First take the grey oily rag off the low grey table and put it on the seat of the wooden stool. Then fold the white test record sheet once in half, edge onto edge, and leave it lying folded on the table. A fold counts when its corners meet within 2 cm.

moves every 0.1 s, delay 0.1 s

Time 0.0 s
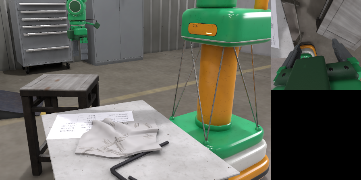C517 R437553551500600500444500583094e463424554

hold
R504502493500498500500
R510505481500494500496
R515508469500491500500
R519509460500489500497
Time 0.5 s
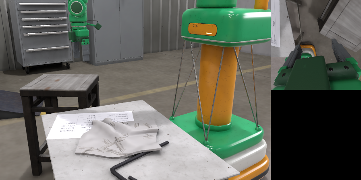C517 R441555543500600500438499578090e464425547

R522510456500487500500
R524511454500486499500
R524512454499487499500
R522511455499487500495
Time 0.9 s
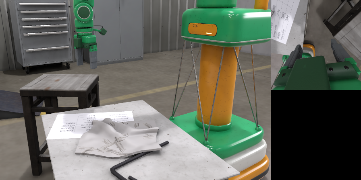C517 R450560526500600501425499566087e467427533

R521511455499486500500
R522511454499487500497
R523511454499487500500
R523510454500487500500
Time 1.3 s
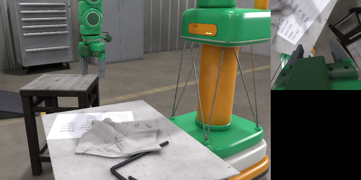C517 R459565506499600501413499550079e472431515

R522510455500487500500
R521510455499487500495
R521511454499487499500
R522511454499487499500
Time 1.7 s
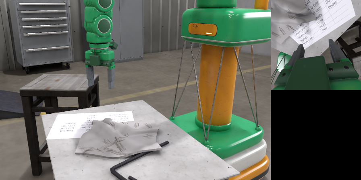C517 R471570484500600501404500529074e481437491

R522510454499487500500
R522511454499486500495
R521511454499486500500
R522511455499487500500
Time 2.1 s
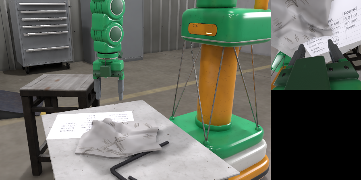C517 R481575464500600501400500509069e491442473

R521510458499488500500
R518508462499489500497
R514506470499491500500
R510505480499494500500
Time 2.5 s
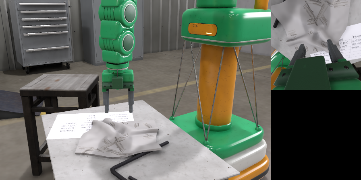C517 R489579447500600501400500492066e500447460

R505503490499497500500
hold
R500499499
hold
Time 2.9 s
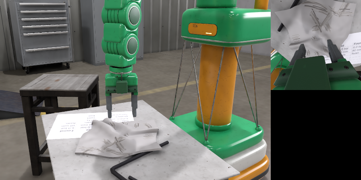C517 R491580444500600500401500489066e501448459

hold
R500509498
R501523495
R501532492
R500535491
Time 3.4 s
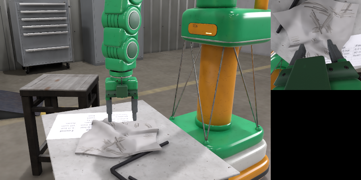C517 R491587443500600500401500489066e501456456

R500530494
R500520497
R499513499
R499511499
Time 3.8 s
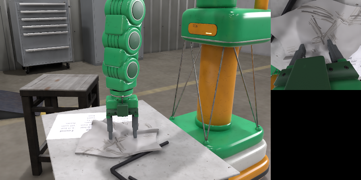C517 R491598441500600500401500489066e501466454

R500507499
R500506500
hold
hold
R500506500500500500490
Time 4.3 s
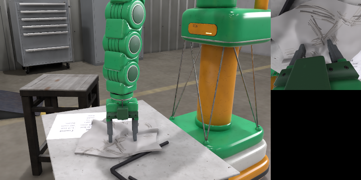C517 R491599440500600500401500489066e501467454

R500506500500500500490
R500506500500500500490
R500506500500500500490
R500506500500500500490
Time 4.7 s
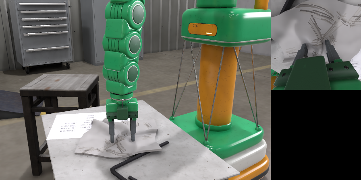C517 R491599440500600500401500489047e501467454

R500506501500500500490
R500506501500500500490
R501506501500500500490
R501506501500500500490
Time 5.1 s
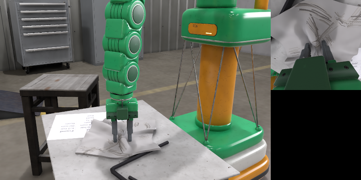C517 R491599440500600500401500489027e501467454

R500506501500500500490
R500506501500500500490
R500506501500500500491
R500506501500500500492
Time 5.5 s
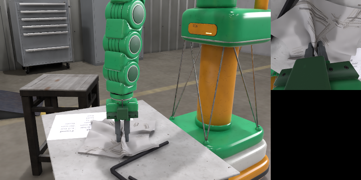C517 R491599440500600500401500489010e501467454

R500506501500501500495
hold
hold
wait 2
R500492500
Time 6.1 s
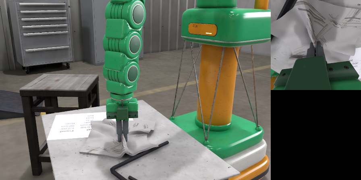C517 R491599440500600500401499490007e501467454

R501478500
R500465500
R500457501
R501453500
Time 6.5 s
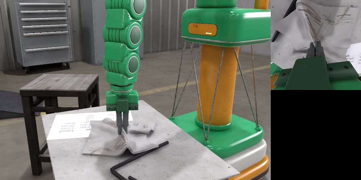C517 R491588440499600499401499490007e502453456

R500454500
R496452503
R495452509
R494451512501500499500
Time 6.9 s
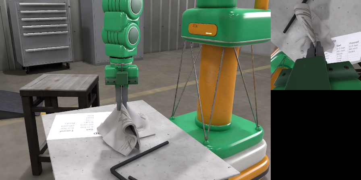C517 R490570441499600499401499490007e503439459

R493453513
R492455512
R493461511
R496471508
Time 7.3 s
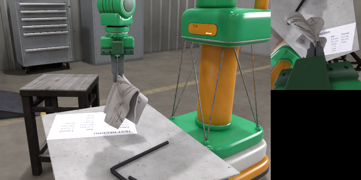C517 R487548447499600499401499490007e503417470

R498482505
R499492503
hold
hold
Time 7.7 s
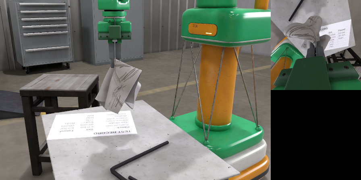C517 R486541449499600500401499490007e504413472

hold
hold
hold
hold
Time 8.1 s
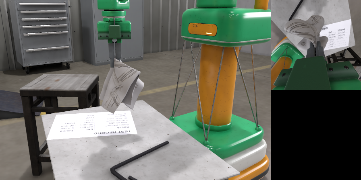C517 R486541449499600500401499490007e504413472

hold
hold
hold
hold
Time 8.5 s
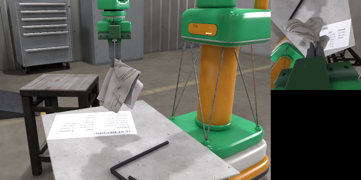C517 R486541449499600500401500490007e504413472

hold
hold
hold
hold
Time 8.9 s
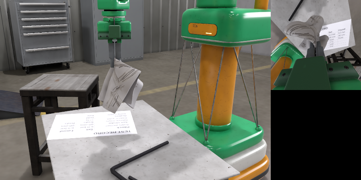C517 R486541449499600500401499490007e504413472

hold
hold
hold
hold
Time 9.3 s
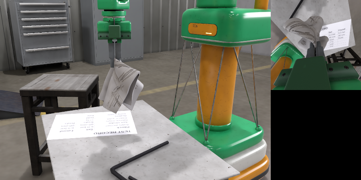C517 R486541449499600500401499490007e504413472

hold
hold
hold
hold
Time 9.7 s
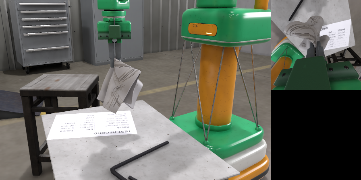C517 R486541449499600500401499490007e504413472

hold
hold
hold
hold
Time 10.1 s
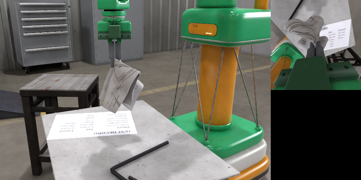C517 R486541449499600500401500490007e504413472

hold
hold
hold
hold
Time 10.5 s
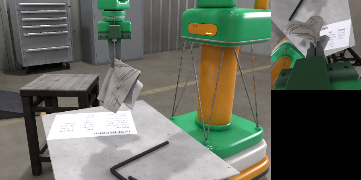C517 R486541449499600500401499490007e504413472

hold
hold
hold
hold
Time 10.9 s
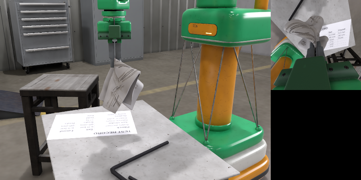C517 R486541449499600500401499490007e504413472

hold
hold
hold
hold
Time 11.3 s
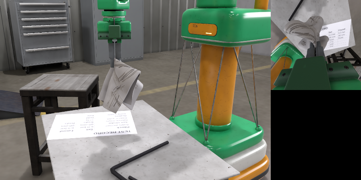C517 R486541449499600500401500490007e504413472

hold
R493500513
R485499528
R479499539
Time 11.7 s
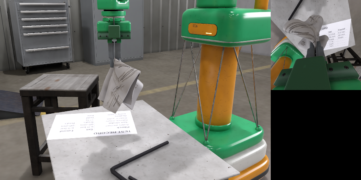C517 R485541451499600500401499490007e502413473

R475499544
R473498547
R472498548500500500500
R472498548
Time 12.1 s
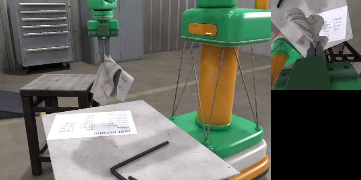C517 R474541470500600500401500490007e492412489

R472498548
R473498547
R473498548
R472499549
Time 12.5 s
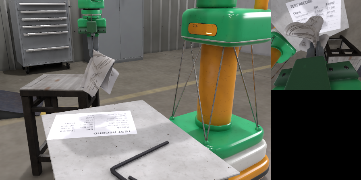C517 R461541493500600499401500490007e480411514

R472499548
R471498548
R471498548
R472498548e487503538
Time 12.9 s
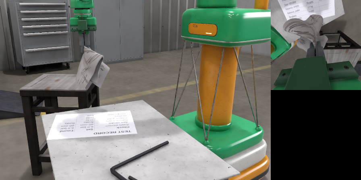C517 R448540515500600499401500490007e472413534

R473499549e488503537
R472499549
R472499548
R472499548
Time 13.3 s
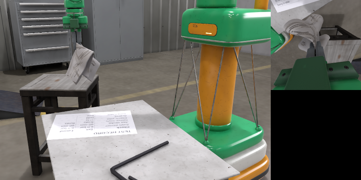C517 R436540536500600499401500490007e467415552

R473499549
R472499549
R472499549
R472498549
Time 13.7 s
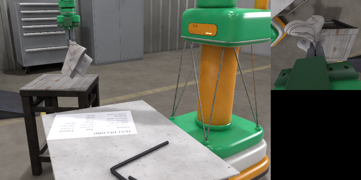C517 R424540557500600499401500490007e464420566

R472499548
R473501548
R472503548
R475512545
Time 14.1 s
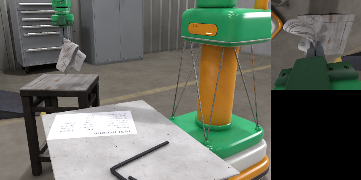C517 R413540575500600499401500489007e461425573

R478522540
R483530530
R487539521
R493544512
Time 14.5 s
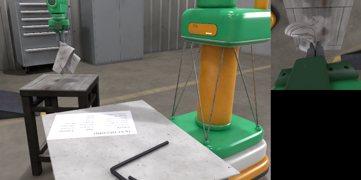C517 R403550593501600499401501489007e453444578

R495544506
R498545501
R500544499501500501500
R501544499
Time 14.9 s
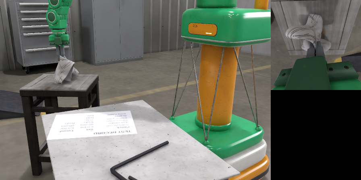C517 R401570596501600500401501489007e449461578

R500540499
R500531499
R499519499
R498509499
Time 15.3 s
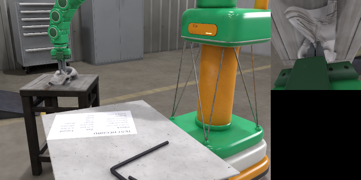C517 R402586595501600500401501489007e448473578

hold
hold
hold
R500499500500500500512
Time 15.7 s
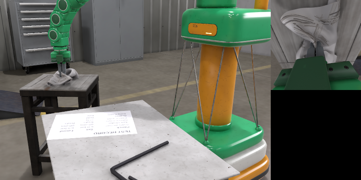C517 R401587595500600500401500489007e448474577

R500497500500500500531
R500497500
R500497500500500500525
R500496500
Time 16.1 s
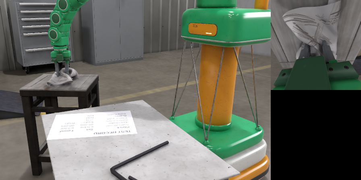C517 R402586595500600500401500489052e448473578

R500492500
R500477500e503481498
R500461498
R504454489
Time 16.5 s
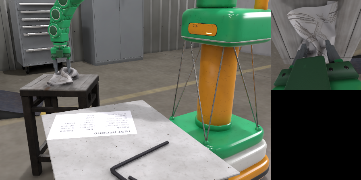C517 R402576595499600500401499489055e449464577

R511457480
R516470467
R521484459
R524494454
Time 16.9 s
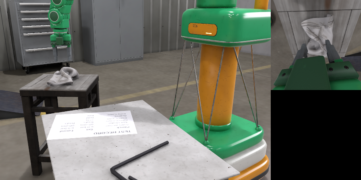C517 R408563582499600501401499490055e454447572

R524497452
R525499452
R524499451
R525499452
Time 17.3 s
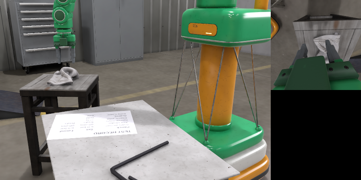C517 R417562564499600501401499490055e457441565

R525500453
R526500453
R524499453
R525500452
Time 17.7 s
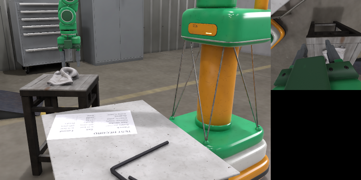C517 R428562544499600501401499490055e460436553

R525501453
R526503452
R525504453
R524504453
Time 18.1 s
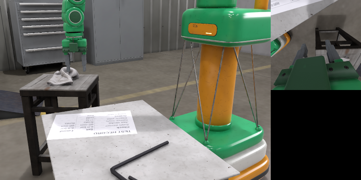C517 R440563521499600501401499490055e464434532

R525504453
R526504453
R525503453
R524503453
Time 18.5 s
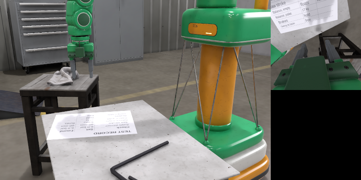C517 R450565503499600501401500490055e468434518

R524504453
R523504457
R520503463
R514502473
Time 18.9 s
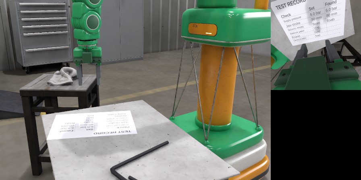C517 R461566482499600501401500490055e477435495

R509501483
R505501492
hold
hold
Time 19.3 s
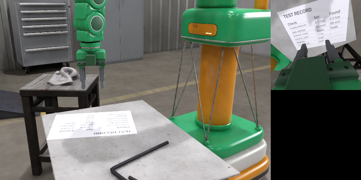C517 R463567477500600500401500489055e479435491

hold
R500514499
R499530497500499500500
R498543496500498500500
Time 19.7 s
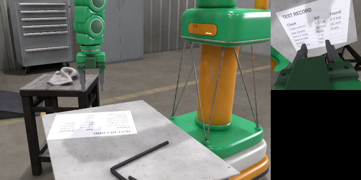C517 R463571477500600500401500489055e478438491

R498548496500498500500
R499547497500498501500
R498541496
R500531498499499501500
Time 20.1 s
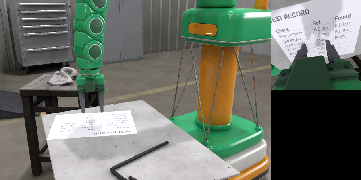C517 R462593475501600501401501486055e475461486

R499518498499499501500
R499512499
R499510500
R499506500
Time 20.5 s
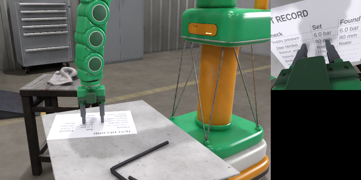C517 R462600474500600500401500485055e476467485

hold
hold
R513502499500501500500
R527502499
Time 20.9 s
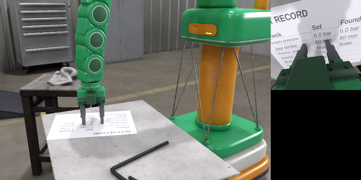C517 R464600474500600500401500486055e477467485

R533503499500501500500
R535503499500502499500
R535503498
R536503498500501500500
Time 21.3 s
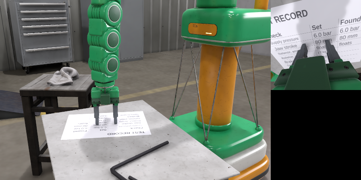C517 R478600473500600500401500488055e483466479

R536503499500502500500
R535503499
R535503499500502499500
R535503499
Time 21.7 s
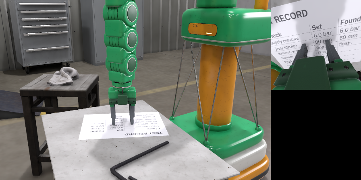C517 R491600473500600500400500490055e490465474

R535503499500501500500
R533503499500502500500
R528503499
R519503500
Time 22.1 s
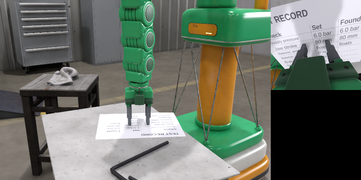C517 R505600472500600500400500493055e500466467

R510503500
R504503500
hold
hold
R503491500
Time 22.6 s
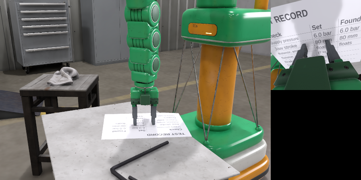C517 R508600472500600500400500493055e504466465

R509480500500500502497
R524479501500500508500
R537485503500500513495
R537489503499500514505e592503463
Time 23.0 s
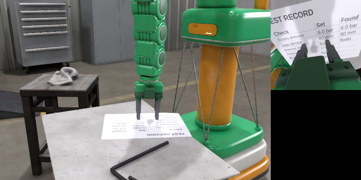C517 R516593472491600499401491493055e524460456

R533492502499500512500e593509471
R531493503500500511490e597512477
R528493502500500511497e592513485
R527493502500500511500e584513491
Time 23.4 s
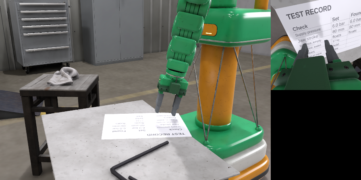C517 R529590474475597498403475494045e555463448

R526493502500500510500e578512497
R526495502500500510500e577514501
R524496501500500511500
R522496501500500512496
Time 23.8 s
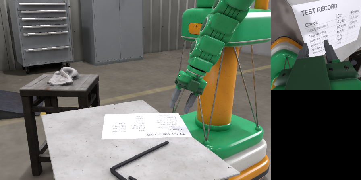C517 R540587474460592497408460494047e590470446

R518499502500500515500
R513503501500500516500e582533535
R507503500500500513500e558526536
R505503499500500508500
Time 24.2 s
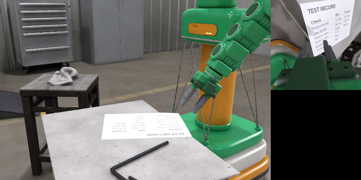C517 R548587475441581496419441494043e626481457

R506506500499500505500e522513524
R506507499499500505500e511510506
R503504499500500506503e502506491
R501503500500501507500e496507480
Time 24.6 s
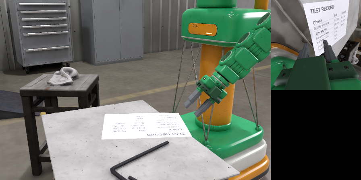C517 R551589475432573494427432495045e638488465

R500504501500501509495e494512477
R499504501500500510500
R500506502499499511500
R500509500499499514500
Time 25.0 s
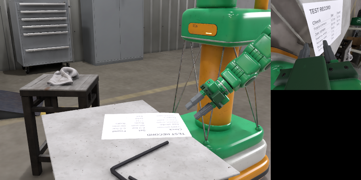C517 R551591475424565496435424496041e636492457

R499510499499499517500
R497510501499499517500
R499510499498499515503
R499507500499499512500
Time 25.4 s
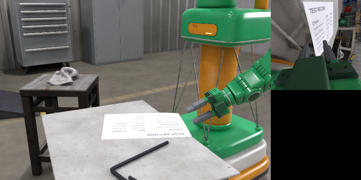C517 R551596475410543495457410497041e636511453

R500505499499499508496
hold
hold
hold
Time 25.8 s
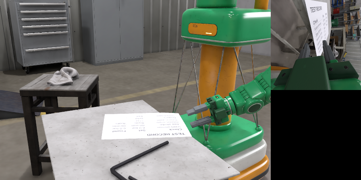C517 R551598475406534495466406497040e637517454

hold
hold
hold
R493503499
R486506499500500500503
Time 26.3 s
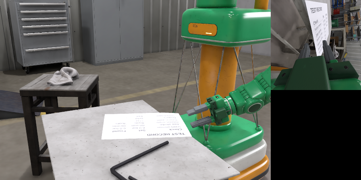C517 R551598475406534494466406498040e637516454

R484506499
R485503498499499500488
R485499498
R487497499500500500483
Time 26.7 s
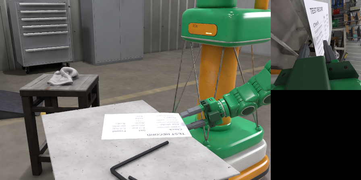C517 R544600474406534494466406498043e629519452

R489496500
R491496500
R494497500
hold
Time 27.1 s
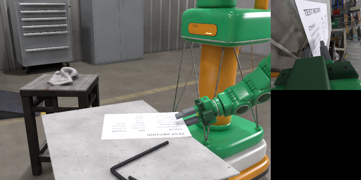C517 R539598474406534494466406498026e623518450

hold
hold
R500500501500500500497
hold
R500500500500500500497
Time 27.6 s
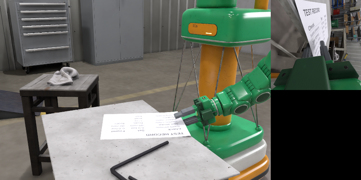C517 R538598474406534494466406498023e623518450

hold
R500499500500500500497
hold
R500500500500500500497
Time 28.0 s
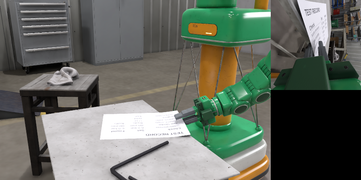C517 R538598474406534494466406498017e623518450

hold
R500500500500500500497
hold
R500500500500500500497
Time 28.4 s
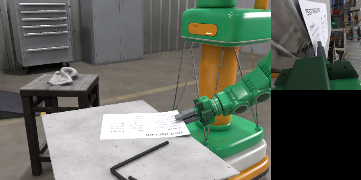C517 R538598474406534494466406498011e623518450

hold
R500499500500500500497
hold
hold
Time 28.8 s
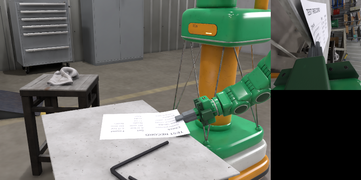C517 R538598474406534494466406498002e623518450

hold
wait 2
R499497499500500492500
R497494499501500484500
R496491500501500482500
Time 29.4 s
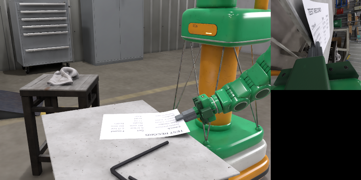C517 R538597474411545494455411497001e620510448

R496491500501500482500e486459501
R496492499501501482500e488460505
R495491499501501482500e484461504
R495491500502501482500e477464500
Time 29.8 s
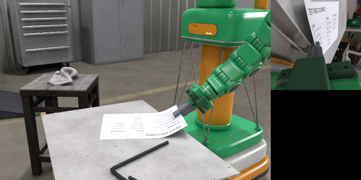C517 R537593474424565494435424496002e617497450

R496490501502501483500e469465495
R495489501502501484500
R496489500501501483500
R496489501501500483500
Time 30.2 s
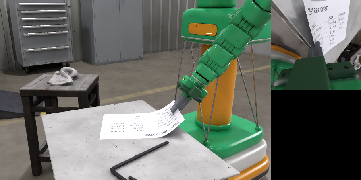C517 R534588474446584496416446494002e595476446

R496488500501500482500
R496488499501500482500
R495487498501500482500
R495487498501500481500
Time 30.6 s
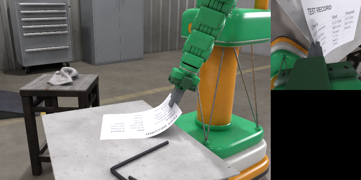C517 R533583474470595499405470493002e561458447

R494486497500500481500
R493487498500500482500
R493488499501500482500
R492488500501500481500
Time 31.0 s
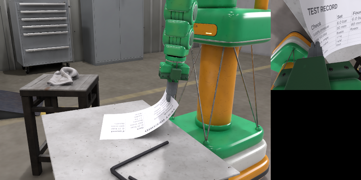C517 R531578473494600500400494493002e535446456

R491489499501500481500
R490490499501500481500
R491491500501500481500
R490491499501500482500
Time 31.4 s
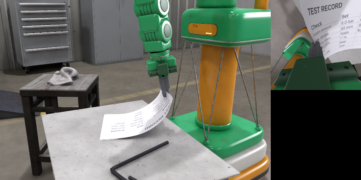C517 R527572473525597501403525493002e499441479

R490491500501500482500e465509534
R490491500501500482500e473512525
R492492499501500482500
R493493500501500485500
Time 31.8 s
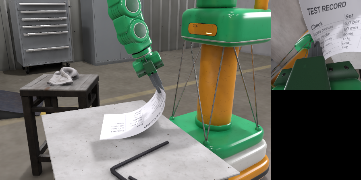C517 R523568473547588503412547494002e488444490

R495495500501500489500
R498498500501500494500
hold
hold
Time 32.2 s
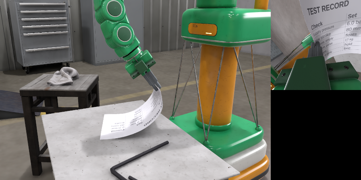C517 R521567473559581503419559495002e484448493

hold
hold
hold
hold
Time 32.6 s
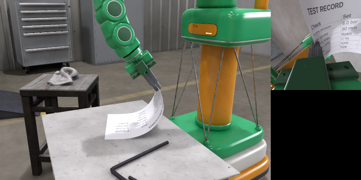C517 R521567473558581504419559495002e485448493

hold
hold
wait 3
R495500500501500493500
R490500500501500486500
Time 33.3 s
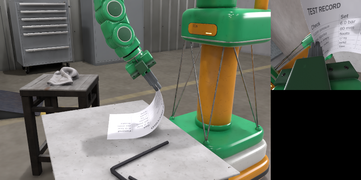C517 R521567473558581504419559495002e485448493

R488499500501500484500
R488500500501500485500
R488499500501500484500
R489499500501500484500e487534483
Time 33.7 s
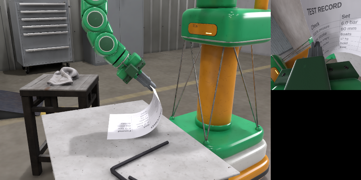C517 R516566473577564505436577496002e482462485

R489500499501500484500e485535486
R489499499501500485500e485535490
R492500500501500488500e487528495
R497500500500499492500e490518498
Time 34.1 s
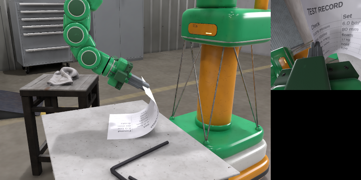C517 R511565472589546506454589497002e476475481

R498500500
hold
hold
hold
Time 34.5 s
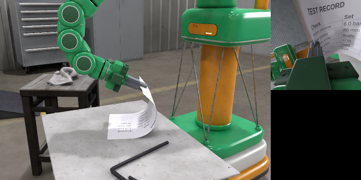C517 R510566472591541506459591497002e475477481

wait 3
R488504500500501499500e492510502
R477508499500501498500e484519504
R473511499500500498500e480523507
R474512499500500498500e480523509
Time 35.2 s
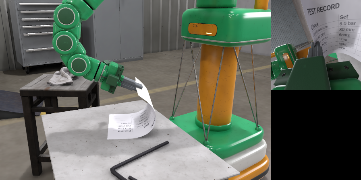C517 R503568472592540506461592497002e469483483

R480509499e485519509
R487506499e491513507
R495503500e495507504
Re498503502
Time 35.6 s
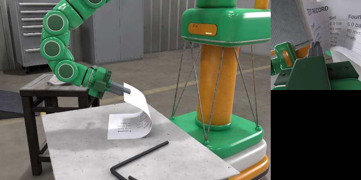C517 R496571471592538506462593497002e464489485

R500500500
hold
hold
R500500500500500499500
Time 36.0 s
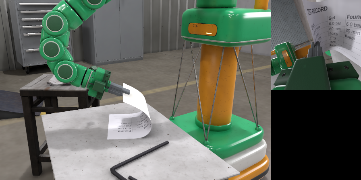C517 R496571471592538506462592497002e464489486

hold
hold
hold
hold
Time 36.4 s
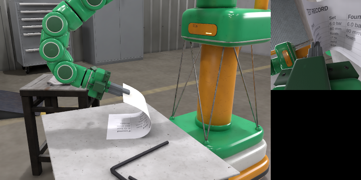C517 R496571471593537506463593497002e464490486

hold
hold
hold
hold
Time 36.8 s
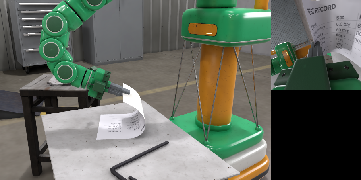C517 R495571471593537506463593497002e464490486

hold
hold
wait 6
R495507500500500503500e496501503
R488516500500500506500e492503506
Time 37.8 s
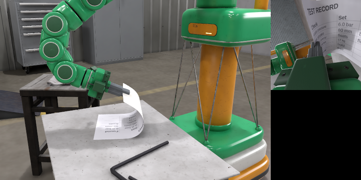C517 R495571471592538506462593497002e464490486

R480522499500500509500e490506509
R472525498499500511500e491508508
R466524498499500513500
R465524499499500514507
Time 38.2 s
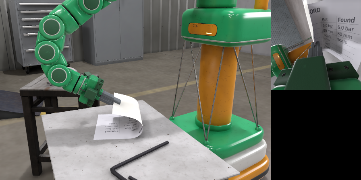C517 R483582470585552506448585496002e460494489

R469524499499501515500e496501504
R473524498499501516516
R482519500499500517500e505481492
R489514500499500520500e512468485
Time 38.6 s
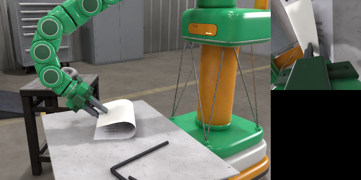C517 R472591470574567505433574496020e459495490

R493510500499500521500e516463484
R494508499499500521510e519465485
R494507499499500523500e523466487
R495506499499499526500e528466489
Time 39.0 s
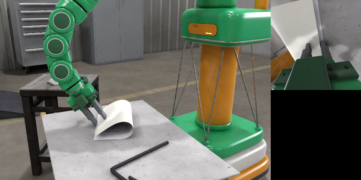C517 R469597470546589502412547495030e468479483

R496505500500499526504e531471493
R498504499500500523500e527480496
R499503498500500518500e520487499
R500504499500499515500e513492499
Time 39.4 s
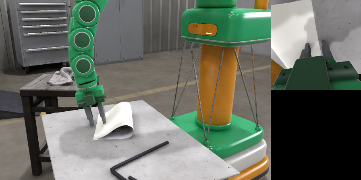C517 R468599470515599501401515494034e479469482

R498503500500499514500e508494499
R499502499499500513500e504494497
R498501499499500509500
R501501500
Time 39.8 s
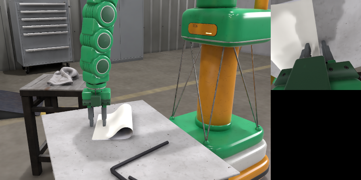C517 R467600469497600500400497493034e481467481

hold
hold
hold
R499502502500500503500
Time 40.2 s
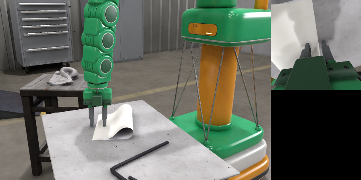C517 R467600469496600500400496493034e481467481

R500502501500500505500
R500502500500500505500
R500502501500501505500
R501502501500501503492
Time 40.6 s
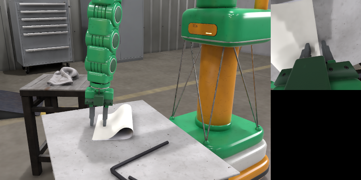C517 R467599469490599500401490493034e482466479

R503503501
R503503501500500501491
R504503501
R505503502500500500492
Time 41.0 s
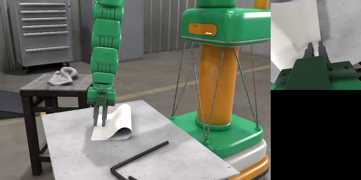C517 R468599469487599499401487493018e484466476

R504503502
R503503502
hold
hold
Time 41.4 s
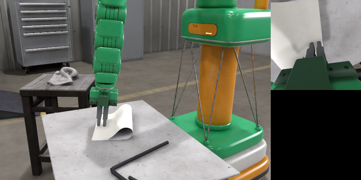C517 R470599469488599499401488493009e486466475

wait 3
Re504503497
Re505503497
Re505503497
Re506503497
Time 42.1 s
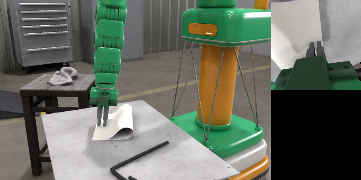C517 R470599469488599499401488494009e486466475

Re506504497
Re506504497
Re507504497
Re508504497
Re509504497
R500503501500500500496e509504497
R501503501500500499500e506504498
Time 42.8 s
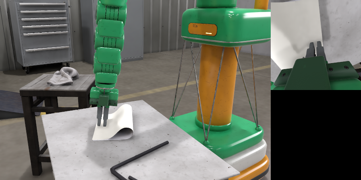C517 R470599469488599499401488493009e486466475

R502503501500500497500e500503500
R503503500500500494500e491502505
R502503501501500492500e485503509
R503503504501500489500e483504511
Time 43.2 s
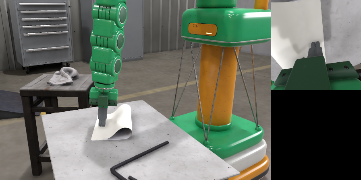C517 R470600468490600499401490493001e485466475

R503503506501500487500e483505512
R503503503500500488500
R502502501500500491511
R504502501
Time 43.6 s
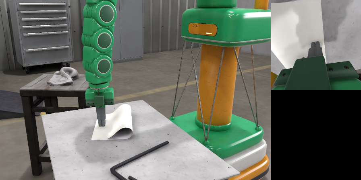C517 R471600470504600500400504493001e479467480

R504503500500500498513
R506502500500500499500
R507503501500500500514
R508502501
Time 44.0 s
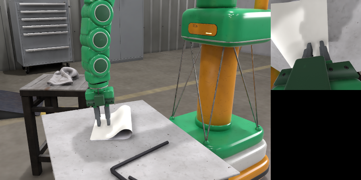C517 R473599470508600500401508493024e479467480

R508502501500500499513
R508502501
R508502501500500499512
R509502501
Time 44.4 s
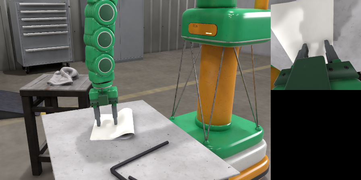C517 R476599470507600500401507493056e480466479

R508502501
hold
R502502500
hold
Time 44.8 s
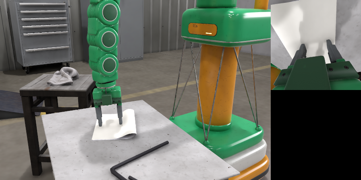C517 R478599470507600500400507493062e481466479

hold
R503502501500500499510
R506502501500500499521
R507502500
R506502500500500498517
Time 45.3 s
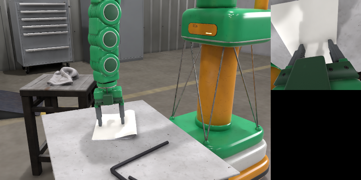C517 R480599470507600500400507493077e482465479

R507502501
R506502501500500499500
R505503500500500500500
R502504500500500502500
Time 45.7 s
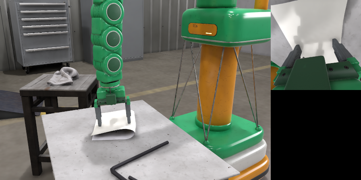C517 R482599470507600500400507493094e483465478

R502504500500500503500
R502504500500500503500
R501503500500500502500
R500503500500500501500
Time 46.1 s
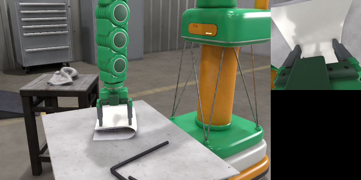C517 R483600470501600500400501493094e486465475

hold
hold
hold
hold
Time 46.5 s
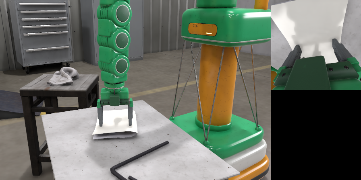C517 R483600470500600500400500493094e487465475

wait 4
R500501500500500497500
R500499500500500494500
R499497500501500491500
R499496500501500488500
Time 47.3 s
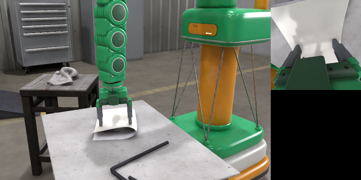C517 R483599470507600501400507493094e483465478

R500496500501501487500
R499496501501501486500
R500496501501500487500
R499497501501500489500
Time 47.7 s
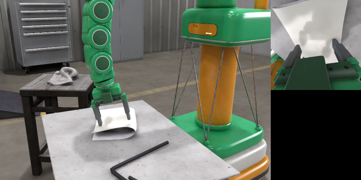C517 R482596470523597501403523494094e479465481

R500499500500500493500
hold
hold
hold
hold
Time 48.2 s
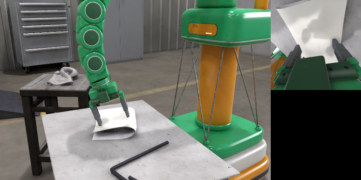C517 R482596471529596502405529494094e477467482

R501499499500500500500
R502497499500500503500
R502492499500500506500
R502488500499500509500
R502488501500502511500
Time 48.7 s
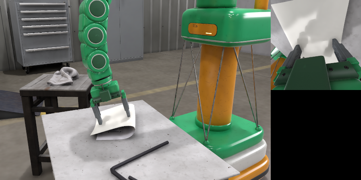C517 R482594470524597502403524494094e478464482

R502489499500504512500
R502490498500504513500
R504491500500508511500
R504490500500524506500
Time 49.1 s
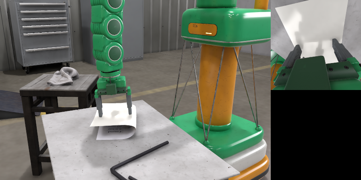C517 R484589470503600501400503500094e488454476

R507491501500539502500
R508494500500547500500
R510497500500551500500
R512499500500551500500
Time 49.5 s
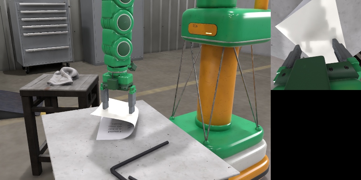C517 R487586471500600500418500557094e492451474

R514500501500549499500
R514500501500544499500
R512500501500536500500
R508500501500524500500
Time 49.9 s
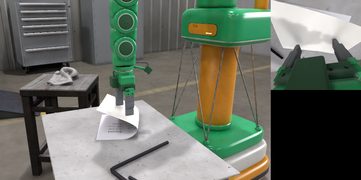C517 R492585471500600500475500597094e495451472

R505500500500513500500
R502500500500506500500
hold
hold
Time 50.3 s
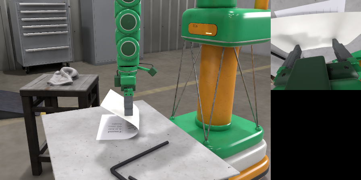C517 R494586471500600500494500600094e496451472

hold
hold
R503500500500501500500
R506501500500503500500
R508503500
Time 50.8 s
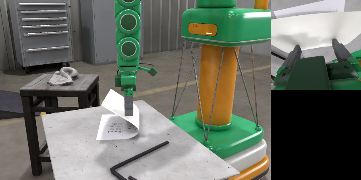C517 R495586471500600500496500600094e496451472

R510505500
R510507501
R509509501
R507510501
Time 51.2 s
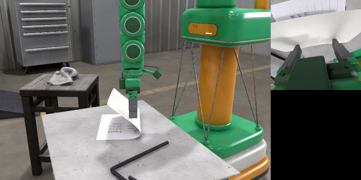C517 R499588471500600500496500600094e497453472

R504511501
R501512500
R500512499
R500512500
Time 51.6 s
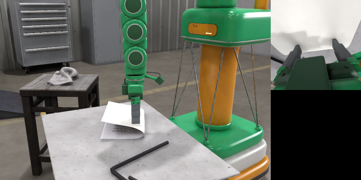C517 R501595472500600500496500600094e496460472

R500511500
R500509500
R500507501
R501505501
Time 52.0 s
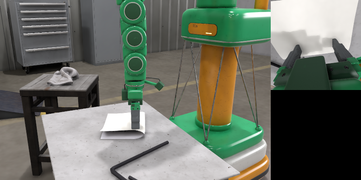C517 R500599472500600500496500600094e495464472

R501504500
hold
hold
hold
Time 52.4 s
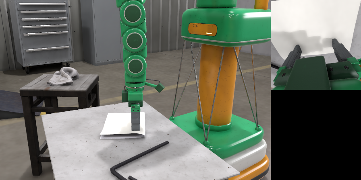C517 R500600472500600500496500600094e495465472

hold
R500501500
R500502500
hold
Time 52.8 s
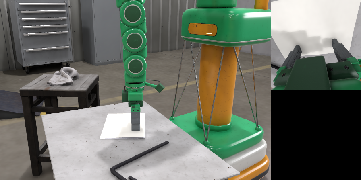C517 R500600472500600500496500600094e495465472

R500503500
hold
hold
hold
R500500500
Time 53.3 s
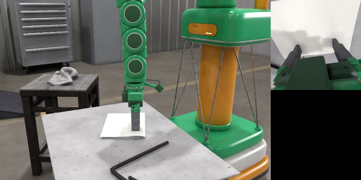C517 R500600472500600500496500600094e495465472

R500496500
R500491500
R500487500
R500487500
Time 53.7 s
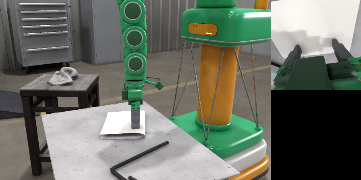C517 R501596472500600500496500600094e495462472

R500488500
R500492500
hold
hold
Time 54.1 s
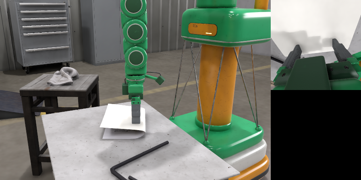C517 R501593472500600500496500600094e496459472

hold
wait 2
R499499499
hold
hold
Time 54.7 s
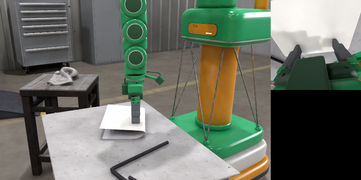C517 R500593472500600500496500600094e496458472

hold
hold
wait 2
R502497499500501500500
R504495498500502500500
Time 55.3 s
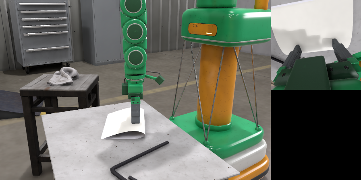C517 R500593471500600500496500600094e496458472

R507497497500502500500
R510500497500502500500
R509503498500502500500
R506507499
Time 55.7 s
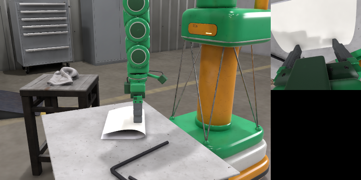C517 R503592470499600500499500600094e498457471

R502511500
R501512500
R500511500
R500510501
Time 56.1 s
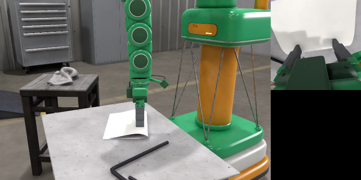C517 R505596470500600500500500600094e498462470

R500508501
R500506500
R500504500
R500502500
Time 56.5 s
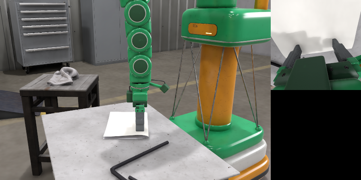C517 R505600470500600500500500600094e498466470

R500503500
hold
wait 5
R500499500
R500495500
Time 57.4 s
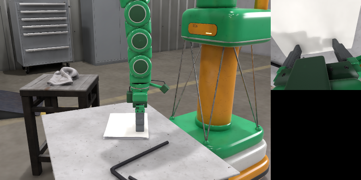C517 R505600470500600500500500600094e498466470

R500490500
R500486500
R500482500
R500480500
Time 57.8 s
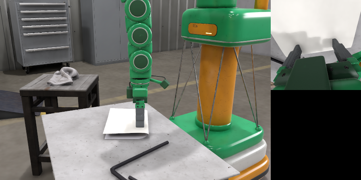C517 R505594470499600500500500600094e498459471

R500482499
R501485500
R501491501
hold
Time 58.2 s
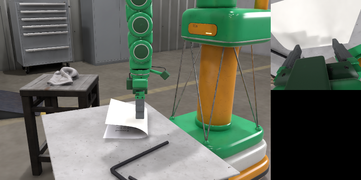C517 R505587470499600500500500600094e500453471

hold
hold
hold
hold
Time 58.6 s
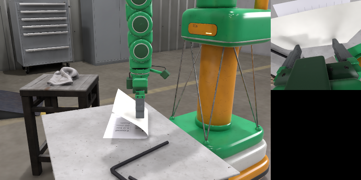C517 R505587470499600500500500600094e500453470

R501500501
hold
hold
hold
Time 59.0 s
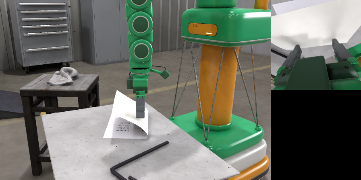C517 R505587470499600500500500600094e500453471

hold
R500500500
hold
hold
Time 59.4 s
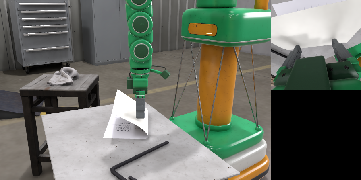C517 R505588470499600500500500600094e500453471

hold
R501497499500494499500
R501494499500487499500
R501494498500483500500
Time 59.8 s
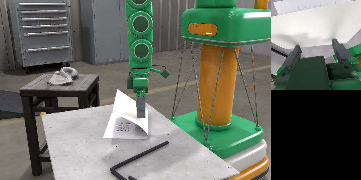C517 R505587470500600500494500600094e500453470

R502495497500482501500
R502496497500482500500
R502498497500482500500
R501501497500483500500
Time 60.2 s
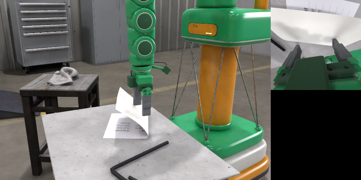C517 R506585469500600500467500594094e502450469

R501505498500485500500
R501509499500491500500
R501512500
R500514501
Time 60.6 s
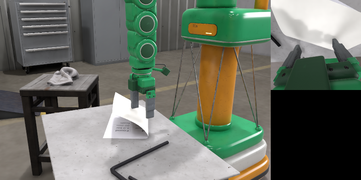C517 R507589468500600500450500587094e502454467

R500514501
R500513500
R499511500
R499509500
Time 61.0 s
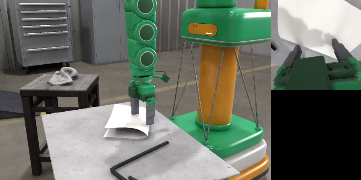C517 R507595469500600500450500587094e501460467

R500507499
R500504499
hold
hold
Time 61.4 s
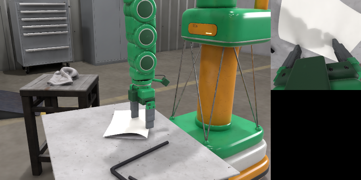C517 R506597468500600500450500587094e501462467

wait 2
R500501502500500500494
R499502503500500500490
R498503503
R499504502500500500497
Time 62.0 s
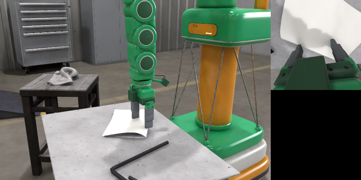C517 R506597469500600500450500587084e500463468

R500505501
R500505501
R500505501
R500504500
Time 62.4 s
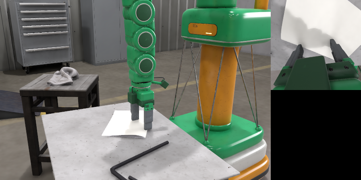C517 R506599470500600500450500587081e500465468

R500504500
R500506500500500500505
hold
hold
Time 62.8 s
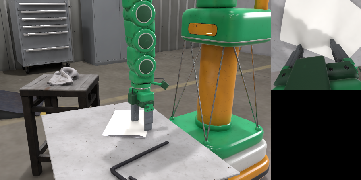C517 R506600470500600500451500587084e500466468

R500506500500500500497
hold
hold
hold
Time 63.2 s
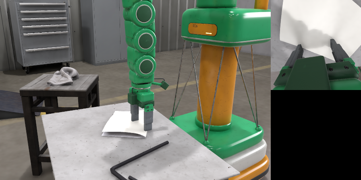C517 R506600470499600500451500587083e500466468

hold
hold
R500506500500500500503
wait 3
R500506500500500500503
R500506500500500500503
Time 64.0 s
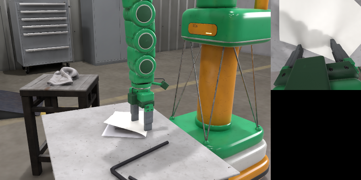C517 R506600470499600500450500587084e500466468

hold
R500506500500500499497
hold
hold
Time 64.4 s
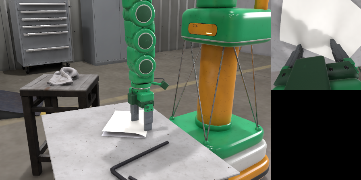C517 R506600470500600500451500587082e500466468

hold
hold
hold
R500506500500500500503
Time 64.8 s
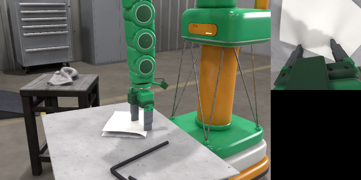C517 R506600470500600500451500587082e500466468

hold
hold
R500506500500500500497
hold
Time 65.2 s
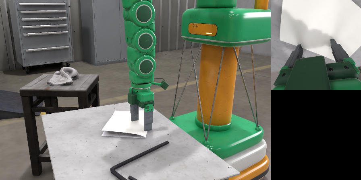C517 R506600470500600500451500587084e500466468

R500503500500500500490
R501500500
R501497500500500499509
R500494500
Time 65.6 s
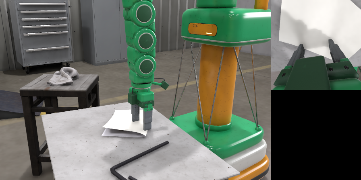C517 R506599470500600500451500587081e500465468

R500492500500500500500
R500492500
R500492500
R500492500
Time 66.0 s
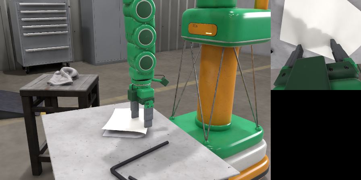C517 R506596470500600500451500587083e500462468

R500492500
R500492500
R500495500
R500498500
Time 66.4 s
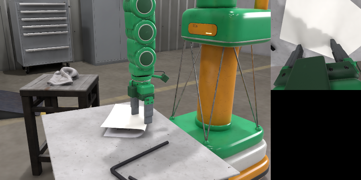C517 R506593470500600500451500587083e500459468

hold
hold
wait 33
R500494500500503500503
R500489500500506500507
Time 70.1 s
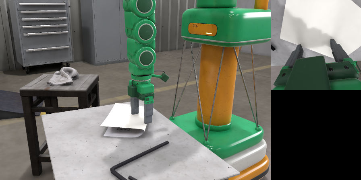C517 R506593470500600500451500587083e501459468

R499489501500511500500
R499491502500515500504
R499494503500517500500
R498497503500518500500
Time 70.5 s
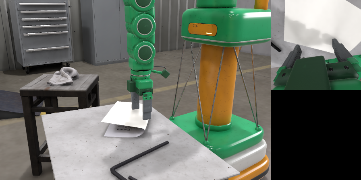C517 R505588470499600500468500595094e500453470

R498499503500518499500
R499500503500518499500
R499501503501517500500
R499502502501516500500
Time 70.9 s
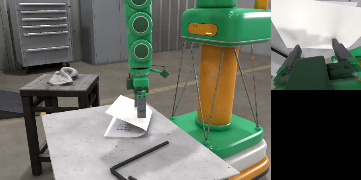C517 R505588471500600500495500600094e499453471

R499505501500514500500
R499507501500510500500
R500510501500506500500
R500512501
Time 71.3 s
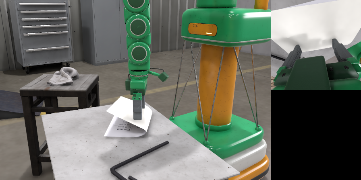C517 R504590472500600500513500599094e498455472

R500511500
R499510500
R499509500
R499508499
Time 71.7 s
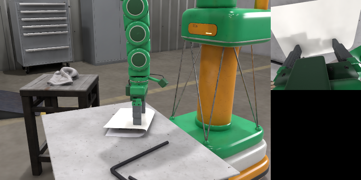C517 R504596472500600500515500599094e496462472

R500505499
R500503500
R500502500
hold
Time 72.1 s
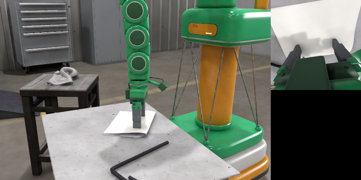C517 R504598472500600500515500599094e496463472

hold
hold
R500498500
R500497500
R500496500
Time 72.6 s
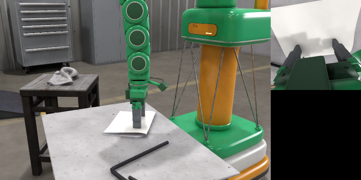C517 R504597472500600500515500599094e496463472

R500495500
R500493500
R500493500
R500493500
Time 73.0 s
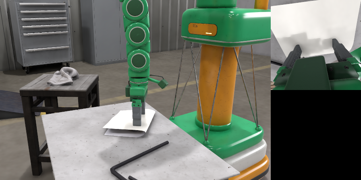C517 R504595472500600500515500599094e497461472

R500493500
hold
hold
hold
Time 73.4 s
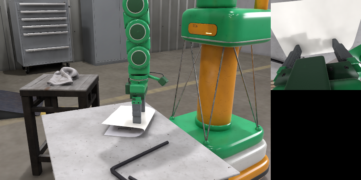C517 R504593472500600500514500599094e497459472

hold
hold
hold
R503499501500504500500
R505499501500507500500
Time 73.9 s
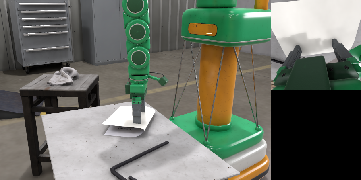C517 R504593472500600500515500599094e497459473

R505504500500505500500
R504509500
R503511500
R502511500
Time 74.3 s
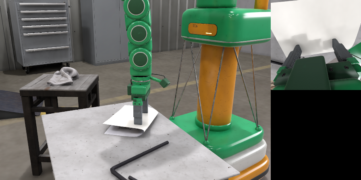C517 R506595472500600500521500598094e497461473

R502510500
R502509500
R501507500
R499504500
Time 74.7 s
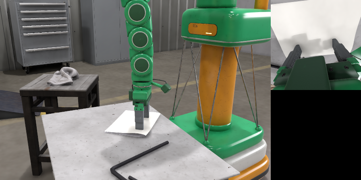C517 R507600472500600500521500598094e497466473

R499503500
hold
R500503500
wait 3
R500500500
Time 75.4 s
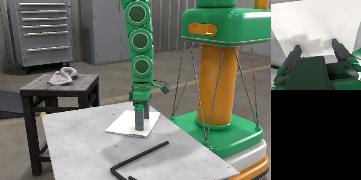C517 R507600472500600500521500598094e497466473

R500496500
R499491500
R499487500
R500486500
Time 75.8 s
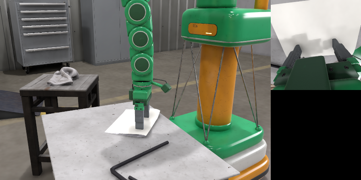C517 R507597472500600500521500598094e497462473

R500487500
R500492500
hold
hold
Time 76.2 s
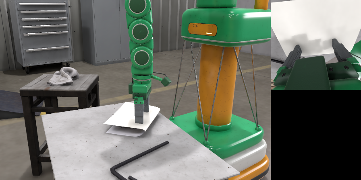C517 R507593472500600500521500598094e498459473

hold
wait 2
R494504498
R489507495
R486504494
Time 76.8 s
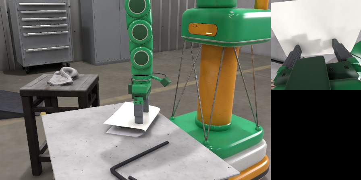C517 R506594472500600500521500598094e498460472

R485500493
R484499493
R485498494
R489494497
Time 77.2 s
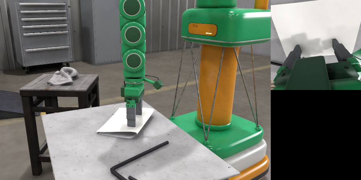C517 R498595468500600500521500598094e497460468

R493490500
R496488500
R497488501
R496487501
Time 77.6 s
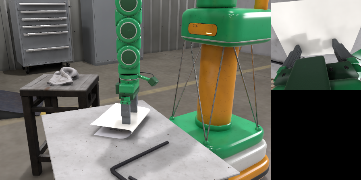C517 R496590468500600500521500598094e497455469

R494486501
R494487502
R495489503
R498493502
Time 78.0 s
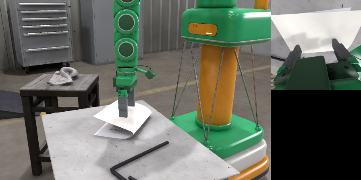C517 R493585468500600500521500598094e498451469

hold
R500500500
hold
hold
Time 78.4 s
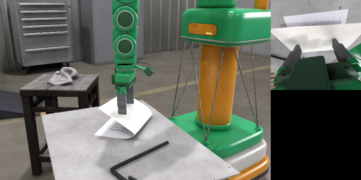C517 R493583469500600500521500598094e498449469

hold
hold
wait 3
R496499502500492500500
R492499504500483500500
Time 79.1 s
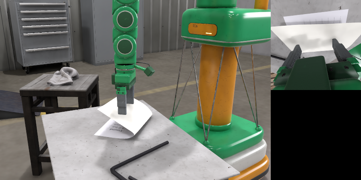C517 R493583469500600500520500598094e497449470

R488499506500475500500
R486499507500470500500
R485498507500468500500
R484498506499467500496
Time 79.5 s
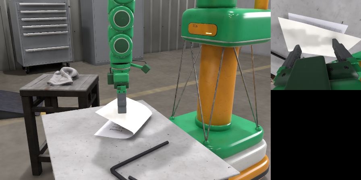C517 R487583472500600500480500598094e493449474

R484500505498466500500
R485501503496466498495
R486501502494467495500
R487502502492469493493
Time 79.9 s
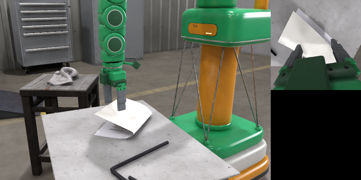C517 R480583473504600497434505575086e483449484

R491504503491472489500
R494505503490475485492e473518531
R495505504490481482500e475524522
R498504503490486479490e474529514
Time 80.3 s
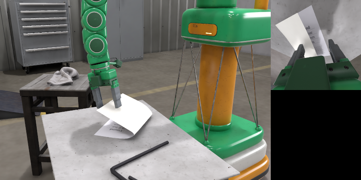C517 R477585474526596489413528541071e470457497

R502504502490490477500e473535511
R504503500491494476490e473541512
R506503498491497476500e477546514
R506502498492500477493e482547516
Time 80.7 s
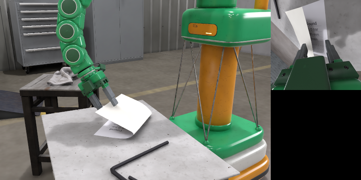C517 R477586475556582484422558525051e461469500

R504500498493501481500e487542515
R504500498495501485500e492534511
R504500498497500491500
hold
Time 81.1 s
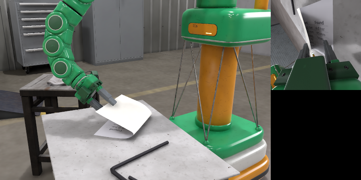C517 R479586475577560477442580517044e455486506

hold
hold
hold
R500499500
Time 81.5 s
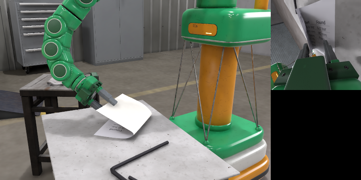C517 R480587474578558477445582516044e455488506

hold
R500499500500500500479
R503497499
R505494498500501500463
R506493498
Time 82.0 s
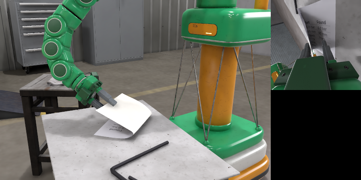C517 R480586474578558476445582516022e455486506

R505494498500500499485
R503497499
hold
R501500500
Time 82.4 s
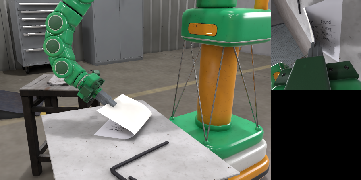C517 R482583473578557476445582517001e456485506

hold
hold
R500497500500500501500
R500485500501500503500
R500472500502500505500
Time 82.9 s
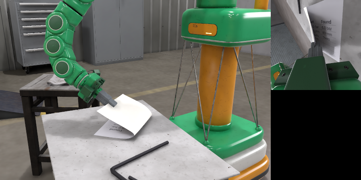C517 R483582473578558476444581517001e456480505

R501463499502500505500
R501459499502499505500
R500458499502499506500
R501459499502499506500
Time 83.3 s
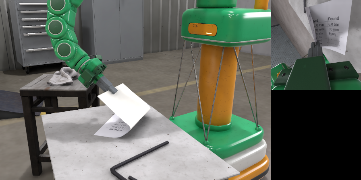C517 R483567473572566478437575519001e458458505

R501467500502499505500
R500478500
R500488499500500501500
hold
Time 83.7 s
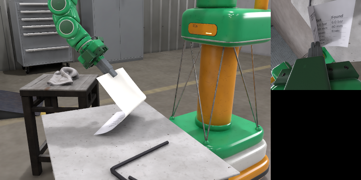C517 R483554473568571479432571520001e461446505

hold
hold
hold
hold
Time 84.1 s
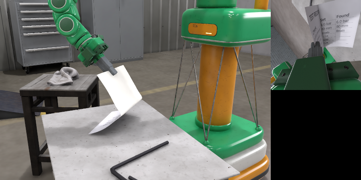C517 R483554473567571479432571520001e461446505

hold
hold
hold
hold
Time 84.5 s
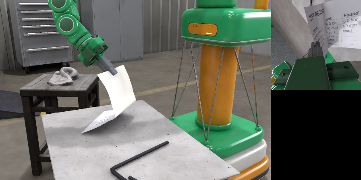C517 R483554473567571479432571520001e461446505

hold
hold
R498505501
R495512502
R492519503500500499500
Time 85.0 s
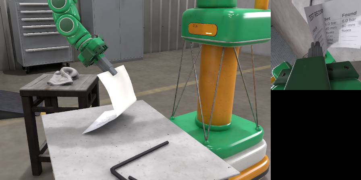C517 R482556473568571479432571520001e460448505

R489524504500500498500
R486529504499500498500
R486533505499501497500
R486532505498501495500e487545510
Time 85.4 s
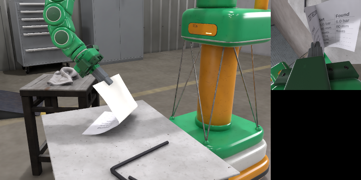C517 R478565475570568480435573520001e457459506

R488531504497501494500e487549513
R489526502497500493500e490547512
R490524503497501493500
R491522504497501493500
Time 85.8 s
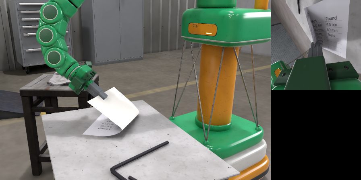C517 R473578476577560478442580517001e452481510

R492522503498501494500e497546516
R493522502499501497500
R494518501499501501500
R495516501500501504500
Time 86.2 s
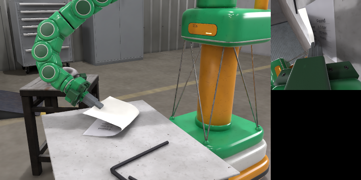C517 R469588478582552476450585515001e451500515

R495513501502500507500
R497510500502500508500
R498504500
R499501501501500501500
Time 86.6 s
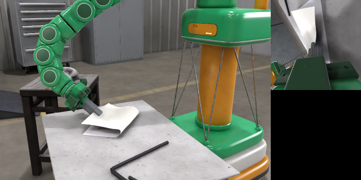C517 R468594478577559476443581517001e451500514

hold
hold
hold
hold
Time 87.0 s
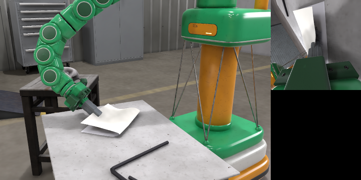C517 R468594478576560477442580517001e451500514

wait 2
R499501500501500505514
R498503501503500510515
R496503501505500515500
R496502501506500518510
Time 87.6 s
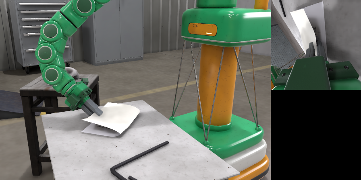C517 R467596478570568479435573520017e452491511

R495501501507500520500
R493501502507499522510
R494500501507499521500
R492499502507500520507
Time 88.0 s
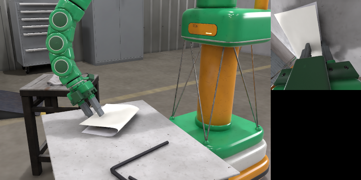C517 R465596479546588485416548525036e459474503

R495498501506499517500
R496497501505499514500
R498498500503500508500
R500499500
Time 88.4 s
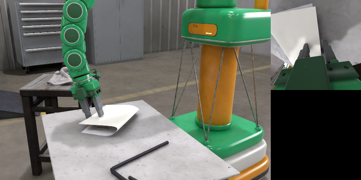C517 R463596479525596492408527528042e464467497

hold
hold
hold
hold
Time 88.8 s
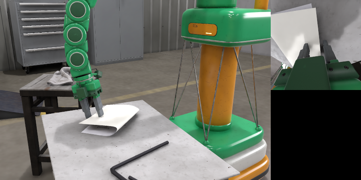C517 R463596479523597493407525528042e465467496

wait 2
R501502499502500507500
R503505499504500513500
R505506499505500515500
R505507499505500515500
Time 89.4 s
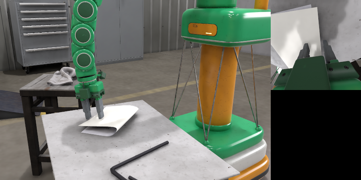C517 R464598479508600497405509529042e472465490

R504506499504500512500
R505506500503500508500
R503504500502500504500
hold
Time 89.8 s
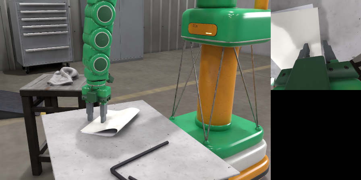C517 R465600479495600501404495529042e479466484

hold
R501502501
hold
R500502501
R497502502
R492502504
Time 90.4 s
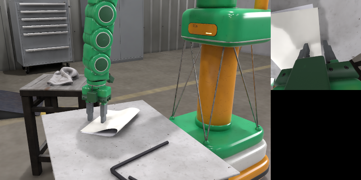C517 R464600479495600501404495529042e480466483

R490502505
R490502504
R494501503
hold
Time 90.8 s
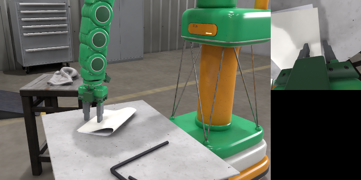C517 R460600480496600501404495529042e477467486

hold
R501501501501500504503
R500499500503500508500
R502499500503500509482
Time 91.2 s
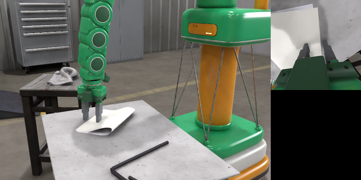C517 R460599480493600502405493529043e479467485

R505501499502500507500
R508502499501500503468
R508502499
R507502499500500499500
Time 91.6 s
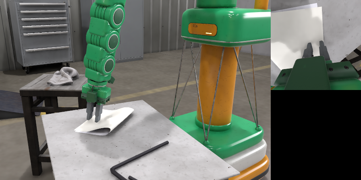C517 R462599479484599505406483528012e489468481

R505502500499500495500
R503503501498500492500
R502504502497500491500e475501512
R501504501497500491500e480503515
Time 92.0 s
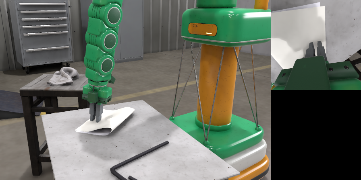C517 R463600479492600502405492529012e480467483

R501503499498497493500e487504511
R500503496499492497500
R500502491500485499500
R500502485500477499500
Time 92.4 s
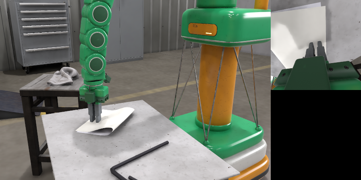C517 R463600478499600500403499524012e477467486

R500502479500470500500
R501502474499465500500
R505502473499461500500
R508502472500459500500
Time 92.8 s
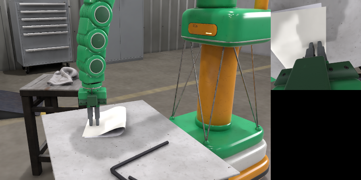C517 R464600468500600500403500474012e481469480

R509502471500459500500
R511502472499458500500
R515502474499458499500
R518502476499458499500
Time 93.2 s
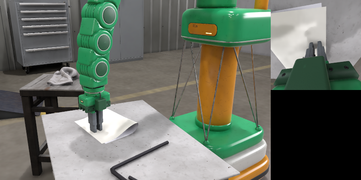C517 R469600456499600501438500422012e487471477

R519502478499458500500
R520502479499458500500e514506493
R521502481500459499500e514503486
R521502483500460499500e514501484
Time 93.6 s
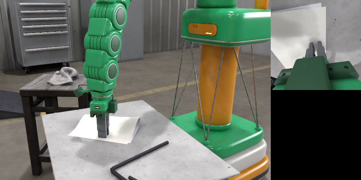C517 R477600447499600500495500400012e494473473

R521502484500463500500e515501484
R520502485500467500500e514502487
R520502484500470499500e513502487
R519502484500473499500e512503489
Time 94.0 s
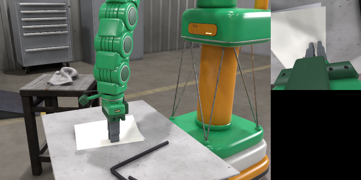C517 R486600440500600500547500412012e500473467

R518502483500479500500
R517502481500486500500
R514502482500492500500
R511502484
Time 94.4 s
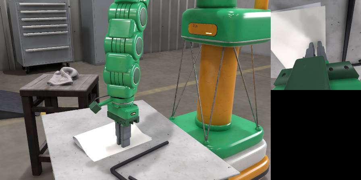C517 R494600432500600500569501428012e505474463

R507502489
R503502495
hold
hold
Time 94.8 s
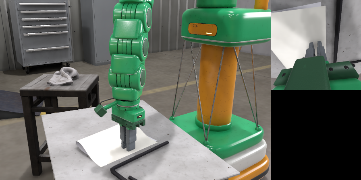C517 R496600429500600500570501429012e507474461

hold
R503502496
R506502493500501500500
R507502492
R506501492500501500500
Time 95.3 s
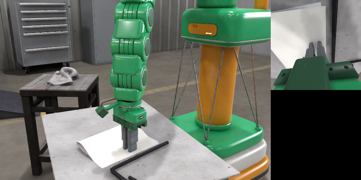C517 R498600427500600500569500428012e508474460

R504497495
R501492498500501500500
R499487500500504500500e504487497
R499484501500508499500e506481492
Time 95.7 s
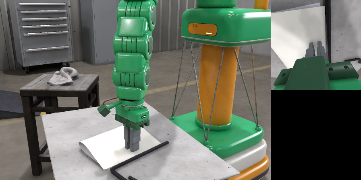C517 R499597425500600500567500426012e510472459

R496483502500517500500
R494484505500526500500
R491485508500534500500
R488486510500541500504
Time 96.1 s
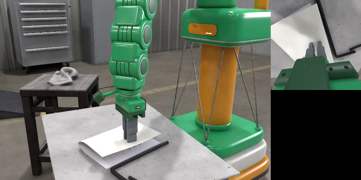C517 R496590427500600499535499406012e511463457

R488489513501544500500
R488491516501545499517
R487493514501544500500
R487497515501543500524
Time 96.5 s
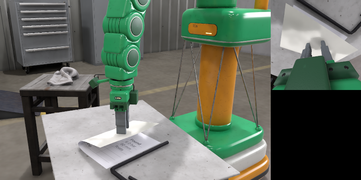C517 R490586433500600499469499405032e508457455

R489499514501539500500
R489500512501533500530
R491503510501523500500
R492505510501513500526
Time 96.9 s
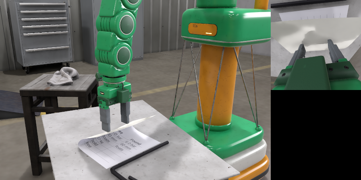C517 R485586438500600499427500431076e503456457

R494505508
R495505506
R497503503
hold
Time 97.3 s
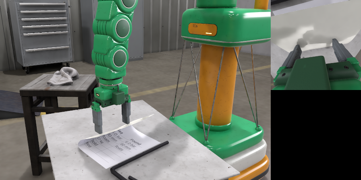C517 R483588441500600500424500435094e501458459

hold
hold
R499501502496500496500
R498502503491500492500
R497503504489501491500
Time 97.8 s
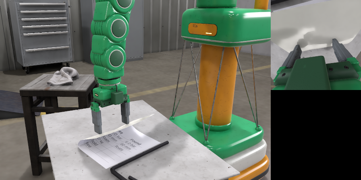C517 R483589441506600494425501434094e495459462

R497503504488501490500
R496503505488500490500
R495503505487500490500
R496504505487500490500
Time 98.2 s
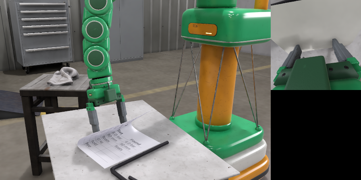C517 R481590443521595476424500435094e481462475

R496505505488499490500
R497505506488499490500
R496505506489500491500
R496505505492500493500
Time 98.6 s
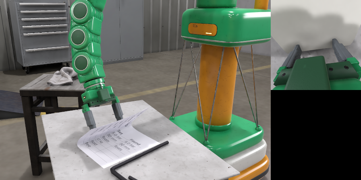C517 R480592445533587462424500435094e473468485

R496505504495500496500
R499504503
R501503501499500499500
R502502498
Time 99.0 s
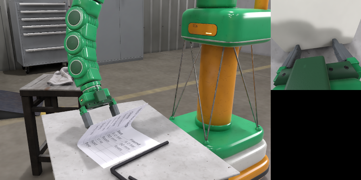C517 R478594447537582457424500435094e467474492

R503501496
R504500496
R504499496
R503499496
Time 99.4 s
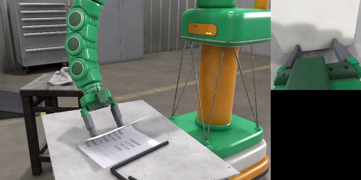C517 R480594445537582457424500435094e468475490

R503499497
R502499498
hold
R500500500
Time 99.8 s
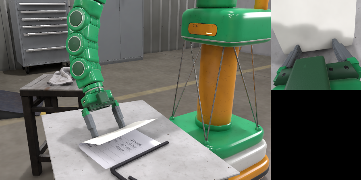C517 R481594444537582456424500435094e469475489

hold
hold
hold
R501500499
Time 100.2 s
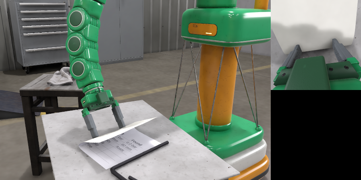C517 R481594444537582456424500435094e469475489

R502500498
R503499497
R502498497
R502498497
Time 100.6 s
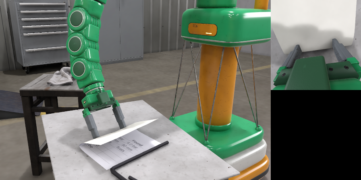C517 R481594443537582456424500435094e470475488

R502499497
hold
R501499500
hold
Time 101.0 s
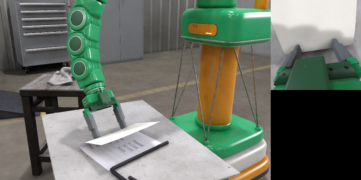C517 R482594442537582457424500435094e470474488

hold
hold
hold
hold
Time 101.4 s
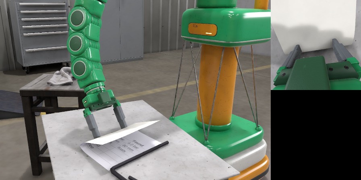C517 R482594442537582456424500435094e470474488

hold
hold
R500499499499500499500
R501498498
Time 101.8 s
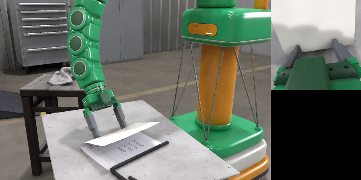C517 R482594442538582456424500435094e470474488

R502498498499500499500
R502498498498500499500
R502498498498500498500
R501498498498500498500
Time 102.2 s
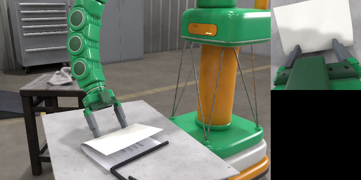C517 R483593441540580454424500435094e469475488

R500499499
hold
hold
hold
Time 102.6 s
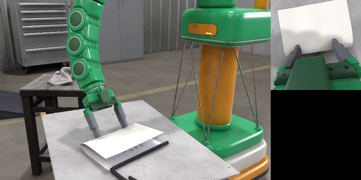C517 R483592441540579453424500435094e469475489

hold
hold
hold
hold
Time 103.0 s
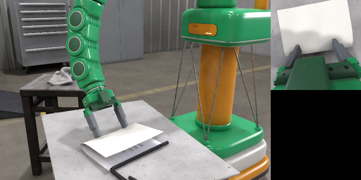C517 R483592441540579453424500435094e469475489

hold
hold
R500498500506500505500
R500496501512500510500
R501495500514500512500
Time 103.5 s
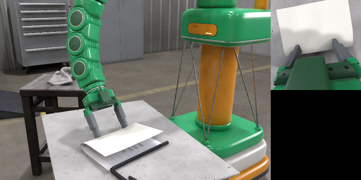C517 R483592441536583458424500435094e473470484

R500496500515500512500
R500496500515500512500
R500496501515500512500
R499497502514500511500
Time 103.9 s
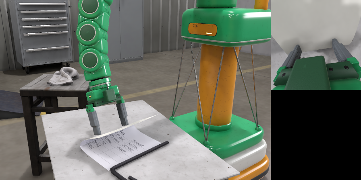C517 R483590441520595477424500435094e485461470

R497497504513500511500
R492498510513500511500
R486500516512500510500
R485506518507500507500
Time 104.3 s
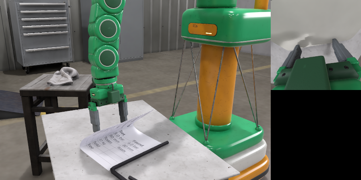C517 R480590445504600496424500435094e495459463

R487513515
R493519509
R499521502
R503514496
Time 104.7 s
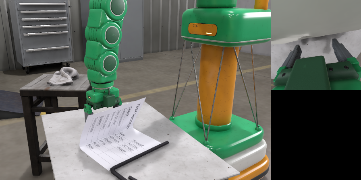C517 R476595450500600500424500435094e492464466

R505505494501500501500
R504500495506500505500
R502498498511500509500
R500497499513500511500
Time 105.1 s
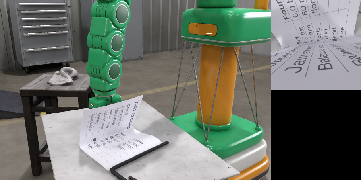C517 R477599448495600506424500435094e497468460

R500496501514500512500
R500495500514500512500
R501494499514500512500
R502495499515500512500
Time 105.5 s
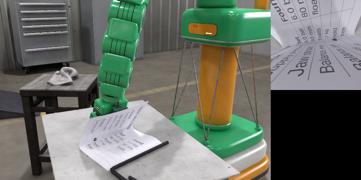C517 R477596447478594526424500435094e508472452

R502496500515500512500
R501495498514500512500
R503496499515500512500
R503495498515500512500
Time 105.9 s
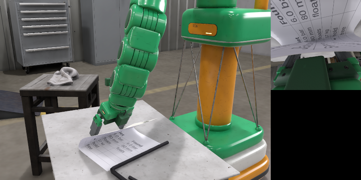C517 R478594447462581544424500435094e516482446

R503496498515500512500
R504497497515500512500e521534482
R505497498515499512500e525533478
R504497497514499511500e526533479
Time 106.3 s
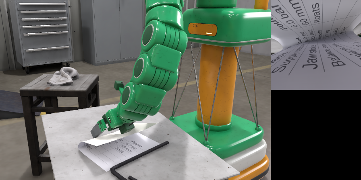C517 R479592445450564558424500435094e523492441

R504497497513500510500e525533481
R504499500509500507500e517523489
hold
R501500501
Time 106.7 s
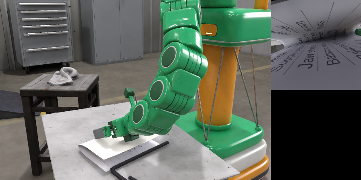C517 R480591444442546567424500435094e532504433

hold
hold
hold
hold
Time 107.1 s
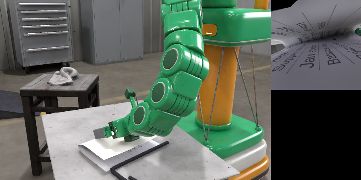C517 R481592444442545567424500435094e532505433

hold
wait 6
R499497496494500495500
R498494492488500490500
R499492492486500488500
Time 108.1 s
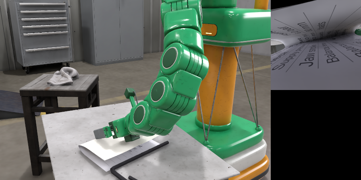C517 R481591443443549566424500434094e531501433

R502494496486501487500
R503494497485501488500
R503495498485501488500
R502497498486500487500
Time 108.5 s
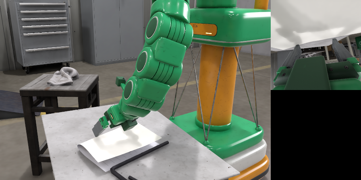C517 R481588441455573551425499434094e523478437

R500499499486500487500
R501501499486501487500
R500501499485501488500
R500502500485500488500
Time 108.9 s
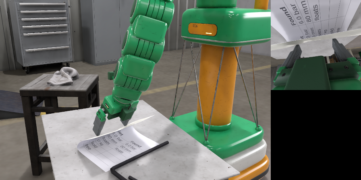C517 R481588440468588537424500434094e518468441

R500501501486500487500
R498500501485501487500
R498501504486500488500
R493501509487500489500
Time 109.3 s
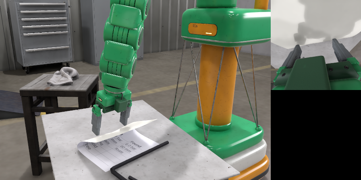C517 R481589441488598514424500435094e503459451

R487503516488500490500
R485509518492500494500
R487515516
R493520509
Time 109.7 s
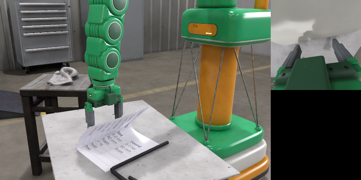C517 R475592447500600499424500435094e489462464

R499522502
R504514497
R505503494
R505497494
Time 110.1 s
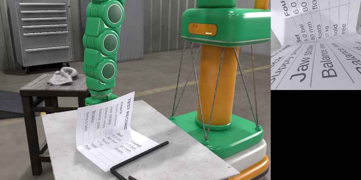C517 R475599448500600500424500435094e490467462

R505496494
R504496495
R504497496
R504498496
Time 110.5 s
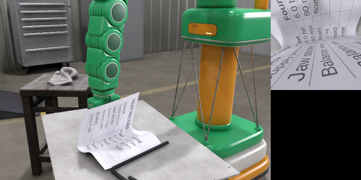C517 R477598445500600500424500435094e491466461

R504500496
R502500497
hold
hold
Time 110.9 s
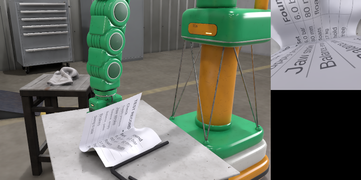C517 R478597444500600500424500435094e492466459

hold
hold
hold
hold
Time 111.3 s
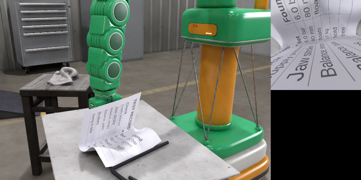C517 R478597444500600500424500435094e492466459

hold
R500498500
R500496500
R500495500
R501495501
R501496501
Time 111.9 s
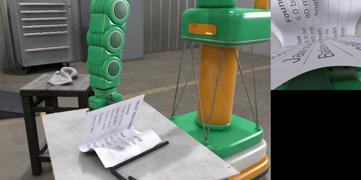C517 R478596444500600500424500435094e492465460

R501496500
hold
hold
hold
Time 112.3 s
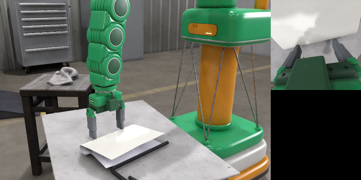C517 R478594444500600500424499435094e493463460

R500500500
hold
hold
hold
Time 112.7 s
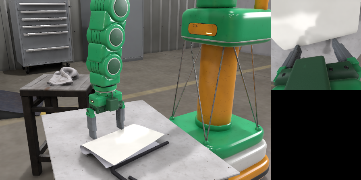C517 R478594444500600500424500435094e493463460

hold
hold
hold
hold
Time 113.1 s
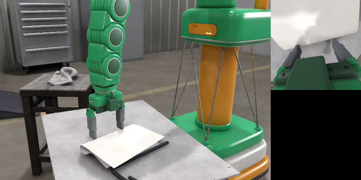C517 R478594444500600500424500435094e493463460

hold
R497497503
R493495507
R489499511
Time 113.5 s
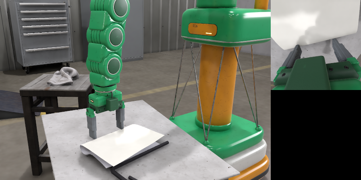C517 R477594445500600500424500435094e491462461

R488505513
R493514508
R499519501
R503512497
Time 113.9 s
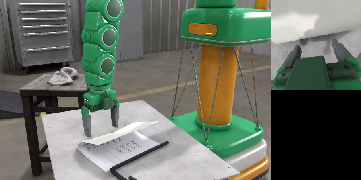C517 R474598449500600500424500435094e488468463

R504501494
R504495493
R504494494
R504493495
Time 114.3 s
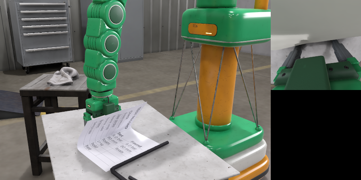C517 R475599447500600500424500435094e490467462

R504494495
R504495495
R504496495
hold
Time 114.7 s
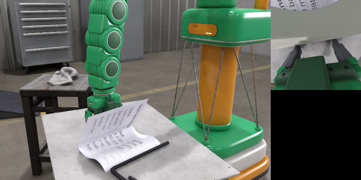C517 R477596444500600500424499435094e492465460

R501500500
hold
hold
hold
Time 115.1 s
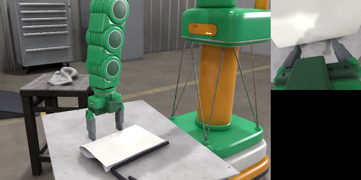C517 R478596444500600500424500435094e492465460

hold
hold
hold
hold
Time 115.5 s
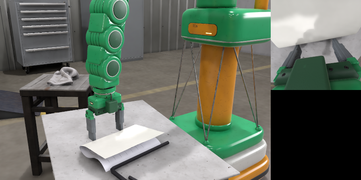C517 R478596444500600500424500435094e492465460

hold
hold
hold
R500502501495500495500
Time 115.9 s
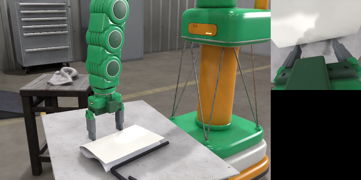C517 R478596444500600500424500435094e492465460

R499503502490500491500e477505524
R498504503488500490500e474508528
R497504503488500490500
R497503501488500491500
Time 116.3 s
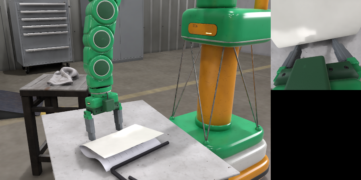C517 R478597445511599489424501435094e485467468

R498502500489500492500
R499501499493500495500
R500500500
R503499499
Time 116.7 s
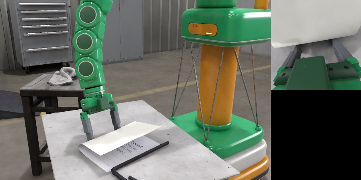C517 R476598445522594474424500435094e479471478

R503498499
R502497498
R502497498
R502497498
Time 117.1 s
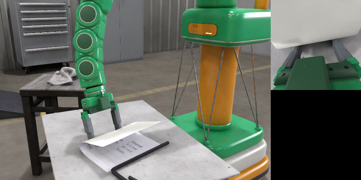C517 R477597444522594474424500435094e479470477

R502497498
R502497498
R502497497
R502498497
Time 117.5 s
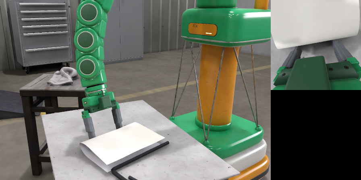C517 R479596443522594474424500435094e480469476

R501498497
hold
R500499500
hold
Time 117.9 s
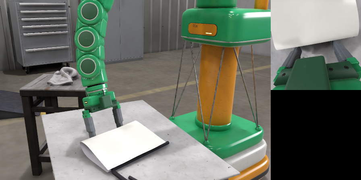C517 R479596442522594474424500435094e480469476

hold
hold
hold
hold
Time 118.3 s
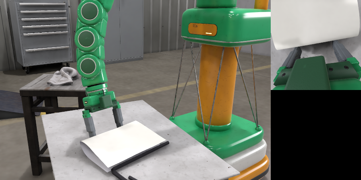C517 R479596442522594474424500435094e480469476

hold
hold
R499501501
R498502503
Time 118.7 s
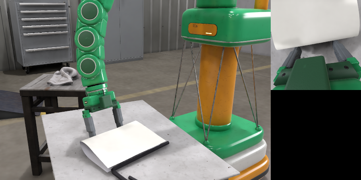C517 R479596442522594474424500435094e480469476

R497503504
R497504504
R497504504
R498504503
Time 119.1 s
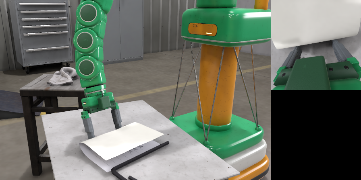C517 R477598444522594474424500435094e479471477

R499503503
R499502503
R498501503
hold
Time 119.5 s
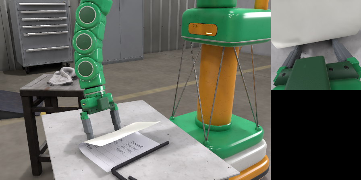C517 R477598445522594474424500435094e478471478

R500500501
hold
hold
R500500500
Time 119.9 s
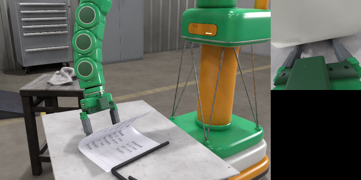C517 R476599445522594474424500435094e478472478

hold
hold
hold
hold
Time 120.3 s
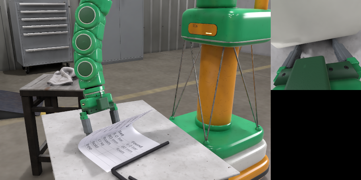C517 R476599445522594474424500435094e478472478

hold
hold
hold
R502498498
R504496496
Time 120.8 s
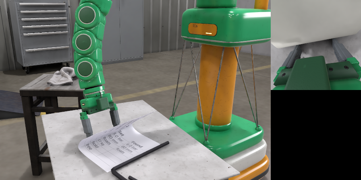C517 R477598445522594474424500435094e478471478

R505495494
R505494493
R506494492501500501500
R506495492503500502500
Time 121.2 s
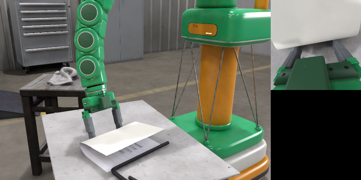C517 R479596442522594475424500435094e480469475

hold
hold
R499499499
hold
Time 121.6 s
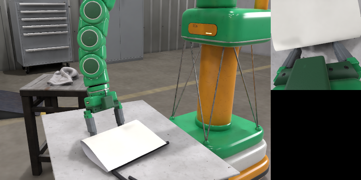C517 R480596441520595477424500435094e482468473

hold
hold
hold
hold
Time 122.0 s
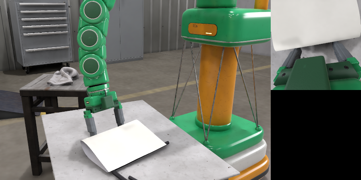C517 R480595441520595477424500435094e482468473

hold
hold
hold
R499499502506500505500
R498498504512500510500
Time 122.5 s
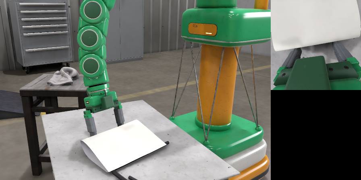C517 R480596441519596478424500435094e483467471

R498498503514500512500
R498498503514500511500
R499498503513500511500
R500498502513500511500e527500473
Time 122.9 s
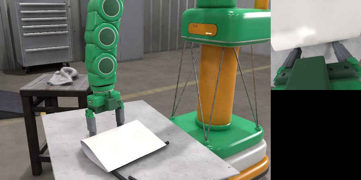C517 R479595442504600495424500435094e491464461

R500498501514500511500e528503473
R500498500514500512500e529507474
R499498500514500512500
R499498500514501512500
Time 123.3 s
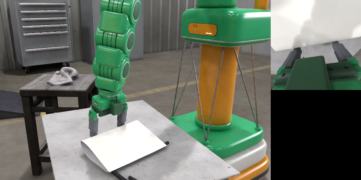C517 R479594443485597518425500434094e506466448

R500498501515501512500
R500498500515500513500
R501498499514500512500
R502498499514500512500
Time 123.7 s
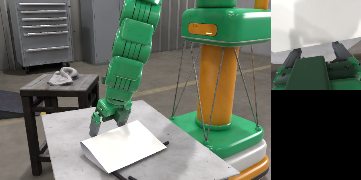C517 R479593443468587538424500434094e516474441

R501498498514500512500
R502499500515500512500
R502498499515500512500
R503498499515500512500
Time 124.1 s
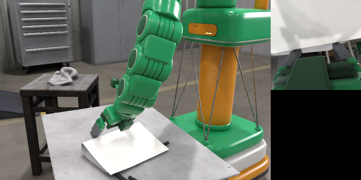C517 R479592442453570554424500435094e524488436

R503498498514500512500
R503499498514500512500e525540485
R502499501510500509500e519528488
Re509513495
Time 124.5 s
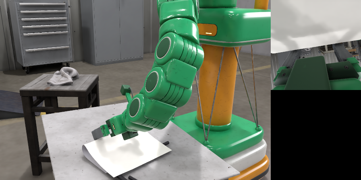C517 R480591440443549566424500435094e533502431

hold
hold
hold
R500501500501500500500
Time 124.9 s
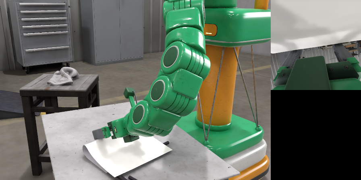C517 R481591441442547567424499435094e533503431

R501502499e505504496
R501503499501500501500e506504494
R500503500501500501500e506504495
R501503500e505503496
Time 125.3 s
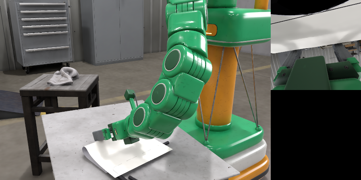C517 R481592440442545568424500435094e535505429

R501502500e504501496
hold
hold
R500502499
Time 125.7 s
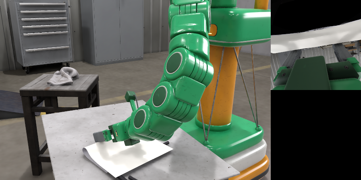C517 R481593440442545568424500435094e536506428

R500503499e504503497
R500503500e505503496
R500503500e505502497
hold
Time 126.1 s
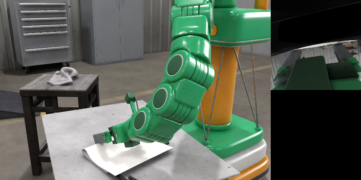C517 R481594440442545568424500435094e537507427

hold
hold
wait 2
R500497501
R499495502
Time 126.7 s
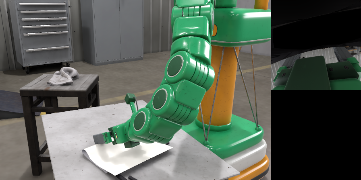C517 R481594440442545568424500435094e538507427

R497494502499500499500
R497493503497500497500
R497493504494500495500
R496494505492500493500
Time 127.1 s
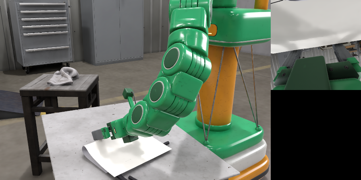C517 R480591441443549566424500434094e536502427

R495492505490500491500
R496492506488501490500
R496491503486501489500
R498492503486501487500
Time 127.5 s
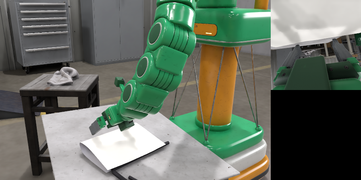C517 R478588444452568555425499434094e527481430

R499490500486501487500
R501492499486500488500
R502493498486500488500
R502495497486500488500
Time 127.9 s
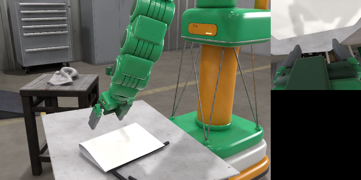C517 R478585444466586539425500434094e518464438

R501496498491501492500
hold
R500500499
hold
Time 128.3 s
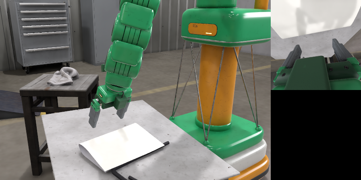C517 R478583443472590532424500435094e513460441

R501501498499500499500
R507504490494500495500
R514507480489500490500
R519509474486500488500
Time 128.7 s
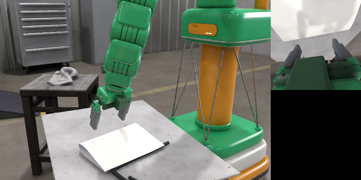C517 R481585439479595525424500435094e511459442

R521511474485500488500
R521514474486499489500
R520516476487500490500
R516518481490500493500
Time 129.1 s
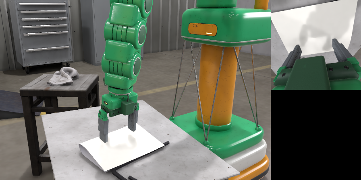C517 R490591428496600505424500435094e508462445

R512519486494500496500
R508517492
R504512497499500499500
R502508499
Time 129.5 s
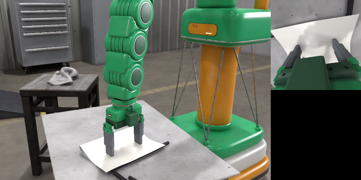C517 R494598424500600500424500435094e509468445

R501506500
R500504501
R499503502
R496503505
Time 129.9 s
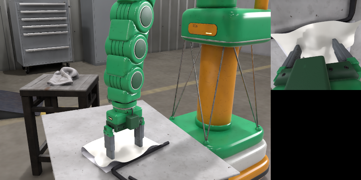C517 R494600424499600500424499435094e509470445

R493502509
R491502513
R489502515
R490502514
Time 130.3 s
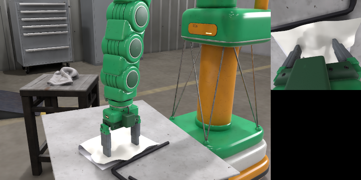C517 R490600428499600500424499435094e507470447

R492502511
R495502507
R498502504
R499500502
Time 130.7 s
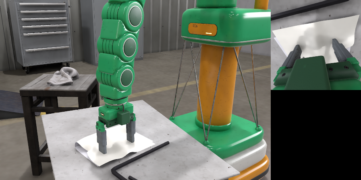C517 R487600431499600500424499435094e503469450

R500497502
R500493501
R500489500
R500482499
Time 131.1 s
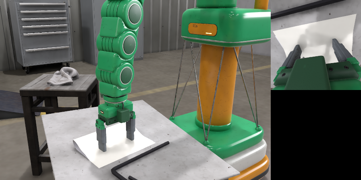C517 R487597432500600500424500435094e502467451

R500476499
R500472499
R500473500
R499482500
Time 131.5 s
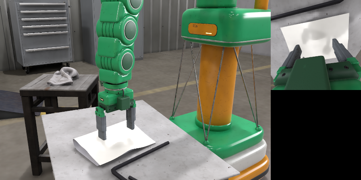C517 R487587432499600500424499435094e502459452

hold
hold
hold
hold
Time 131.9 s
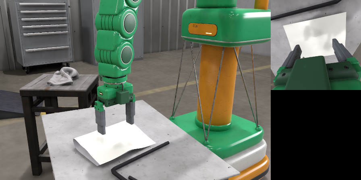C517 R487584432500600500424500435094e502455453

hold
R505500514500500500466
R510501529500500500460
R514502539500500500460
R515504545500500499460
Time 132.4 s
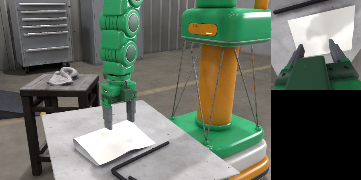C517 R491585443499600500424500435060e501453458

R514505546500500499460
R512506544500500499460
R506506533500500500469
R503506522
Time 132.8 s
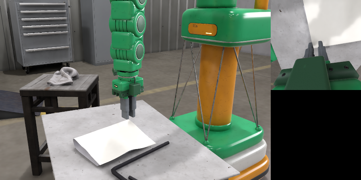C517 R496588461499600500424499435002e498453466

R500504512
R499502506
hold
R500500500
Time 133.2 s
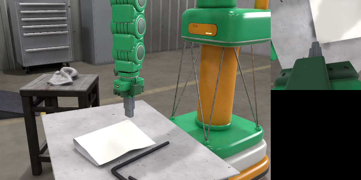C517 R495589464500600500424500435000e497454468

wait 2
R501507500
R501514501
R501516501
R500516500
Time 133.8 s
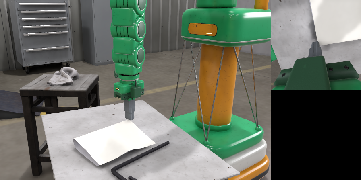C517 R496592465500600500424500435000e497458467

R500516500
R500514500
R500507500
hold
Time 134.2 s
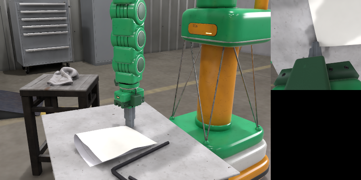C517 R496599464500600500424500435000e496464466

R500495500
R500492500
R500490500
R500489500
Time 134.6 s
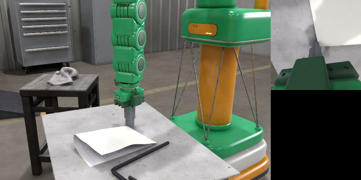C517 R496597465500600500424500435000e497462467

R500488500
R500488500
R500486500
R500485499
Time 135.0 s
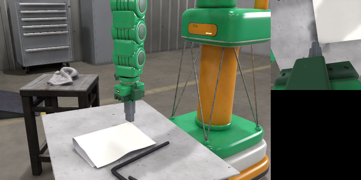C517 R496593465500600500424500435000e497458467

R500490499
R500497500
hold
hold
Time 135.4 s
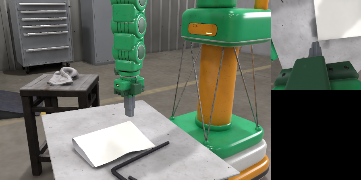C517 R496588464500600500424500435000e497454468

hold
hold
hold
R510497499
R522494497
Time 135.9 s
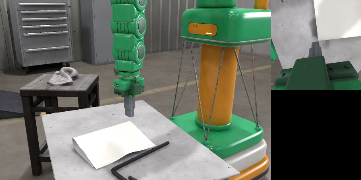C517 R496589464500600500424500435000e497454468

R533493492
R541494487
R544495482
R543497479
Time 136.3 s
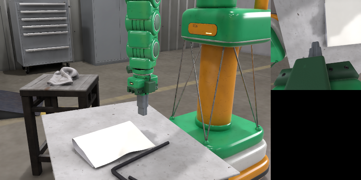C517 R512585460499600500424499435000e514451457

R538499478
R532500478
R522500482
R513500488
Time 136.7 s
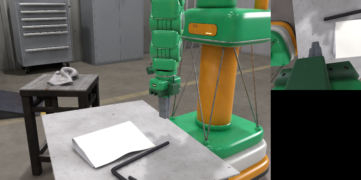C517 R526585452499600500424499435000e526450450

R506500495
R502500499
hold
hold
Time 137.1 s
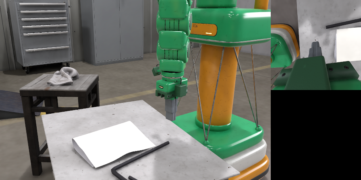C517 R529585449499600500424500435000e529450447

R498488500500500500530
R495476499500500500540
R491468496500500500540
R488464495500500499540
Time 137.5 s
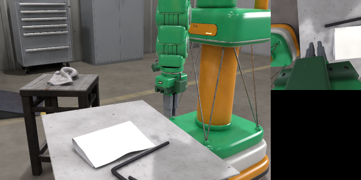C517 R528580448499600500424499435019e529445449

R486464494500500499540
R485466492500500500540
R489476494501500500532
R493486496
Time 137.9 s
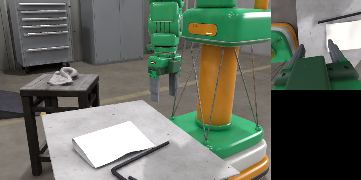C517 R523564446500600499424499435076e525430454

R497493499
hold
hold
hold
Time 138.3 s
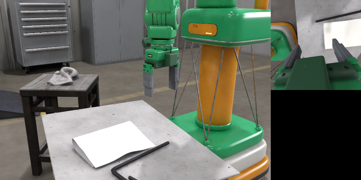C517 R521560445500600500424500435094e524427456

R500499499
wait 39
R485505497500500500476
R469510493500500500460
R458514491499500500460
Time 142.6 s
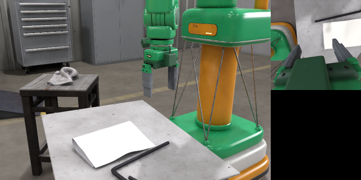C517 R516562444500600501424501435084e519429456

R452516491500500501460
R449518491500501501460
R448518489499502501460
R449520490500502501466
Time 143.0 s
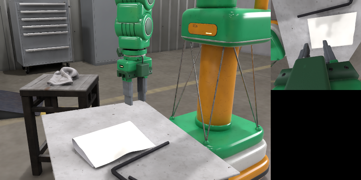C517 R498568440501600500424501435034e506437458

R449520490500502502500
R449521491500503502500
R449521489
R451521489
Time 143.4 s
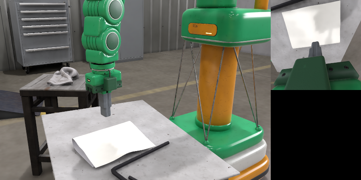C517 R476577435501600500422501438000e496450459

R456519487
R464517488
R474513489
R485508493
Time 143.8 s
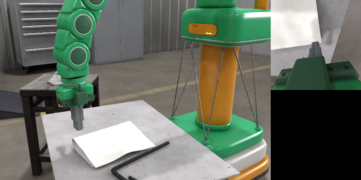C517 R458585429501600501421501438000e490465456

R494503497
R499502499
hold
hold
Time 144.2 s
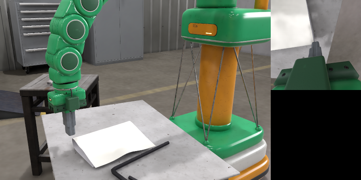C517 R453587427500600500421500438000e489469455

hold
R501505501500501500500
R501510501
R501514501
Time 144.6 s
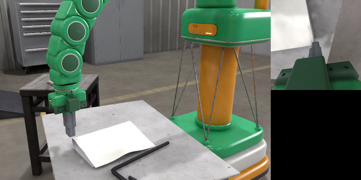C517 R454589428500600500421500439000e489470455

R501515500
R500515499
R499513499
R499512500
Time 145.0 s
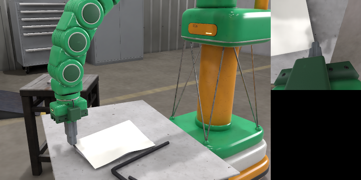C517 R454596428500600500421500439000e489476454

R500511501
R500507501
hold
R500496501
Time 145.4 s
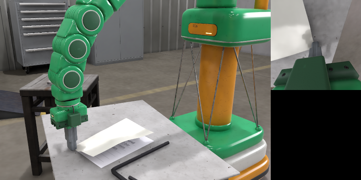C517 R454599428500600500421500439000e489481454

R501492501
R500490500
R500489499
R499487499
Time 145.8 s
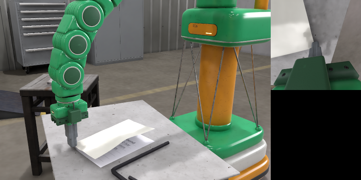C517 R454596428500600500421500439000e489478454

R499485500
R499481500
R500477499
R501475500
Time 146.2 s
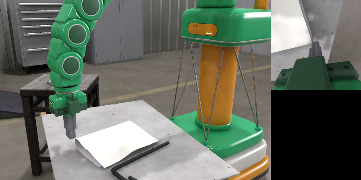C517 R454587428499600500421499439000e488468455

R501475501
R500483500
hold
hold
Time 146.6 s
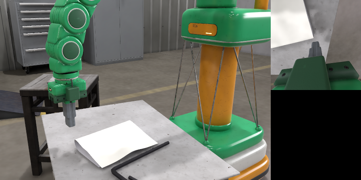C517 R454580428500600500421500439000e488462456

hold
hold
hold
hold
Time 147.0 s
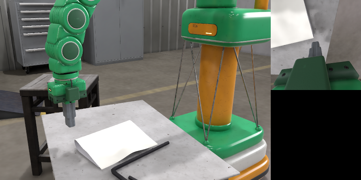C517 R454580428500600500421500439000e488462456

hold
hold
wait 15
R510488499500500500530
R522475498500499500540
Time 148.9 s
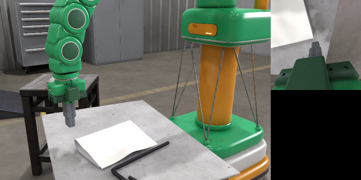C517 R454580428500600500421500439000e489459456

R532470496500499500540
R539469493500498499540
R545473493501498499540
R547475492500498499540
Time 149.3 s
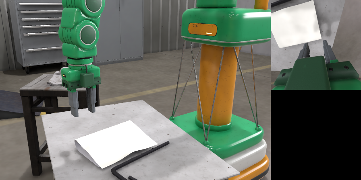C517 R469567426499600500422499437056e497443455

R548481492500497499530
R547483492
R539489494501499498500
R529493494
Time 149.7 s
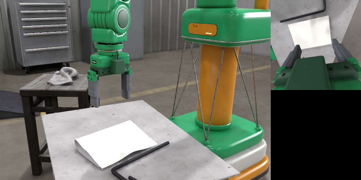C517 R487560424498600500424499435093e506434452

R516496496
hold
hold
hold
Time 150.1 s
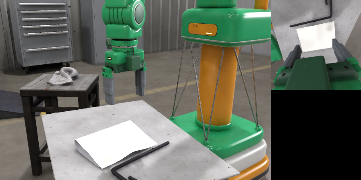C517 R495558422500600500424500435093e511432450

R513502509
R527505519
R535508527
R539510530
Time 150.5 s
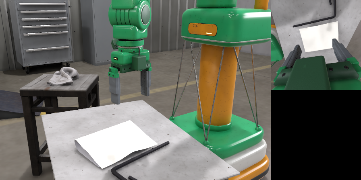C517 R502560428500600500424500435093e516430452

R541511532
R541512531
R540512530
R536510528
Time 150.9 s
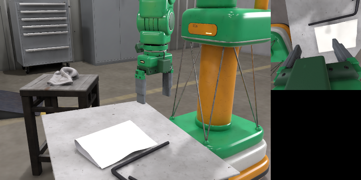C517 R517564439499600500424499435093e523431452

R527506522
R518504515
R508502507
R502500502
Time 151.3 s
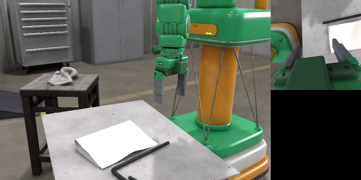C517 R530568449500600500424500435093e531433452

hold
hold
hold
hold
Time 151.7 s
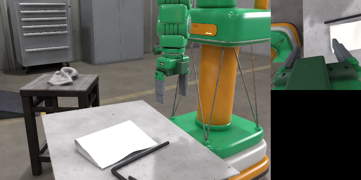C517 R530567450500600500424500435093e530433452

hold
hold
hold
hold
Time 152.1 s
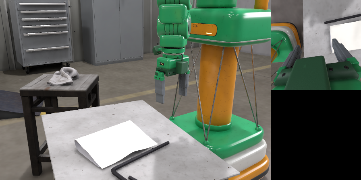C517 R530567450500600500424500435093e530433453

hold
hold
hold
hold
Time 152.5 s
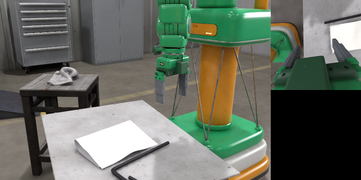C517 R530567450500600500424500435093e530433453

done
